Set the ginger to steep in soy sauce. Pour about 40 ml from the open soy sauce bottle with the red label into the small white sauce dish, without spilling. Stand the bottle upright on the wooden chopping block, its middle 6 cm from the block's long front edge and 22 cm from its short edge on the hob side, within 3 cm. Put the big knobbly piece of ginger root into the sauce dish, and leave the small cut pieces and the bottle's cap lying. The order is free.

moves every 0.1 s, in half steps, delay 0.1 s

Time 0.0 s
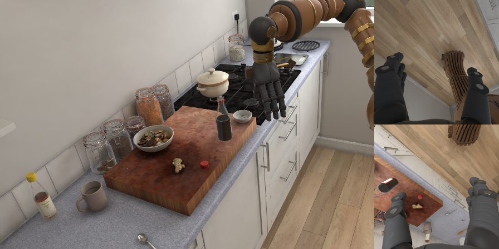C532 R540637490500600500524500403126t500425645i523574647m500574647r477574647e614584533 L576646290500600500476500597126t500576645i523426647m500426647r477426647e657560294

hold
R500496500 L500496500
R500488500e500488500 L500488500e500488500
R500476500e499478501 L501476499e501476499
R501464501e499466501 L501464499e501464499
R503456500e501456499 L501456501e500458503
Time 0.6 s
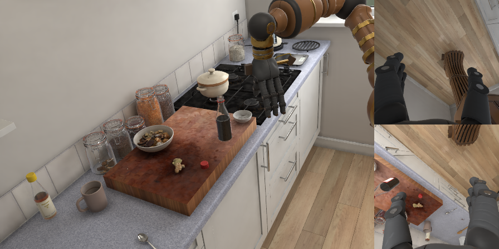C532 R540633490500600500524500403126t500425645i523574647m500574647r477574647e614581532 L576643290500600500476500597126t500576645i523426647m500426647r477426647e657557294

R501446499e504448493 L501446501e502454507
R500452500e503452494 L500452500e502456504
R500458500e500460500 L500458500e500460500
R500462500e499462501 L500460500e500460500
R500458500e500460500 L500458500e500460500
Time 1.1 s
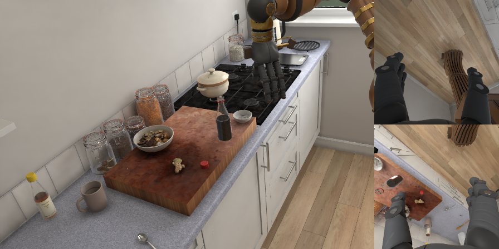C532 R540620490500600500524500403126t500425645i523574647m500574647r477574647e615568532 L576630290500600500476500597126t500576645i523426647m500426647r477426647e657546295

R500458500e500458500 L500458500e500460500
R501460501e499462501 L501462501e499460499
R503460500e499462501 L501462501e500460500
R501460499e500460500 L500460500e500460500
R500460500e500460500 L500458500e500460500
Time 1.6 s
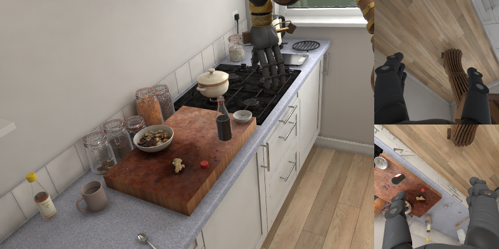C532 R540609490500600500524500403126t500425645i523574647m500574647r477574647e615557532 L576619290500600500476500597126t500576645i523426647m500426647r477426647e657534295

R500460500e499462501 L500460500e501460499
R500460500e499460501 L500460500e501460499
R500458500e500458500 L501458499e500460500
R500458500e500458500 L503458500e500460500
R500460500e499462501 L501460501e500460500
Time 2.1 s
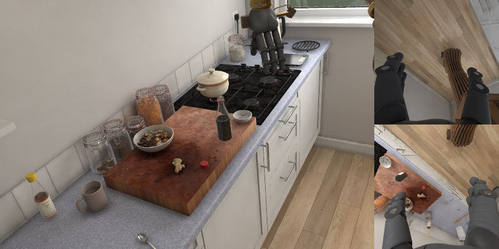C532 R540598490500600500524500403126t500425645i523574647m500574647r477574647e615546532 L576607290500600500476500597126t500576645i523426647m500426647r477426647e657523295

R503468500e497468506 L500468500e497462497
R503478500e495480509 L500478500e497470494
R500490500
hold
hold
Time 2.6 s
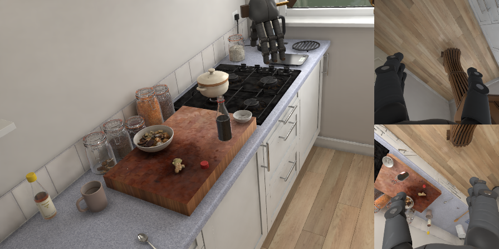C532 R540592490500600500524500403126t500425645i523574647m500574647r477574647e614539533 L576602290500600500476500597126t500576645i523426647m500426647r477426647e657515294

hold
hold
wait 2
R501502496496498499500
R504504490493496496500
R505506486489494495500
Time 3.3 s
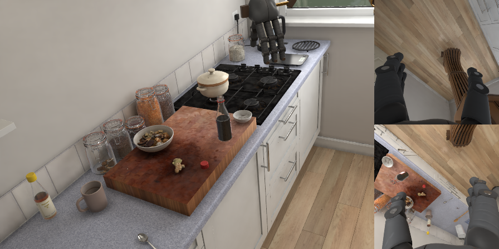C532 R540592489501600499525499403126t500425645i523574647m500574647r477574647e614539533 L576602290500600500476500597126t500576645i523426647m500426647r477426647e657515294

R508508480486492492500
R512510476481490491500
R513512469476488488500
R515510464470484488500
R517508461467484488500
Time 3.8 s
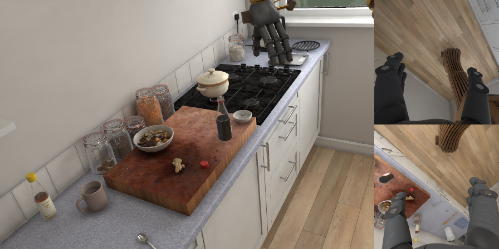C532 R543595483509598484532481407126t500425645i523574647m500574647r477574647e612544535 L576602290500600500476500597126t500576645i523426647m500426647r477426647e657515294

R519504457463482487500
R520500456459480486500
R521496451454480484500
R521490451450478486500
R521480454446478487500
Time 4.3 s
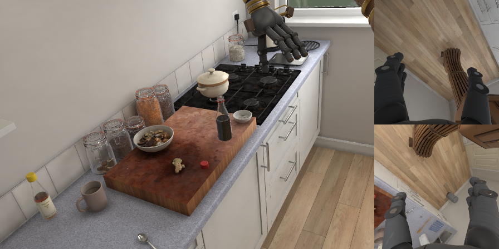C532 R548595470527584453543446428126t500425645i523574647m500574647r477574647e607556540 L576601290500600500476500597126t500576645i523426647m500426647r477426647e657515294

R522472457440478487500
R519466463437480487500
R516458468433480489500
R511450477429482491500
R507444487426486491500
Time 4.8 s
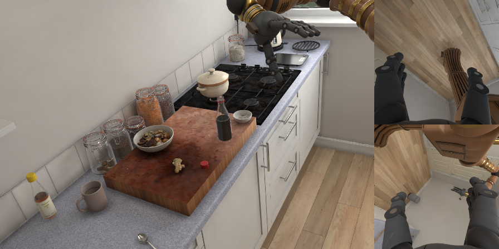C532 R554586458547543423545413479126t500425645i523574647m500574647r477574647e601573544 L576601290500600500476500597126t500576645i523426647m500426647r477426647e657515294

R503442500423488491500e482596502
R495440514419490492500e486584495
R487442529418496491500e488586492 Le500498500
R480446542416500489500
R472454556415504488500
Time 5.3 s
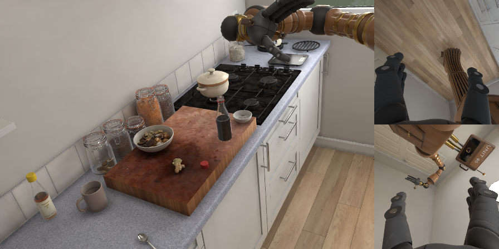C532 R553569460556479420538421548126t500425645i523574647m500574647r477574647e597596544 L576601290500600500476500597126t500576645i523426647m500426647r477426647e657514294

R465464569415508485500
R460478580416510484500
R454492589416514481500
R449510595417518480500
R446528598419520475500
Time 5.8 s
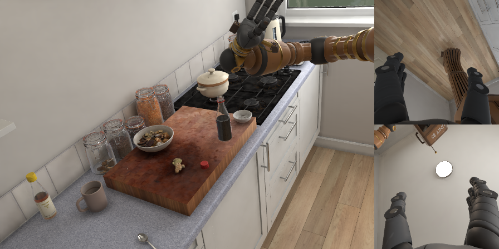C532 R543560481544420458538474589126t500425645i523574647m500574647r477574647e596621537 L576601290500600500476500597126t500576645i523426647m500426647r477426647e657515294

R445546599421522472500
R446564598426522468500
R447580593428522465500
R450596585433522464500
R455608576434520462500
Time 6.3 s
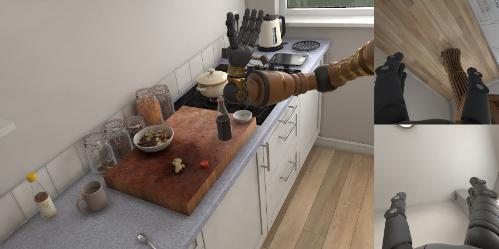C532 R527574509516403519557525578126t500425645i523574647m500574647r477574647e598643526 L576601290500600500476500597126t500576645i523426647m500426647r477426647e657515294

R459620566438520461500
R465628555442518459500
R471630542445514459500
R477632530448512459500
R482632519452512460500
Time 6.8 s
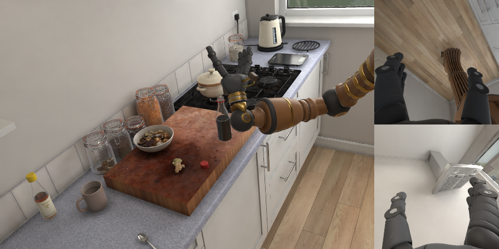C532 R516608527492427568581535547126t500425645i523574647m500574647r477574647e603658512 L576601290500600500476500597126t500576645i523426647m500426647r477426647e657515294

R489628509455510463500
R493622502459506464500
R497614494464504466500
R501604490467504468500
R502594486468502473500
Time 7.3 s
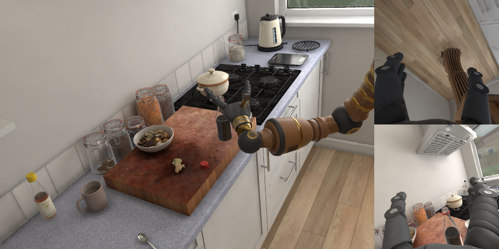C532 R513644530479465591594519528126t500425645i523574647m500574647r477574647e608668499 L576602290500600500476500597126t500576645i523426647m500426647r477426647e657515294

R505584483474500475500
R505572483478500479500
R505558483481500482500
R505546486484500485500
R505534489488500489500
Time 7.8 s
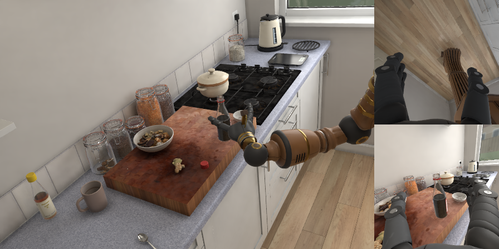C532 R513666525476493597597504525126t500425645i523574647m500574647r477574647e611672491 L576601290500600500476500597126t500576645i523426647m500426647r477426647e657515294

R504520493493500493500
R503508497
R500502500
hold
hold
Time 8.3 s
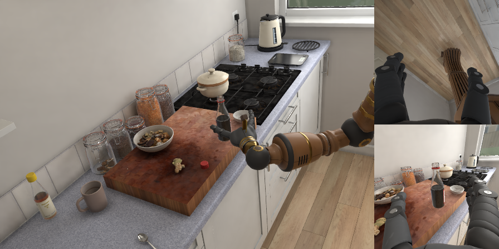C532 R514672524476500597597500524126t500425645i523574647m500574647r477574647e612673489 L576601290500600500476500597126t500576645i523426647m500426647r477426647e657515294

hold
hold
hold
R501496501
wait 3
R500504503
R499508504
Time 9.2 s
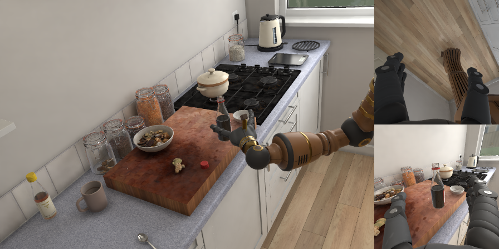C532 R514671524476500597597500524126t500425645i523574647m500574647r477574647e612673489 L576601290500600500476500597126t500576645i523426647m500426647r477426647e657515294

R497514511t500504502i500498501m500498501r500498501
R495522517t500503500i500497500m500497500r500497500
R494530524t500504502i500498501m500498501r500498501
R492532528t500510504i500495502m500495502r500495502
R491534536t500503499i500497499m500497499r500497499
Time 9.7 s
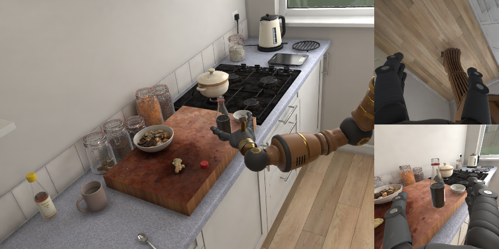C532 R513676528476500597597500524126t500428646i523571647m500571647r477571647e611672490 L576601290500600500476500597126t500576645i523426647m500426647r477426647e657515294

R490536540t500500498i500498499m500498499r500498499
R490536543t500498497i500499498m500499498r500499498
R490534543t500500498i500497499m500497499r500497499
R488530544t500502499i500496500m500496500r500496500
R488528544t500504500i500495500m500495500r500495500
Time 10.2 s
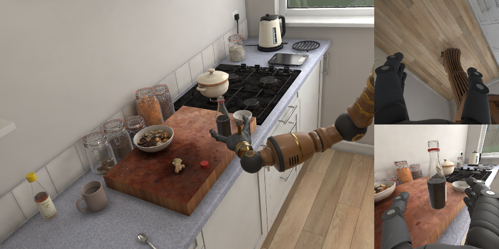C532 R510686539476499597597500524117t500431645i523566647m500566647r477566647e608670494 L576601290500600500476500597126t500576645i523426647m500426647r477426647e657515294

R490524543t500504500i500495500m500495500r500495500
R490518540i500495500m500495500r500495500
R490514537t500503500i500495500m500495500r500495500
R491512536t500503500i500496500m500496500r500496500
R494506530t500503500i500497500m500497500r500497500
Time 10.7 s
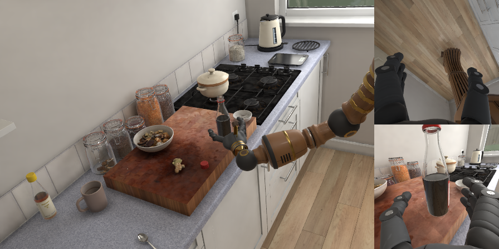C532 R507692550476499597597500524105t500436645i523559647m500559647r477559647e604667497 L576601290500600500476500597126t500576645i523426647m500426647r477426647e657515294

R495502523t500504499i500498500m500498500r500498500
R496502516t500504499
R499502510t500502500
Rt500505501i500496500m500496500r500496500
Rt500502500i500499500m500499500r500499500
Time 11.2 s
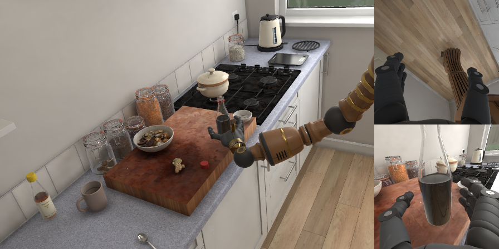C532 R506694556476500597597500524097t500441645i523556647m500556647r477556647e601666499 L576601290500600500476500597126t500576645i523426647m500426647r477426647e657515294

hold
R501498501
Rt500503500i500496500m500496500r500496500
Rt500504500i500495500m500495500r500495500
R500500500i500495500m500495500r500495500
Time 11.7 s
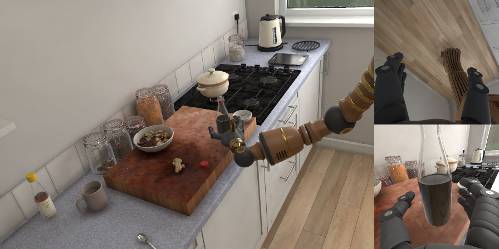C532 R506694556476500597597500524091t500444645i523553647m500553647r477553647e601666499 L576601290500600500476500597126t500576645i523426647m500426647r477426647e657515294

Rt500503500i500495500m500495500r500495500
Rt500503500i500495500m500495500r500495500
Rt500503500i500495500m500495500r500495500
Rt500504500i500495500m500495500r500495500
Rt500504500i500495500m500495500r500495500
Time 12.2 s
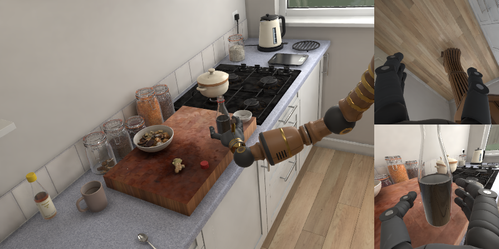C532 R506694556476500597597500524079t500448645i523545647m500545647r477545647e601666499 L576601290500600500476500597126t500576645i523426647m500426647r477426647e657515294

Rt500504500i500495500m500495500r500495500
Rt500504500i500495500m500495500r500495500
Rt500504500i500495500m500495500r500495500
Rt500504500i500495500m500495500r500495500
Rt500505500i500495500m500495500r500495500
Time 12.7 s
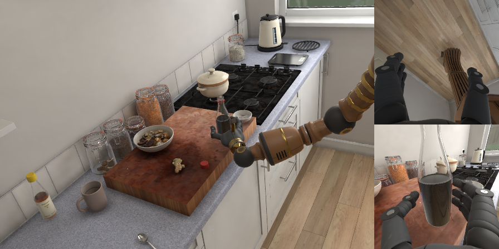C532 R506694556476500597597500524067t500454645i523538647m500538647r477538647e601666499 L576601290500600500476500597126t500576645i523426647m500426647r477426647e657515294

Rt500505500i500495500m500495500r500495500
Rt500505500i500495500m500495500r500495500
Rt500505500i500501500m500499500r500499500
Rt500505500i500501500m500501500r500501500
Rt500505500
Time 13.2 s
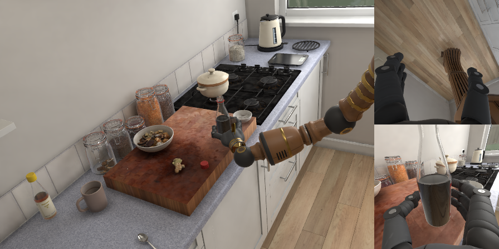C532 R506694556476500597597500524056t500460645i523535647m500534647r477534647e601666499 L576601290500600500476500597126t500576645i523426647m500426647r477426647e657515294

Rt500501500m500499500r500499500
Rt500508498i500495499m500494499r500494499
Rt500517496i500489498m500489498r500489498
Rt500524494i500486497m500485497r500485497
Ri500487498
Rt500524494i500486498m500485498r500485498
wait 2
R500496500
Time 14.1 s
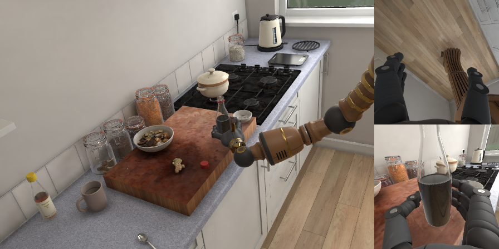C532 R506694556476500597597500524052t500463645i523533646m500533647r477533647e601666499 L576601290500600500476500597126t500576645i523426647m500426647r477426647e657515294

R500494500
R500490500
R500484500
R503480500
R506478500
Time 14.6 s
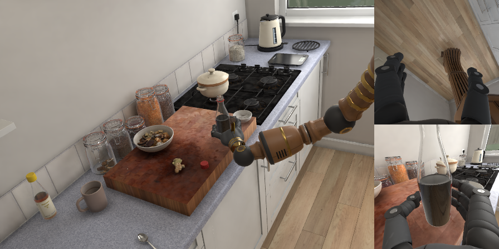C532 R506692556475500597597500525052t500463645i523533647m500533647r477533647e602666500 L576601291500600500476500597126t500576645i523426647m500426647r477426647e657515294

R504474501
R504472504
R507472504
R511472503
R514470502
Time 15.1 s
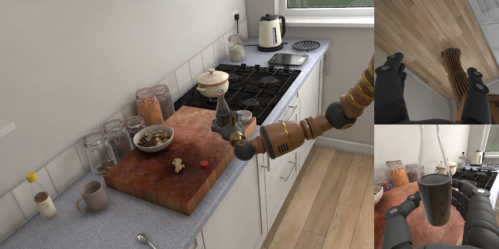C532 R507686557475500597597500525052t500463645i523533647m500533647r477533647e604664504 L576601290500600500476500597126t500576645i523426647m500426647r477426647e657515294

R517470505501502499500
R521472509501502496500
R524472512501502493500
R527474515503502491500
R530474518504502487500
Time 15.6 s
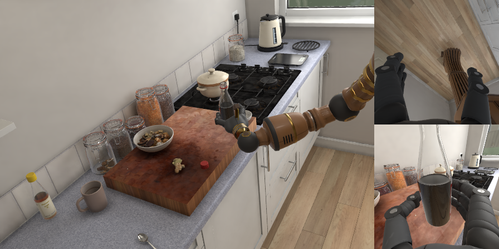C532 R512679559476500597597496524052t500463645i523533647m500533647r477533647e609661511 L576601290500600500476500597126t500576645i523426647m500426647r477426647e657515294

R535476522504502484500
R537478522505502483500
R539482523505502480500
R543486524506502476500
R545488526506502473500
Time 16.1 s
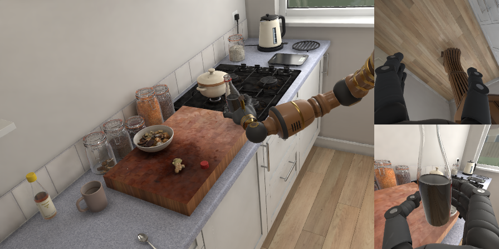C532 R521674565478500597596481522052t500463645i523533647m500533647r477533647e616652523 L576601290500600500476500597126t500576645i523426647m500426647r477426647e657515294

R545490526508502472500
R546494527506502470500
R547500528508504469500
R549502530509504467500
R547506528508502466500
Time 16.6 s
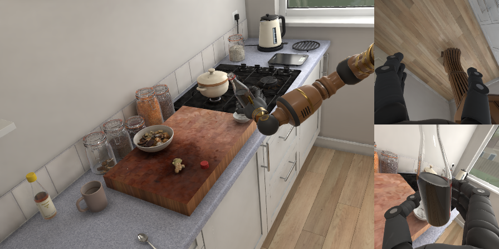C532 R534673572479500598587453518052t500463645i523533647m500533647r477533647e622638535 L576601290500600500476500597126t500576645i523426647m500426647r477426647e657515294

R546510530506502467500
R545514531506504467500
R543514530506504467500
R540516527506504467500
R539520526505502469500
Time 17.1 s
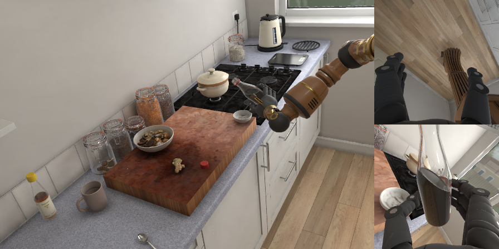C532 R546676581481500598568427513052t500463645i523532647m500532647r477532647e625627541 L576601290500600500476500597126t500576645i523426647m500426647r477426647e657515294

R536520523505502472500
R533520520505502474500
R532524519505502477500
R527524518504502479500
R523524516502502480500
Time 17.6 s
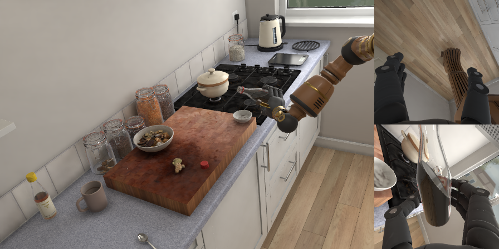C532 R556683587483500598546412508052t500463645i523532647m500532647r477532647e628626542 L576601290500600500476500597126t500576645i523426647m500426647r477426647e657515294

R517524514501500484500
R516524512501500487500
R514522511503500489500
R510520510503500491500
R509518508501502493500
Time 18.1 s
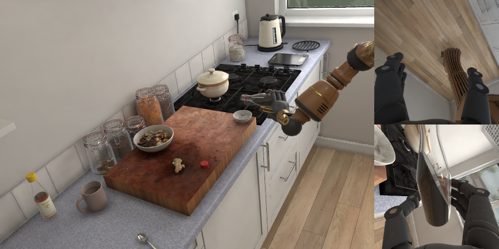C532 R561690591483500599532405506052t500463645i523532647m500532647r477532647e632631539 L576601290500600500476500597126t500576645i523426647m500426647r477426647e657515294

R506518506
R504518504500500497500
R504516504
R504512501501500499500
R504508501501500499500
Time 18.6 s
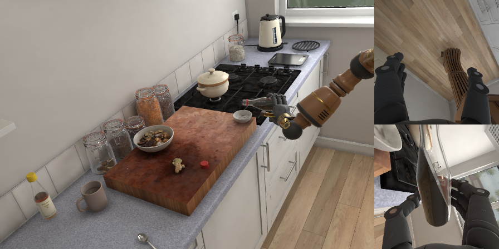C532 R562696593484500599528404505052t500462645i523532647m500532647r477532647e634637535 L576601290500600500476500597126t500576645i523426647m500426647r477426647e657515294

R503508500
R501506499
R501502499
hold
Rt500526493m500487497r500487497
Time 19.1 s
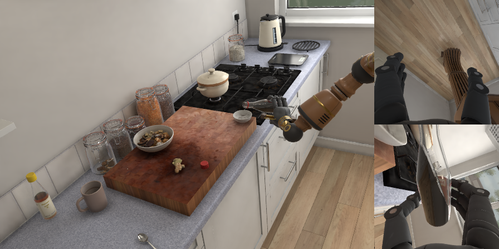C532 R562698593484500599527404504052t500462645i523532647m500532647r477532647e635640533 L576601290500600500476500597126t500576645i523426647m500426647r477426647e657515294

hold
hold
hold
hold
hold
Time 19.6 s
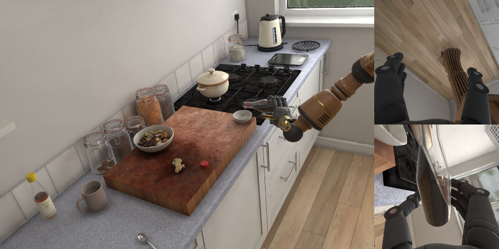C532 R562698593484500599527404504052t500462645i523532647m500532647r477532647e635640533 L576601290500600500476500597126t500576645i523426647m500426647r477426647e657515294

R503498500
R503498500500500497500
hold
R500496500500500497500
R501496499501500496500
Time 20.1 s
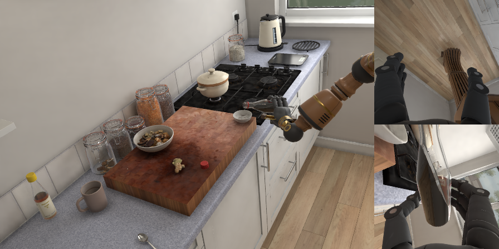C532 R563699593484500599526404504052t500462645i523532647m500532647r477532647e635640534 L576601290500600500476500597126t500576645i523426647m500426647r477426647e657515294

R501494499503500494500
R501494499501500493500
R501494499501500493500
R503496500501500493500
R503496500501500493500
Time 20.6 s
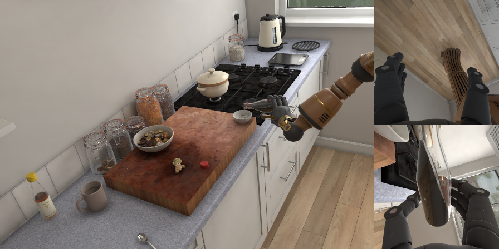C532 R563698593484500599520402503052t500462645i523532647m500532647r477532647e635639534 L576601290500600500476500597126t500576645i523426647m500426647r477426647e657515294

R501496499501500493500
R501496499501500493500
R501496499500500494500
R501494499501500496500
hold
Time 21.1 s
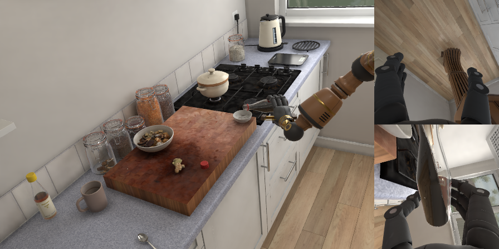C532 R563698593484500599514401503052t500462645i523532647m500532647r477532647e635638535 L576601290500600500476500597126t500576645i523426647m500426647r477426647e657515294

hold
R500498500500500500500
hold
hold
hold
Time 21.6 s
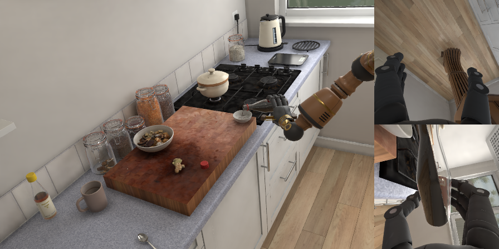C532 R563697594484500599512401502052t500462645i523532647m500532647r477532647e635638535 L576601290500600500476500597126t500576645i523426647m500426647r477426647e657515294

hold
hold
hold
hold
hold
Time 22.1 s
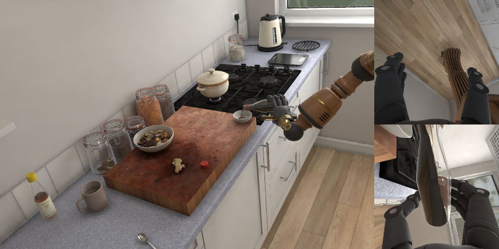C532 R563697594484500599512401502052t500462645i523532647m500532647r477532647e635638535 L576601290500600500476500597126t500576645i523426647m500426647r477426647e657515294

hold
hold
hold
hold
hold
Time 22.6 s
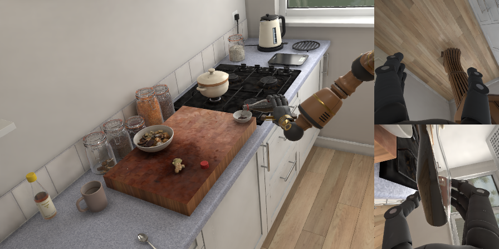C532 R563697594484500599512401502052t500462645i523532647m500532647r477532647e635638535 L576601290500600500476500597126t500576645i523426647m500426647r477426647e657515294

hold
hold
hold
hold
R501496499
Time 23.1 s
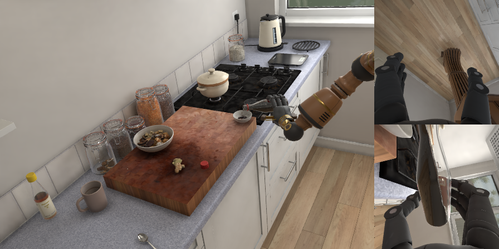C532 R563697594484500599512401502052t500462645i523532647m500532647r477532647e635638535 L576601290500600500476500597126t500576645i523426647m500426647r477426647e657515294

R501494499500500497500
hold
R500494500
hold
hold
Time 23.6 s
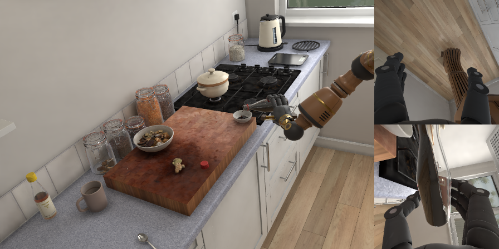C532 R563697593484500599511401502052t500462645i523532647m500532647r477532647e635637535 L576601290500600500476500597126t500576645i523426647m500426647r477426647e657515294

hold
hold
hold
hold
hold
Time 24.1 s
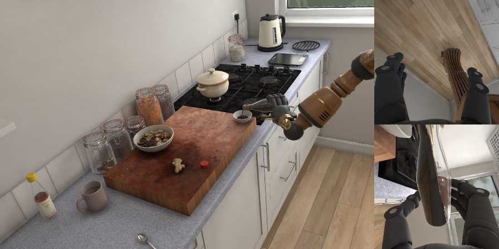C532 R563697594484500599511401502052t500462645i523532647m500532647r477532647e635637535 L576601290500600500476500597126t500576645i523426647m500426647r477426647e657515294

hold
hold
hold
hold
hold
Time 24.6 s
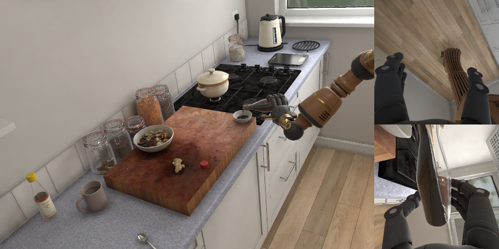C532 R563697594484500599511401502052t500462645i523532647m500532647r477532647e635637535 L576601290500600500476500597126t500576645i523426647m500426647r477426647e657515294

hold
hold
hold
hold
hold
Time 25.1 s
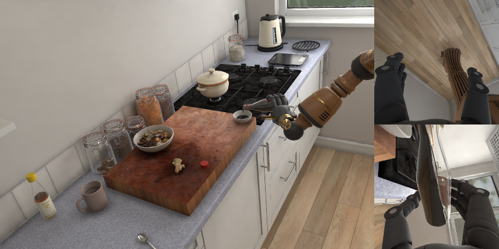C532 R563697594484500599511401502052t500462645i523532647m500532647r477532647e635637535 L576601290500600500476500597126t500576645i523426647m500426647r477426647e657515294

hold
hold
hold
hold
hold
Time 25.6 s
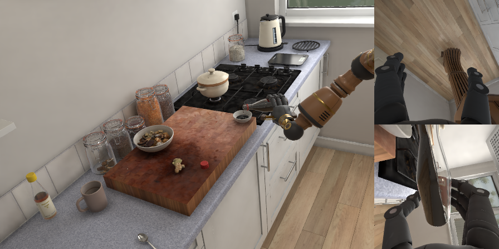C532 R563697594484500599511401502052t500462645i523532647m500532647r477532647e635637535 L576601290500600500476500597126t500576645i523426647m500426647r477426647e657515294

hold
hold
hold
hold
hold
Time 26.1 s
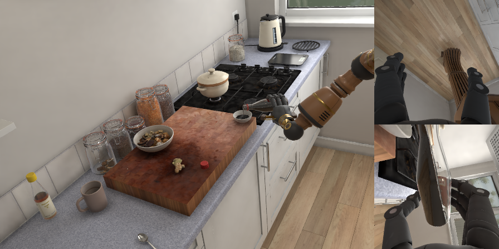C532 R563697594484500599511401502052t500462645i523532647m500532647r477532647e635637535 L576601290500600500476500597126t500576645i523426647m500426647r477426647e657515294

hold
hold
hold
hold
hold
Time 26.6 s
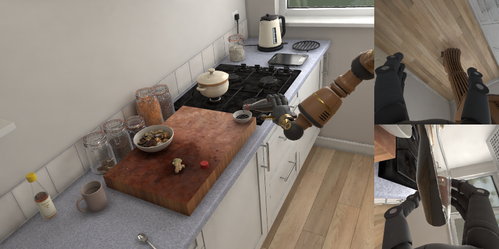C532 R563697594484500599511401502052t500462645i523532647m500532647r477532647e635637535 L576601290500600500476500597126t500576645i523426647m500426647r477426647e657515294

hold
hold
R501496499501500499500
hold
R501496499
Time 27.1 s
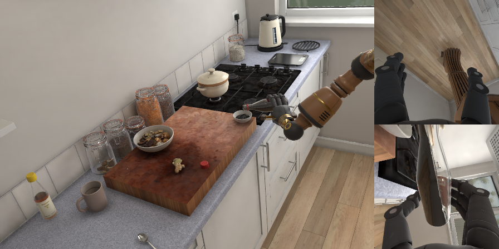C532 R563697594484500599511401502052t500462645i523532647m500532647r477532647e635637535 L576601290500600500476500597126t500576645i523426647m500426647r477426647e657515294

R500496500500500497500
hold
hold
R501496499
hold
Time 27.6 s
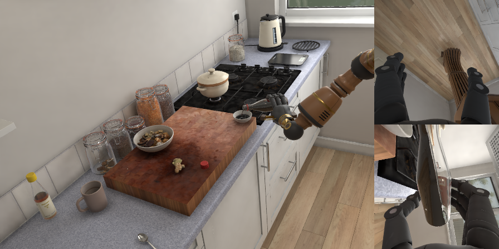C532 R563696594484500599509400502052t500462645i523532647m500532647r477532647e635637535 L576601290500600500476500597126t500576645i523426647m500426647r477426647e657515294

hold
hold
hold
hold
hold
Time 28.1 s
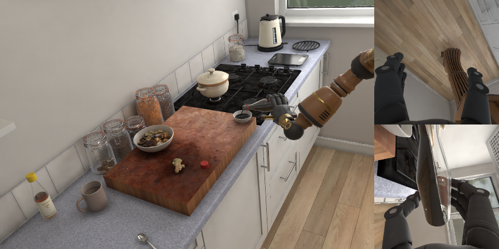C532 R563696594484500599509400502052t500462645i523532647m500532647r477532647e635637536 L576601290500600500476500597126t500576645i523426647m500426647r477426647e657515294

hold
hold
hold
hold
hold
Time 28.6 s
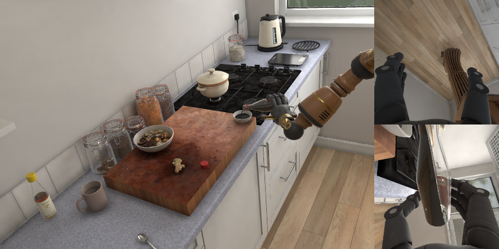C532 R563696594484500599509400502052t500462645i523532647m500532647r477532647e635637536 L576601290500600500476500597126t500576645i523426647m500426647r477426647e657515294

hold
hold
hold
hold
hold
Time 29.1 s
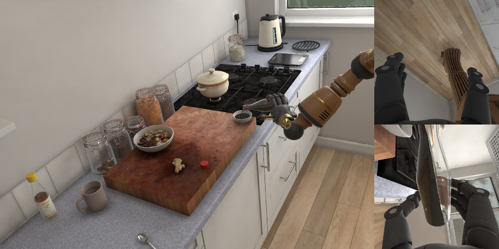C532 R563696594484500599509400502052t500462645i523532647m500532647r477532647e635637536 L576601290500600500476500597126t500576645i523426647m500426647r477426647e657515294

hold
hold
hold
hold
hold
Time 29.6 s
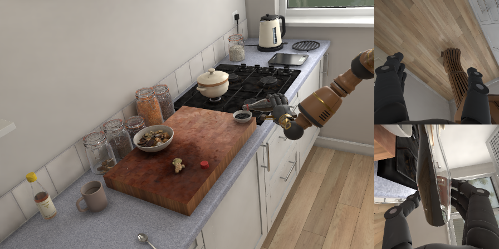C532 R563696594484500599509400502052t500462645i523532647m500532647r477532647e635637536 L576601290500600500476500597126t500576645i523426647m500426647r477426647e657515294

hold
hold
hold
hold
hold
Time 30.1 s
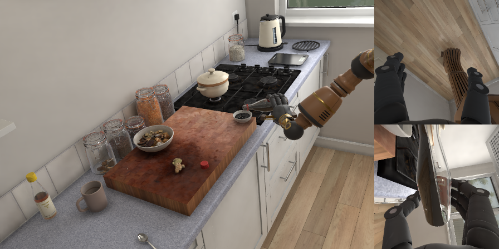C532 R563696594484500599509400502052t500462645i523532647m500532647r477532647e635637536 L576601290500600500476500597126t500576645i523426647m500426647r477426647e657515294

hold
hold
R500496500
hold
R501494499501500499500
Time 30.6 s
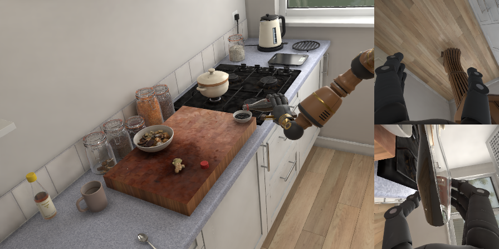C532 R563696594484500599509400502052t500462645i523532647m500532647r477532647e635637536 L576601290500600500476500597126t500576645i523426647m500426647r477426647e657515294

hold
hold
hold
hold
hold
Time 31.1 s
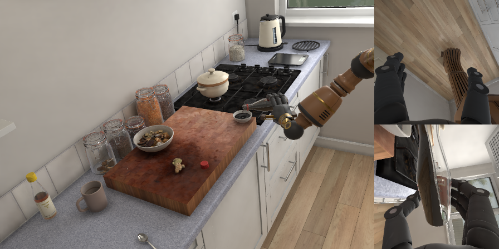C532 R563696594484500599508400501052t500462645i523532647m500532647r477532647e635636536 L576601290500600500476500597126t500576645i523426647m500426647r477426647e657515294

hold
hold
hold
hold
hold
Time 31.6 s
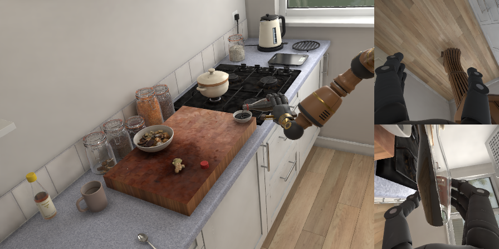C532 R563696594484500599508400501052t500462645i523532647m500532647r477532647e635637536 L576601290500600500476500597126t500576645i523426647m500426647r477426647e657515294

hold
hold
hold
hold
hold
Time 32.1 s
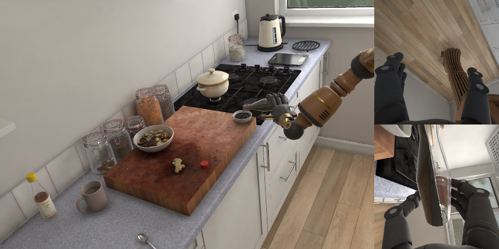C532 R563696594484500599508400501052t500462645i523532647m500532647r477532647e635637536 L576601290500600500476500597126t500576645i523426647m500426647r477426647e657515294

hold
hold
hold
hold
hold
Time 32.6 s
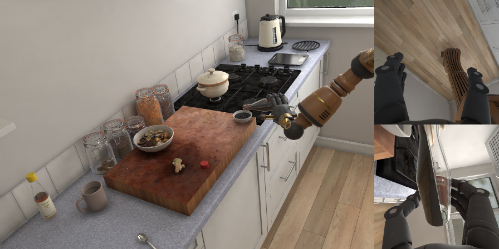C532 R563696594484500599508400501052t500462645i523532647m500532647r477532647e635637536 L576601290500600500476500597126t500576645i523426647m500426647r477426647e657515294

hold
hold
hold
R500504500497500506500
R499510499497500511500
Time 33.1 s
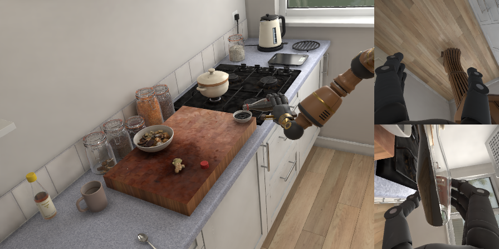C532 R563696594484500599508400501052t500462645i523532647m500532647r477532647e635637536 L576601290500600500476500597126t500576645i523426647m500426647r477426647e657515294

R500510497498500514500
R501508499498500517500
R500504500498500517500
R499502499498500514500
R499498499497498511500
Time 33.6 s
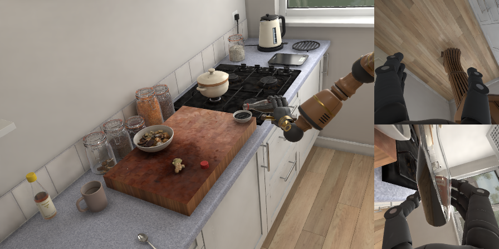C532 R563698593484500599521402503052t500462645i523532647m500532647r477532647e635640534 L576601290500600500476500597126t500576645i523426647m500426647r477426647e657515294

R499496499499500507500
R499496499500500503500
hold
hold
hold
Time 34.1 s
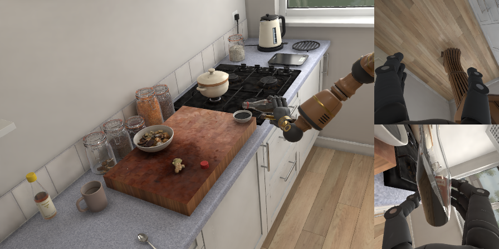C532 R562699593484500599527404504052t500462645i523532647m500532647r477532647e635640533 L576601290500600500476500597126t500576645i523426647m500426647r477426647e657515294

hold
R501496499
hold
R501492499
R501490499
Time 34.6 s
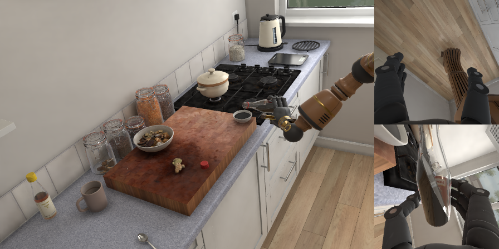C532 R562698593484500599527404504052t500462645i523532647m500532647r477532647e635640534 L576601290500600500476500597126t500576645i523426647m500426647r477426647e657515294

R500488497500500503500
R498488496
R498486496
R498484496499500501500
R497480494499500504500
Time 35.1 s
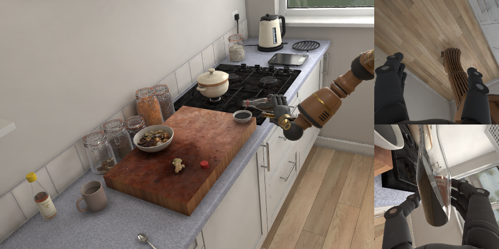C532 R562696593484500599528404505052t500462645i523532647m500532647r477532647e634637535 L576601290500600500476500597126t500576645i523426647m500426647r477426647e657515294

R496478493500500506500
R493478493500500506500
R490476490500500508500
R488474489497500511500
R487472488497500511500
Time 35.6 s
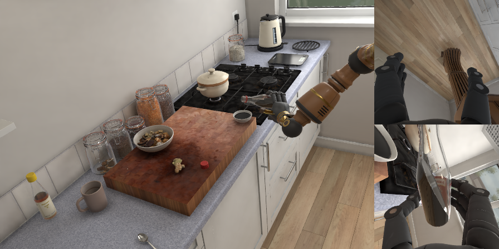C532 R560691591484500599533406505052t500462645i523532647m500532647r477532647e633632538 L576601290500600500476500597126t500576645i523426647m500426647r477426647e657515294

R487472485498500514500
R483472483498500517500
R478470482498498520500
R475470479496498521500
R473472477496500524500
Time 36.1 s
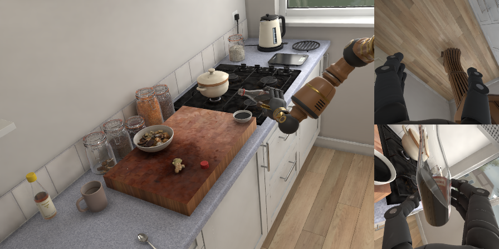C532 R556683587483500598547412508052t500462645i523532647m500532647r477532647e629626542 L576601290500600500476500597126t500576645i523426647m500426647r477426647e657515294

R468474475496500527500
R467474474495498528500
R464476474494498530500
R463478473494498530500
R461482471495498531500
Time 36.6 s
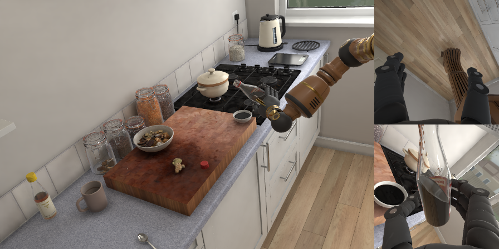C532 R547677580482500598567427513052t500462645i523532647m500532647r477532647e625627541 L576601290500600500476500597126t500576645i523426647m500426647r477426647e657515294

R458484469495498534500
R457486467492498534500
R454488467494496533500
R451492467494496533500
R452494469494498533500
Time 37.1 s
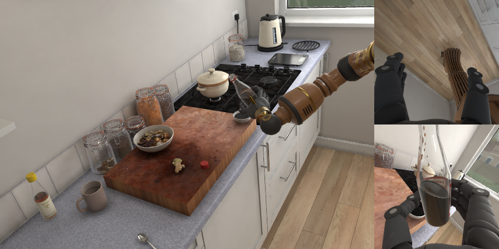C532 R535673572480500598586452517052t500462645i523532647m500532647r477532647e622639535 L576601290500600500476500597126t500576645i523426647m500426647r477426647e657515294

R452496469494498530500
R452500469494496527500
R455504469495496526500
R458506471495498526500
R460508473495498523500
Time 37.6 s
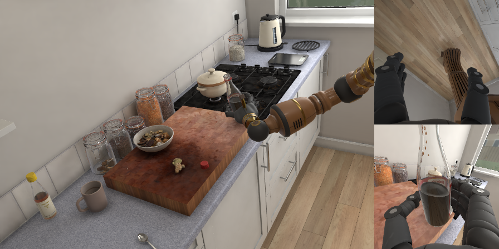C532 R521674564478500598595479521052t500463645i523532647m500532647r477532647e616653522 L576601290500600500476500597126t500576645i523426647m500426647r477426647e657515294

R463510476496498518500
R465514475496498516500
R468516478497498511500
R471516481497498509500
R475518482499498507500
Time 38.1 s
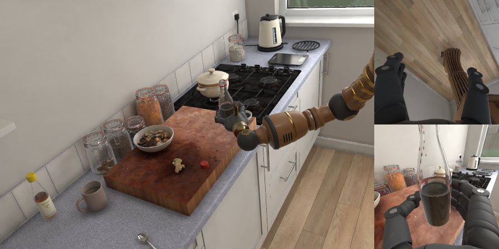C532 R511678557477500597597496523052t500463645i523532647m500532647r477532647e608661510 L576601290500600500476500597126t500576645i523426647m500426647r477426647e657515294

R478518485499498504500
R481520488
R484520491499498501500
R487522493
R489520495
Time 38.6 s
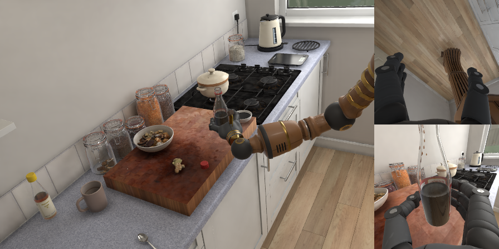C532 R504684554476500597597500524052t500463645i523532647m500532647r477532647e602665502 L576601290500600500476500597126t500576645i523426647m500426647r477426647e657515294

R491520495
R496520493
R498518496
R499516499
R499514499
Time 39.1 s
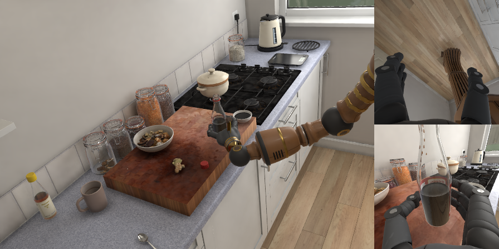C532 R502690552476500597597500524052t500463645i523532647m500532647r477532647e599666497 L576601290500600500476500597126t500576645i523426647m500426647r477426647e657515294

R500512497
R501508499
R501506499
R500504500
R501502501
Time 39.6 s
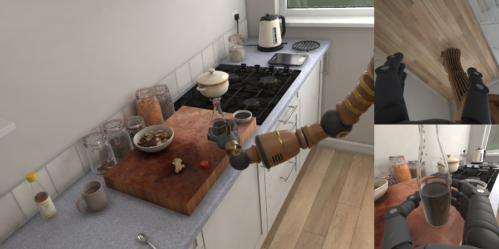C532 R502693552476500597597500524052t500463645i523532647m500532647r477532647e598666495 L576601290500600500476500597126t500576645i523426647m500426647r477426647e657515294

R503502500
hold
hold
Rt500513498i500493499m500493499r500493499
Rt500500501i500499500m500499500r500499500
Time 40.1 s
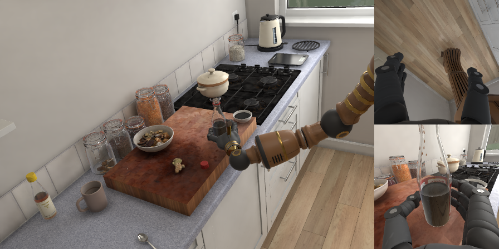C532 R502694552476500597597500524052t500463645i523532647m500532647r477532647e597666495 L576602290500600500476500597126t500576645i523426647m500426647r477426647e657515294

Rt500499500i500502500m500502500r500501500
Rt500498500i500503500m500503500r500503500
R500502500t500497500i500504500m500504500r500504500
Rt500493500i500509500m500510500r500510500
Rt500484500i500517500m500517500r500517500
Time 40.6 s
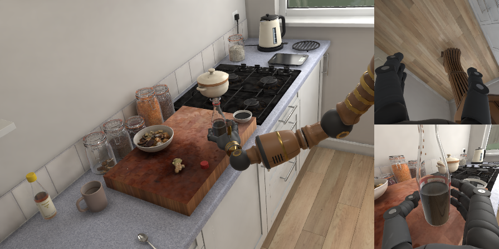C532 R502694552476500597597500524058t500459645i523535647m500535647r477535647e597666495 L576602290500600500476500597126t500576645i523426647m500426647r477426647e657515294

Ri500517500m500517500r500517500
Rt500491499r500511499
Rm500505499
Rt500499500
Rr500501500
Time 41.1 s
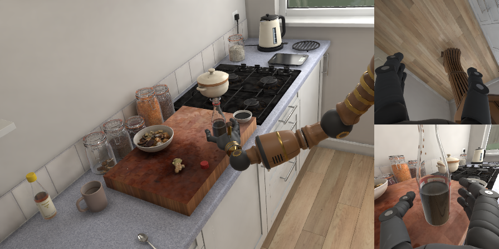C532 R502694552476500597597500524091t500445645i523553647m500553647r477553647e597666495 L576601290500600500476500597126t500576645i523426647m500426647r477426647e657515294

hold
hold
R501498499
R501498493
R505498483
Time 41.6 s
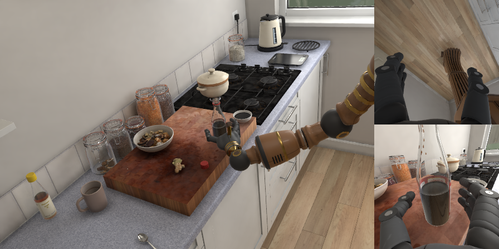C532 R502694552476500597597500524092t500444645i523554647m500554646r477554647e597666495 L576601290500600500476500597126t500576645i523426647m500426647r477426647e657515294

R508496472
R509494462
R512490453
R514482447
R513478443
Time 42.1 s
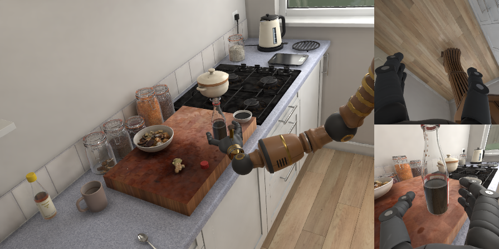C532 R504693543476500597597500524092t500444645i523554647m500554646r477554647e600669492 L576601290500600500476500597126t500576645i523426647m500426647r477426647e657515294

R513470443
R513466443
R513464446
R510464449
R507464455
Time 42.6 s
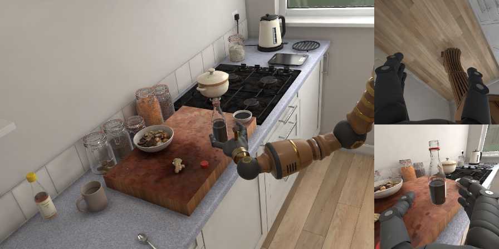C532 R507685528476501597597500524092t500444645i523554647m500554646r477554647e605673485 L576601290500600500476500597126t500576645i523426647m500426647r477426647e657515294

R506466464
R504474476
R501482484
R500490492
hold
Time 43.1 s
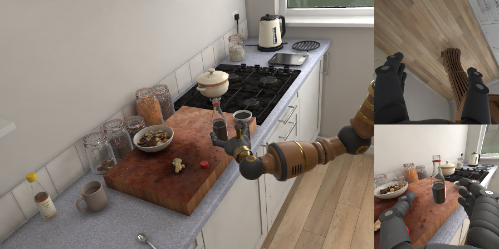C532 R508677519476500597597500524092t500444645i523554647m500554646r477554647e606674481 L576602290500600500476500597126t500576645i523426647m500426647r477426647e657515294

hold
hold
hold
R499496499501498501500
R493492499503496500500
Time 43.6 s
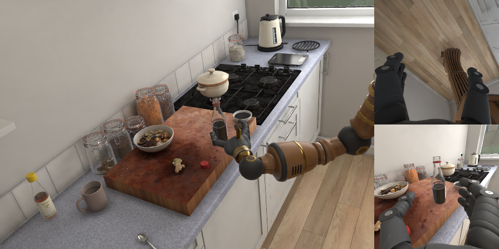C532 R508677518476500597597500524092t500444645i523554647m500554646r477554647e606674480 L576601290500600500476500597126t500576645i523426647m500426647r477426647e657515294

R487490499506494500500
R480484498507492501500
R473478496507490501500
R469474495510488501500
R464472494513486501500
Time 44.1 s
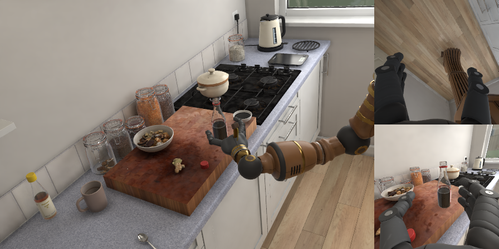C532 R504673518470495595595499530092t500444645i523554647m500554646r477554647e605674480 L576601290500600500476500597126t500576645i523426647m500426647r477426647e657515294

R459466491516484501500
R454462487517482500500
R450460483518480498500
R446456479521478498500
R444452475524476498500
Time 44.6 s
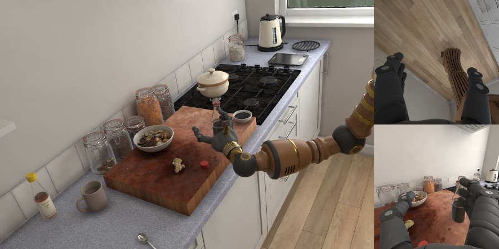C532 R491663514456482588590493544092t500444645i523554647m500554646r477554647e601673480 L576601290500600500476500597126t500576645i523426647m500426647r477426647e657515294

R443452470525474497500
R440452465527474495500
R438452458528472494500
R438454452531472494500
R438458449534472491500
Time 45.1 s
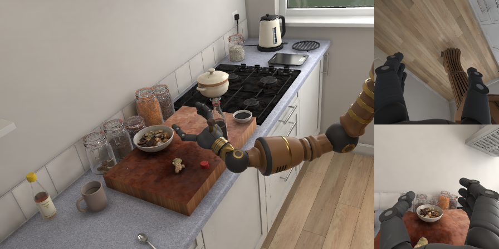C532 R474650505436465568576477560092t500444645i523554647m500554646r477554647e596671481 L576601290500600500476500597126t500576645i523426647m500426647r477426647e657515294

R439462445536472488500
R440466441538472486500
R440472438539472485500
R443482438541472481500
R446490438542474479500
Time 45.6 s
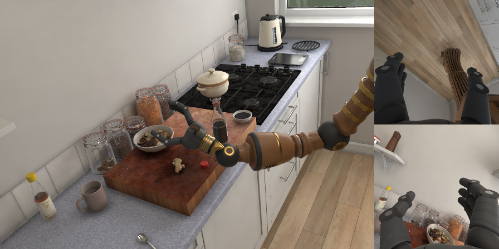C532 R457640489418456536556448564092t500444645i523554647m500554646r477554647e590668481 L576601290500600500476500597126t500576645i523426647m500426647r477426647e657515294

R447500439543474478500
R450510442545476476500
R455518449545478473500
R459528456544480471500
R464534463546482469500
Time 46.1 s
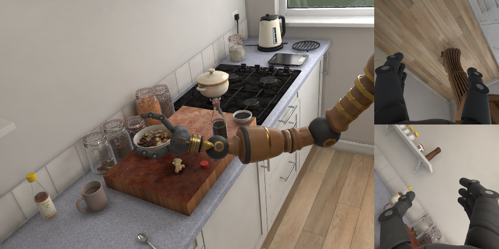C532 R442641472405468500528415545092t500444645i523554647m500554646r477554647e583664482 L576602290500600500476500597126t500576645i523426647m500426647r477426647e657515294

R468542473546484466500
R473548485544486465500
R477552498544490465500
R483554506543492464500
R488556519543494461500
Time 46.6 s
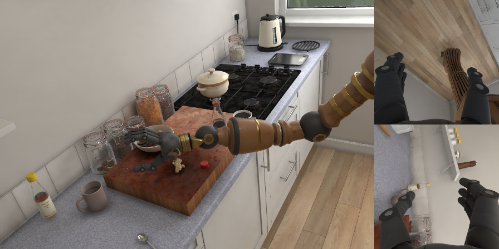C532 R434654465402504481495400507092t500444645i523554647m500554646r477554647e576659484 L576601290500600500476500597126t500576645i523426647m500426647r477426647e657515294

R495556531543496461500
R502552541540498461500
R505546547534502461500
R508538549532506461500
R507526545526508461500
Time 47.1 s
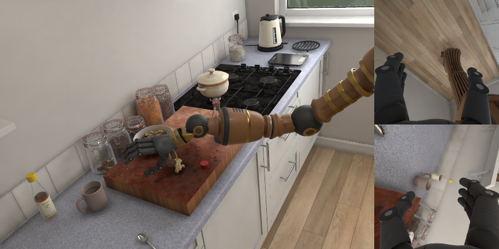C532 R433670474412545487460413470092t500444645i523554647m500554646r477554647e570653485 L576601290500600500476500597126t500576645i523426647m500426647r477426647e657515294

R505514538517510461500
R506502531510512463500
R511496527508514463500
R515492525508514463500
R521488528508516466500
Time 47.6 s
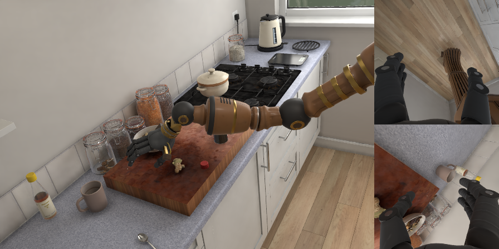C532 R435674485433574504430438464092t500444645i523554647m500554646r477554647e560644482 L576602290500600500476500597126t500576645i523426647m500426647r477426647e657515294

R525482529508518469500
R528478532508522472500
R529476533509524473500
R532474533508524474500
R532470530508524477500
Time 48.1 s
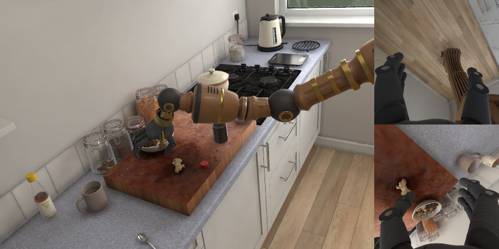C532 R443670494459589519410464475092t500444645i523554647m500554646r477554647e551633478 L576601290500600500476500597126t500576645i523426647m500426647r477426647e657515294

R532470527509524479500
R530472523508522480500
R529472519507520484500
R527474515505518486500
R524476512505516489500
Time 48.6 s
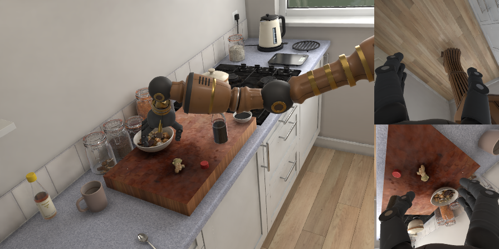C532 R452663501482593532402483494092t500444645i523554647m500554646r477554647e547625476 L576602290500600500476500597126t500576645i523426647m500426647r477426647e657515294

R520478511505514489500
R517480508504512490500
R514484505503510494500
R510490504503506497500
R506494503
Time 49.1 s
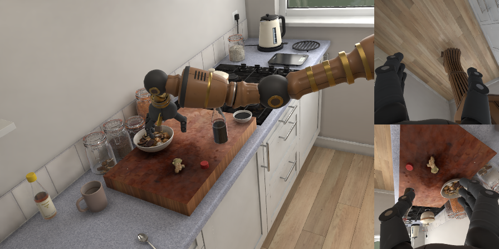C532 R457657504494593537400492506092t500444645i523554647m500554646r477554647e544620475 L576602290500600500476500597126t500576645i523426647m500426647r477426647e657515294

R501498501501502499500
R501500501
hold
hold
Rt500499500i500502500m500501500r500502500
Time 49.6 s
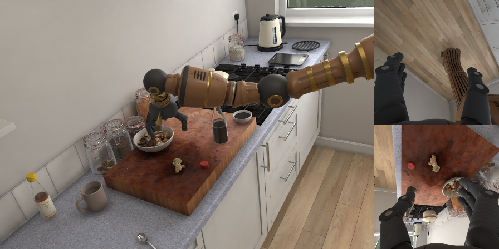C532 R458657504496592538401493507092t500444645i523554647m500554646r477554647e544619475 L576601290500600500476500597126t500576645i523426647m500426647r477426647e657515294

Rt500494501i500510499m500505501r500513499
Rt500490501i500531494m500512501r500526495
Rt500486501i500535490m500516500r500537488
Rt500488500i500531487m500514499r500531487
Ri500518489r500520489
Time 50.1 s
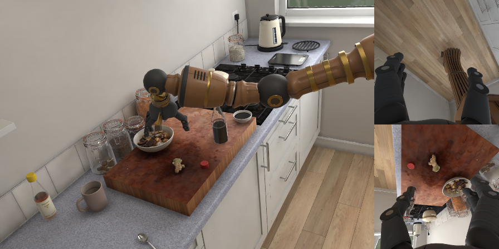C532 R458657504496592538401493507113t500435646i523581643m500566647r477580642e544619475 L576601290500600500476500597126t500576645i523426647m500426647r477426647e657515294

Rt500494499i500510493m500503500
Ri500507494r500506496
Rt500497499r500504497
R500502500 L500502500
R500510500r500501499e500510500 L500510500e500512500
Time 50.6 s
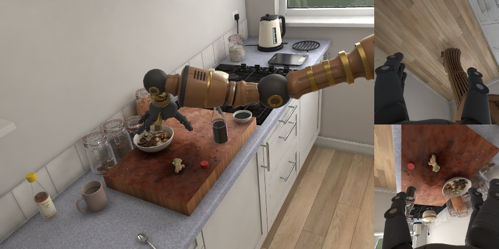C532 R458657504496592538401493507126t500425645i523601630m500574647r477602630e544619475 L576601290500600500476500597126t500576645i523426647m500426647r477426647e657515294

R500524500e500526500 L500524500e500526500
R500538500e500538500 L500538500e500538500
R500548500e501544501 L500548500e498544496
R500550500e501546501 L500552500e498544496
R501544499e500542500 L501544501e500542497
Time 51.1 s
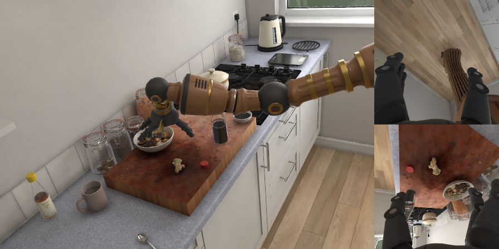C532 R458665504496592538401493507126t500425645i523602629m500574647r477603629e544627475 L576610290500600500476500597126t500576645i523426647m500426647r477426647e657522294

R503538500e500540500 L501538501e501540499
R501538501e500538500 L503538500e500540500
R501538501e499538501 L501538501e500540500
R500536500e500538500 L500538500e500540500
R500538500e500540500 L500538500e500540500
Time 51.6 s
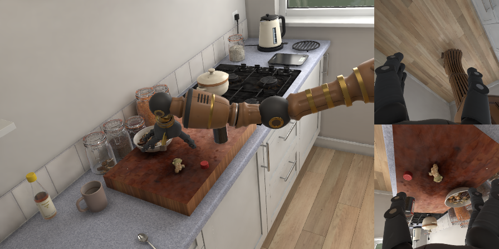C532 R458677504496592538401493507126t500425645i523602629m500574647r477603629e544638475 L576622290500600500476500597126t500576645i523426647m500426647r477426647e657534293

R500538500e500540500 L500538500e501540501
R500538500e500540500 L501538501e501540501
R500534500e499538501 L501534501e501540501
R501526501e499536501 L500526500e503536506
R501514501 L501514499
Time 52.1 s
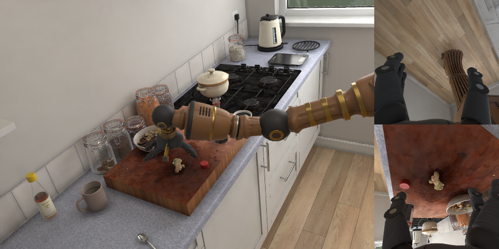C532 R458687504496592538401493507126t500425645i523602629m500574647r477603629e544649475 L576632290500600500476500597126t500576645i523426647m500426647r477426647e657545294

hold
R501498499
hold
L500500500
Rt500502500m500498500
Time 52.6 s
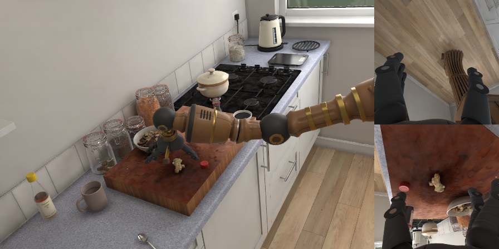C532 R458689504496592538401493507126t500425645i523602629m500574647r477603629e544652475 L576634290500600500476500597126t500576645i523426647m500426647r477426647e657547294

Rt500505500m500495500
R500502503t500506500m500494500
R500506503t500511500m500489500
R502508504500502500500t500510500m500489500
R500512506t500509499m500489499
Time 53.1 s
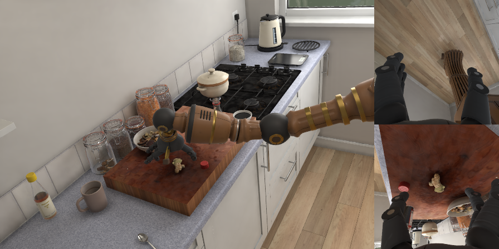C532 R458690504496592538401493507116t500432645i523602629m500566647r477603629e544652475 L576634290500600500476500597126t500576645i523426647m500426647r477426647e657547294

R499514507500504500500t500506499m500490499
R500516508500504500500t500506500m500489500
R500520508500504500500t500506500m500488500
R500522508500506500500t500508500m500487500
R500522508t500509500m500488500
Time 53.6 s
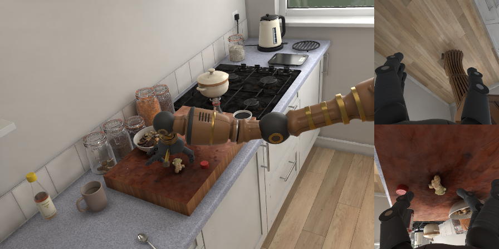C532 R458694506498592538401493511087t500443645i523602629m500548647r477603629e544651475 L576634290500600500476500597126t500576645i523426647m500426647r477426647e657547294

R502524510500504500500t500509500m500488500
R502524510t500509500m500495500
R499522510t500509500m500495500
R500520508t500509500m500496500
R502518507t500509500
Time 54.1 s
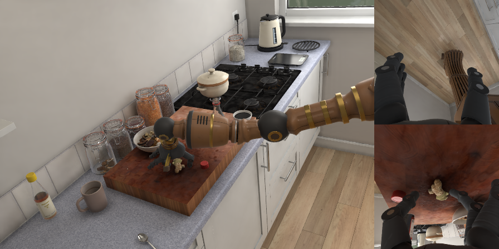C532 R458701509499592538401493514062t500455645i523602629m500534647r477603629e543649476 L576634290500600500476500597126t500576645i523426647m500426647r477426647e657547294

R502516507t500500499
R500510506t500507499i500498502m500487498r500497502
R500506503t500505500i500501500m500499500r500500501
Rt500505500m500503500r500501499
Rt500505500m500506501
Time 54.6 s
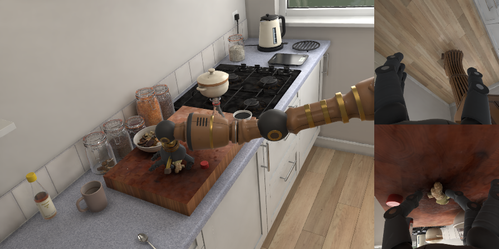C532 R458704510499592538401493514045t500462645i523602629m500525646r477601630e543649476 L576634290500600500476500597126t500576645i523426647m500426647r477426647e657547294

Rt500505500
hold
Rt500503500m500498500
R497506500t500502500i500499501
R494510500t500505499i500497503m500492498r500497503
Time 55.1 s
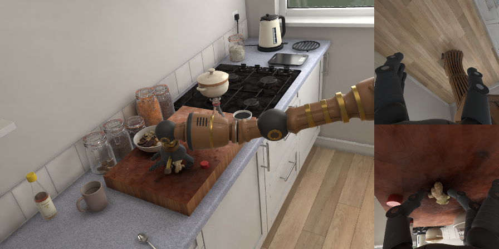C532 R458704510499592538401494514047t500466645i523603629m500530647r477602629e543649476 L576634290500600500476500597126t500576645i523426647m500426647r477426647e657547294

Rt500508498i500494505m500489497r500494505
R494510500t500509498i500493505m500489497r500494505
Rt500509499i500494505m500492499r500494505
Rt500507499i500494505m500494499r500494505
Rt500506500i500493505m500497500r500493505
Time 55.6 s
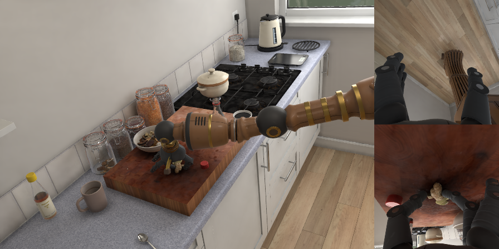C532 R458705510500592538401494514029t500471643i523596634m500518644r477597634e542645475 L576634290500600500476500597126t500576645i523426647m500426647r477426647e657547294

Rt500506500m500497500r500493505
Rt500506500i500496503m500496500r500493504
Rt500506499i500495503m500496499r500494504
Rt500506499m500496499r500495503
Rt500503500i500499500m500499500
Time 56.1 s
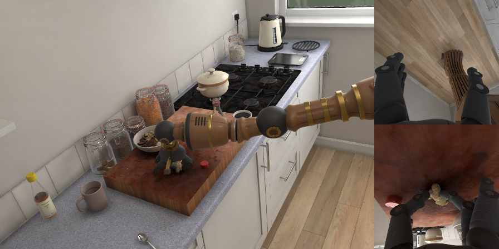C532 R458705510499592538401494514018t500477643i523588640m500513644r477586641e542646475 L576634290500600500476500597126t500576645i523426647m500426647r477426647e657547294

Ri500501499r500501499
Ri500501499m500498500
R499508501t500503500i500499500
Ri500500499
hold
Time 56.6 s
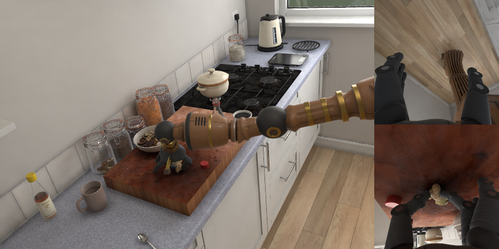C532 R458705510499592538401493514017t500478643i523586641m500513644r477586641e542646475 L576634290500600500476500597126t500576645i523426647m500426647r477426647e657547294

Rm500497499
Rt500503500i500501500r500501499
hold
hold
hold
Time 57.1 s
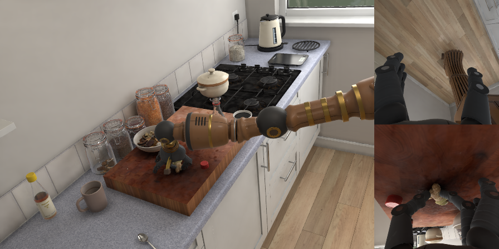C532 R458704510499592538401494514017t500479644i523587640m500513644r477587641e542646475 L576634290500600500476500597126t500576645i523426647m500426647r477426647e657547294

hold
Rm500496499
hold
hold
Rt500504499
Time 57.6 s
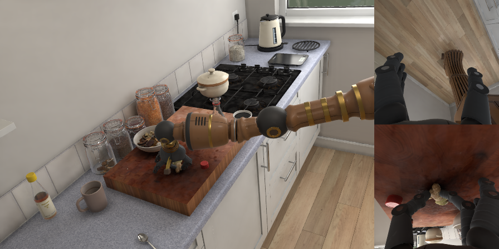C532 R458704510499592538401494514017t500479644i523587641m500513644r477587640e542646475 L576634290500600500476500597126t500576645i523426647m500426647r477426647e657547294

hold
hold
Rt500504500
hold
hold
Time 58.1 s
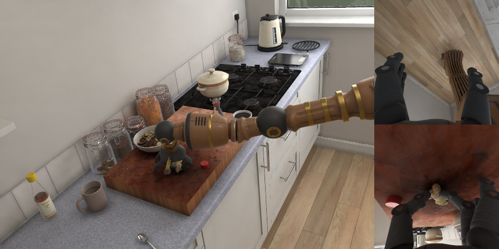C532 R458704510499592538401494514016t500479644i523587641m500513645r477587640e542646475 L576634290500600500476500597126t500576645i523426647m500426647r477426647e657547294

hold
hold
Rm500495499
hold
Rt500504499
Rt500505499
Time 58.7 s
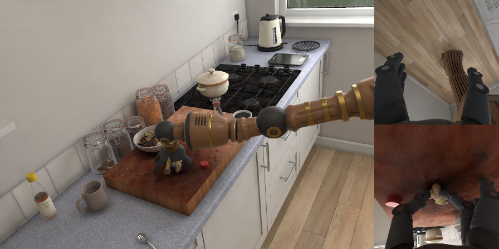C532 R458704510499592538401494514016t500479644i523587641m500513645r477587640e542646475 L576634290500600500476500597126t500576645i523426647m500426647r477426647e657547294

hold
hold
hold
hold
hold
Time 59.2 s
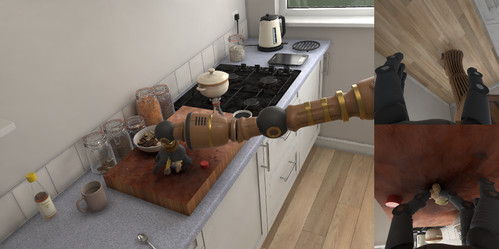C532 R458704510499592538401493514016t500479644i523587641m500513645r477587640e542646475 L576634290500600500476500597126t500576645i523426647m500426647r477426647e657547294

hold
R499506501
R497502500
R499494499
R500484494
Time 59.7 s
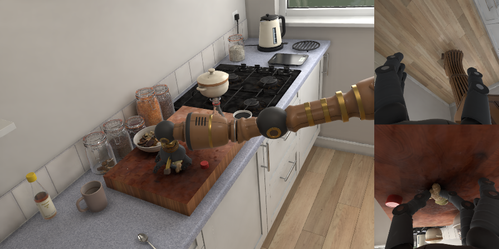C532 R457704510499592538401494514016t500479644i523587641m500513645r477587640e542646475 L576634290500600500476500597126t500576645i523426647m500426647r477426647e657547294

R504478493i500499500m500494498r500499501
R504474490t500502500i500499500m500497499
R504476493i500502499r500501499
R503480494r500502499
R500486497t500503499i500503499m500496499r500503498
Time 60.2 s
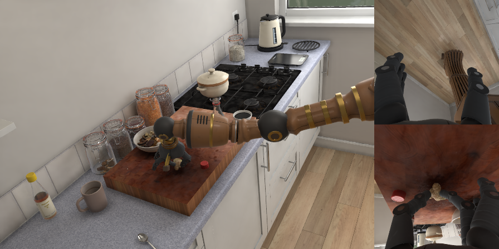C532 R458699508499592538401493514016t500480645i523586641m500513645r477587641e543649476 L576634290500600500476500597126t500576645i523426647m500426647r477426647e657547294

R500490497
hold
hold
hold
R500496500i500501499 L501496501
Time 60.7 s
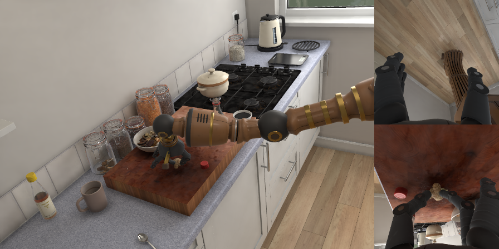C532 R458697508499592538401493514016t500480645i523589639m500513646r477589639e543649475 L576634290500600500476500597126t500576645i523426647m500426647r477426647e657547294

R500486500e501490501 L501486501e501488501
R500472500e501476501 L500472500e500474500
R501460501e501464501 L500460500e500462500
R503450500e500458503 L503450500e502456504
R503450500e500458500 L503450500e503456503
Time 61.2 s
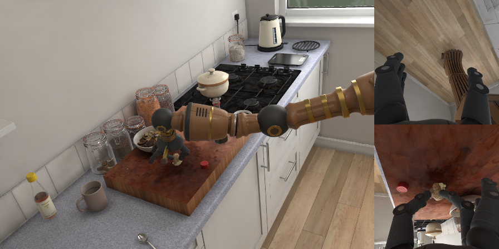C532 R458690508499592538401493514016t500480645i523590639m500513646r477589639e543644476 L576627290500600500476500597126t500576645i523426647m500426647r477426647e657542295

R500454500e500458500 L501454501e501458501
R500460500e500460500 L500462500e500460500
R500462500e501462501 L500462500e499460499
R500460500e501460501 L500460500e500460500
R500460500e500460500 L500460500e500460500
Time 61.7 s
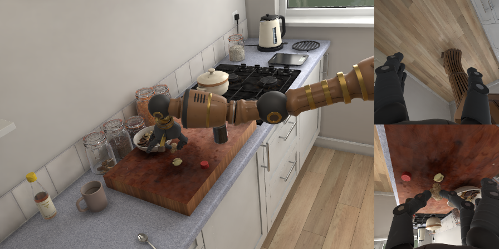C532 R458678508499592538401493514016t500480645i523590638m500513646r477589639e543633476 L576615290500600500476500597126t500576645i523426647m500426647r477426647e657531295

R501460501e501462501 L501460501e500460500
R503460500e501462501 L501460501e500460500
R500460500e501460501 L501460501e501460499
R500466500e500460500 L500466500e498462496
R500476500e501466501 L501476499e497468492
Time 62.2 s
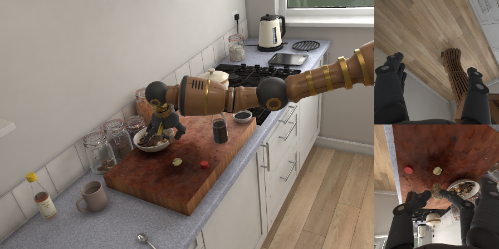C532 R458667508499592538401493514016t500480645i523590638m500513646r477589639e543622476 L576604290500600500476500597126t500576645i523426647m500426647r477426647e657519295

R501488499
hold
hold
R499498501
hold
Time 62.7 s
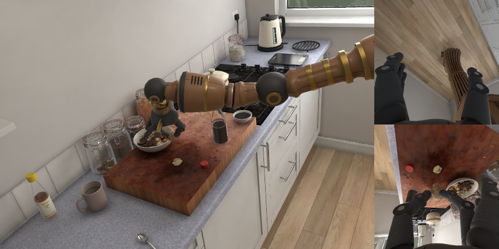C532 R458665508499592538401493514016t500480645i523590638m500513646r477589639e543618475 L576602290500600500476500597126t500576645i523426647m500426647r477426647e657516294

hold
R502492504499502501500
R503488508 L500498500
R505486518499506504500
R506484528500508506500
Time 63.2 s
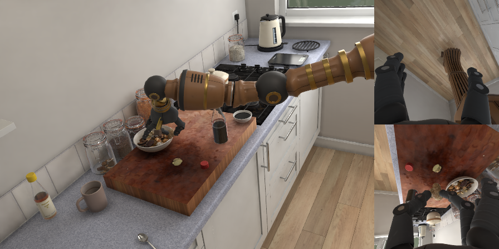C532 R458663509499593537401492515016t500480645i523590638m500513646r477589639e543617476 L576602290500600500476500597126t500576645i523426647m500426647r477426647e657515294

R509476537500510508500
R511470544499514510500
R515468551499516510500
R518464553500516511500
R521462559500518511500
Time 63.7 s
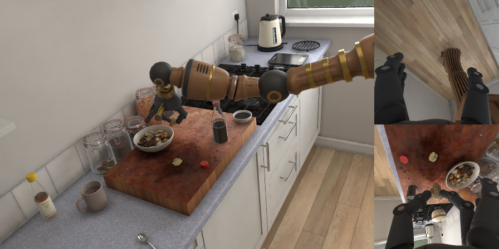C532 R461656520495593538405484527016t500480645i523590638m500513646r477589639e546620484 L576602290500600500476500597126t500576645i523426647m500426647r477426647e657515294

R524460562499518513500
R529456566500518514500
R534458566502518513500
R537458563502516513500
R540460557502516513500
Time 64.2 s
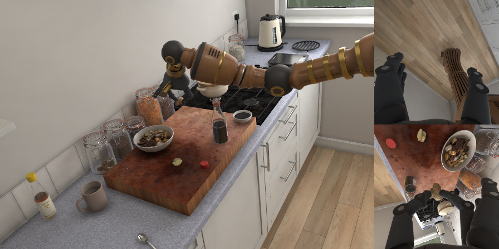C532 R469645538490591539414472542016t500480645i523590638m500513646r477589639e552622497 L576602290500600500476500597126t500576645i523426647m500426647r477426647e657515294

R540462554502516513500
R539466548502514510500
R541472544500512508500
R542478540500510506500
R543486536500510503500
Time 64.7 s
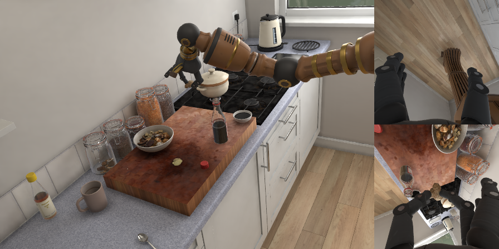C532 R479636551486589542423463552016t500480645i523590638m500513646r477589639e562623512 L576602290500600500476500597126t500576645i523426647m500426647r477426647e657515294

R540492533500508503500
R536498529499508501500
R536504529496508499500
R542502534494508497500
R548500543494508497500
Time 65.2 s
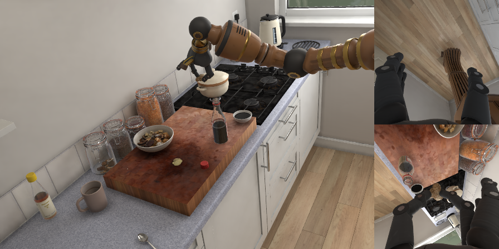C532 R490636560488590542428463559015t500480645i523590638m500513646r477589639e572621524 L576602290500600500476500597126t500576645i523426647m500426647r477426647e657515294

R551504548493508496500
R551512548491508495500
R546522544490510493500
R541532541488510492500
R536544537488510492500
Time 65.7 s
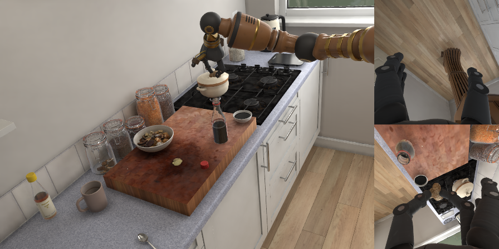C532 R504640572496593536432471567015t500480645i523590638m500513646r477589639e585613535 L576602290500600500476500597126t500576645i523426647m500426647r477426647e657515294

R535552533488512492500
R532560530489514495500
R532566527489514495500
R532570525489514495500
R530572520489516495500
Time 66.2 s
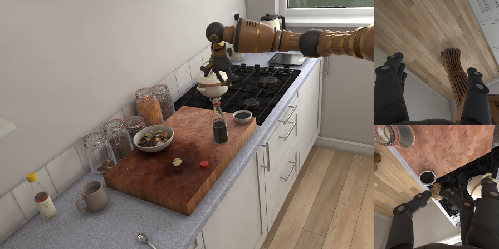C532 R513656580506597525439483578015t500480645i523590638m500513646r477589639e590612538 L576602290500600500476500597126t500576645i523426647m500426647r477426647e657515294

R530572520489516495500
R530570518490514496500
R530566515491514497500
R531562513494514497500
R529554511494512497500
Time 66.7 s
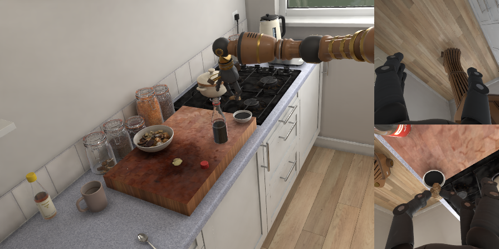C532 R521675585512598514451494587015t500480645i523590638m500513646r477589639e590616537 L576602290500600500476500597126t500576645i523426647m500426647r477426647e657515294

R524546509494510497500
R519536509496510499500
R516530507497508500500
R513518504
R510508504500502500500
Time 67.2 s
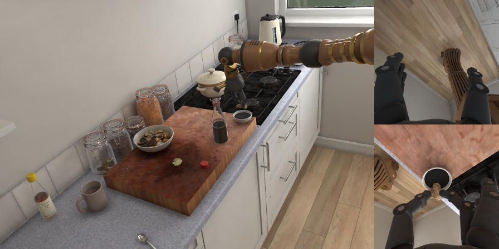C532 R527687587515599509458498591015t500480645i523590638m500513646r477589639e590620536 L576602290500600500476500597126t500576645i523426647m500426647r477426647e657515294

hold
hold
hold
R500502500
R500504500
R500508503
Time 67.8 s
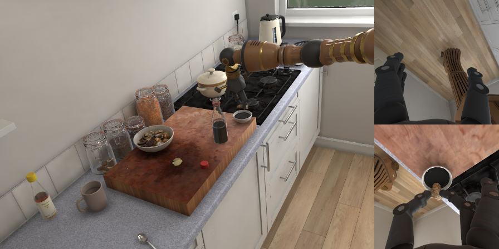C532 R528687587515599509459498591015t500480645i523590638m500513646r477589639e591620536 L576602290500600500476500597126t500576645i523426647m500426647r477426647e657515294

R500512503
R500514503
R500516503
R500520503
R499522504
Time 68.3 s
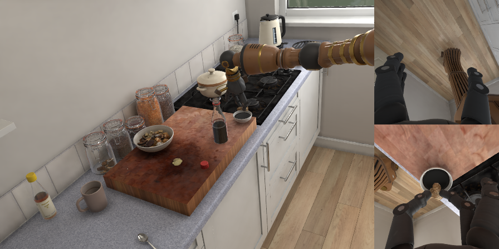C532 R528691588515599508459498591015t500480645i523590638m500513646r477589639e589622534 L576602290500600500476500597126t500576645i523426647m500426647r477426647e657515294

R502522504
R501522501
R501520501
R501518501
R500516500
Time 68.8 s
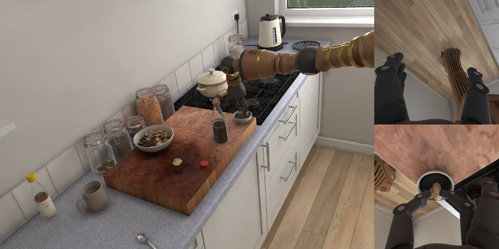C532 R528697589515599509459498591015t500480645i523590638m500513646r477589639e585624531 L576602290500600500476500597126t500576645i523426647m500426647r477426647e657515294

R500512500
R503506500
R503504500
hold
R500500500
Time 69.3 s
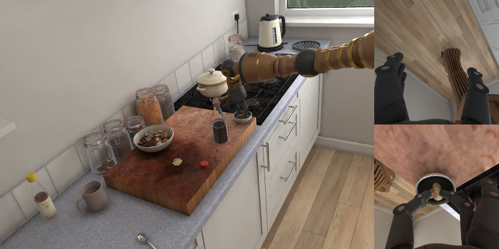C532 R528700589515599509459498591015t500480645i523590638m500513646r477589639e584625530 L576602290500600500476500597126t500576645i523426647m500426647r477426647e657515294

hold
hold
Ri500501499m500499499r500502499
Rt500499500i500506496m500504500r500507496
Rt500496500i500510492m500509501r500511492
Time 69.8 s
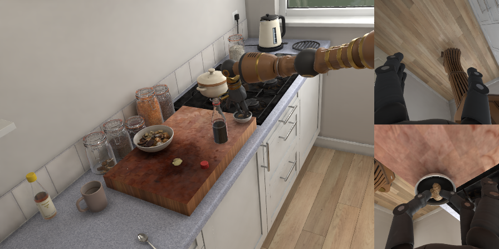C532 R528700589515599509459498591015t500480645i523590638m500513646r477590639e584625530 L576602290500600500476500597126t500576645i523426647m500426647r477426647e657515294

Rt500494500i500510492m500510501r500510492
Ri500507494
hold
hold
hold
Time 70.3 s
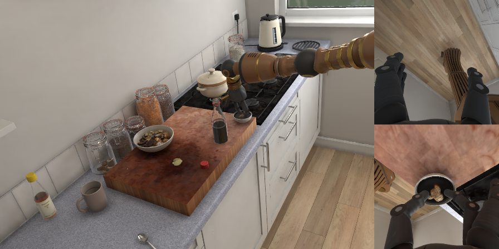C532 R528700589515599509459498591031t500475645i523602630m500524647r477602630e584625530 L576602290500600500476500597126t500576645i523426647m500426647r477426647e657515294

R500498500
R500494500
R501490501
R503486503
R501480501t500499500m500501500
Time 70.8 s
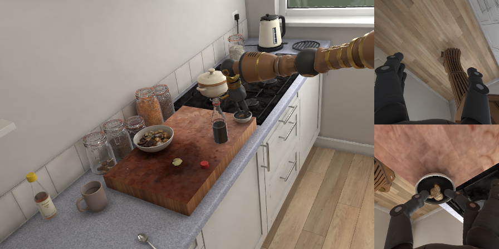C532 R528699589515599509459498591032t500474645i523602629m500524647r477602629e584625530 L576602290500600500476500597126t500576645i523426647m500426647r477426647e657515294

R501474501
R503472500t500497500m500503500
R503470500
R503470500t500496500m500504500
R503472500
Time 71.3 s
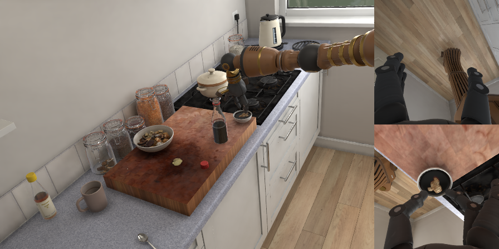C532 R528692589515599509459498591036t500472645i523602629m500526647r477602629e588622534 L576602290500600500476500597126t500576645i523426647m500426647r477426647e657515294

R501474501t500497500m500503500
R500478500
R501482501t500498500m500502500
R503488500
hold
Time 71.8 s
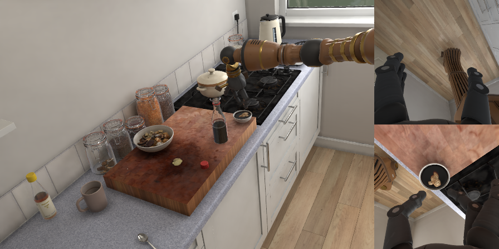C532 R529686589515599509459498591044t500469645i523602629m500530647r477602629e591619536 L576602290500600500476500597126t500576645i523426647m500426647r477426647e657515294

R501498501
hold
hold
hold
R500492500t500498500m500502500
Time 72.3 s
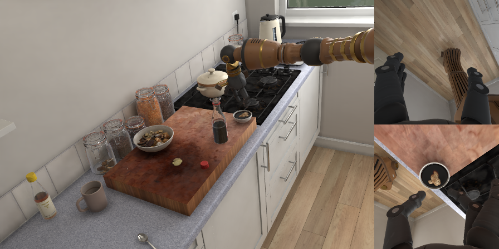C532 R529685589515599509459498591045t500468645i523602629m500531647r477602629e591619536 L576602290500600500476500597126t500576645i523426647m500426647r477426647e657515294

R500482500t500495500m500504500
R501470499501498499500t500493500m500506500
R501460499500496497500t500496500m500504500
R499450499500496497500t500490500m500510500
R497444497500494497500t500496500m500504500
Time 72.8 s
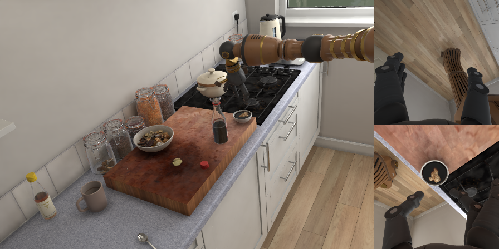C532 R529680589516598509457498590055t500463645i523602629m500536647r477602629e592616538 L576602290500600500476500597126t500576645i523426647m500426647r477426647e657515294

R496438496500494497500t500489500m500510500
R496436496501494496500t500496500m500503500
R494438494501492496500t500489500m500510500
R493444490500492497500t500496500m500503500
R493450490500494497500t500489500m500511500
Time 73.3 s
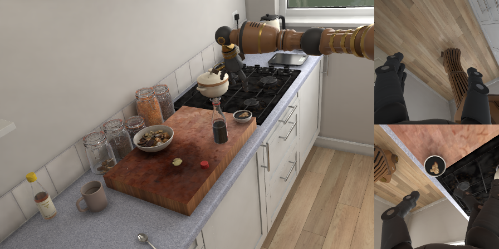C532 R528663588518598511452499588074t500453645i523602629m500545647r477602629e591610539 L576602290500600500476500597126t500576645i523426647m500426647r477426647e657515294

R494456492501496496500t500496500m500504500
R493464490500496497500t500489500m500510500
R491472492500496497500t500497500m500502500
R494482494501496499500t500488500m500509500
R497490494t500483499m500516499
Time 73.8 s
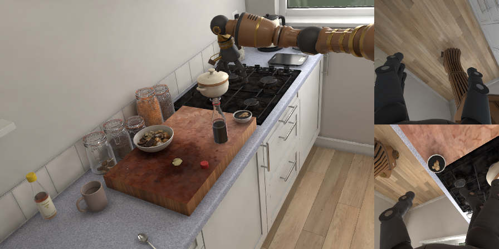C532 R525652586520597512448500585096t500443645i523602629m500556647r477602629e588609538 L576602290500600500476500597126t500576645i523426647m500426647r477426647e657515294

Rt500485500m500517499
hold
hold
Rt500497500
hold
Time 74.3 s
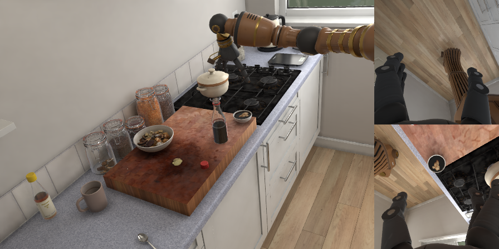C532 R525651585520597513447500585126t500427645i523602629m500574646r477602629e588609538 L576602290500600500476500597126t500576645i523426647m500426647r477426647e657515294

hold
hold
hold
hold
hold
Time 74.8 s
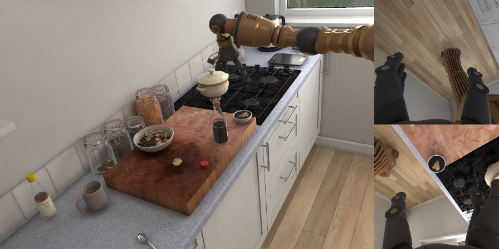C532 R525651585520597513447500585126t500424645i523602629m500574646r477602629e588609538 L576602290500600500476500597126t500576645i523426647m500426647r477426647e657515294

hold
hold
hold
hold
hold
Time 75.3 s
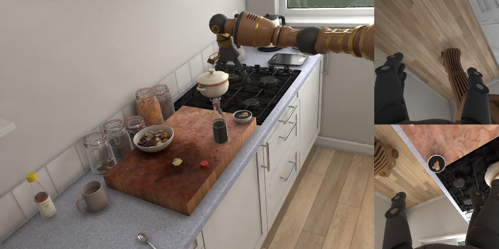C532 R525651585520597513447500585126t500424645i523602629m500574646r477602629e588609538 L576602290500600500476500597126t500576645i523426647m500426647r477426647e657515294

hold
hold
hold
hold
hold
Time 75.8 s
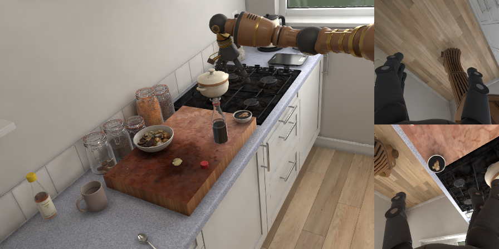C532 R525651585520597513447500585126t500424645i523602629m500574646r477602629e588609538 L576602290500600500476500597126t500576645i523426647m500426647r477426647e657515294

done
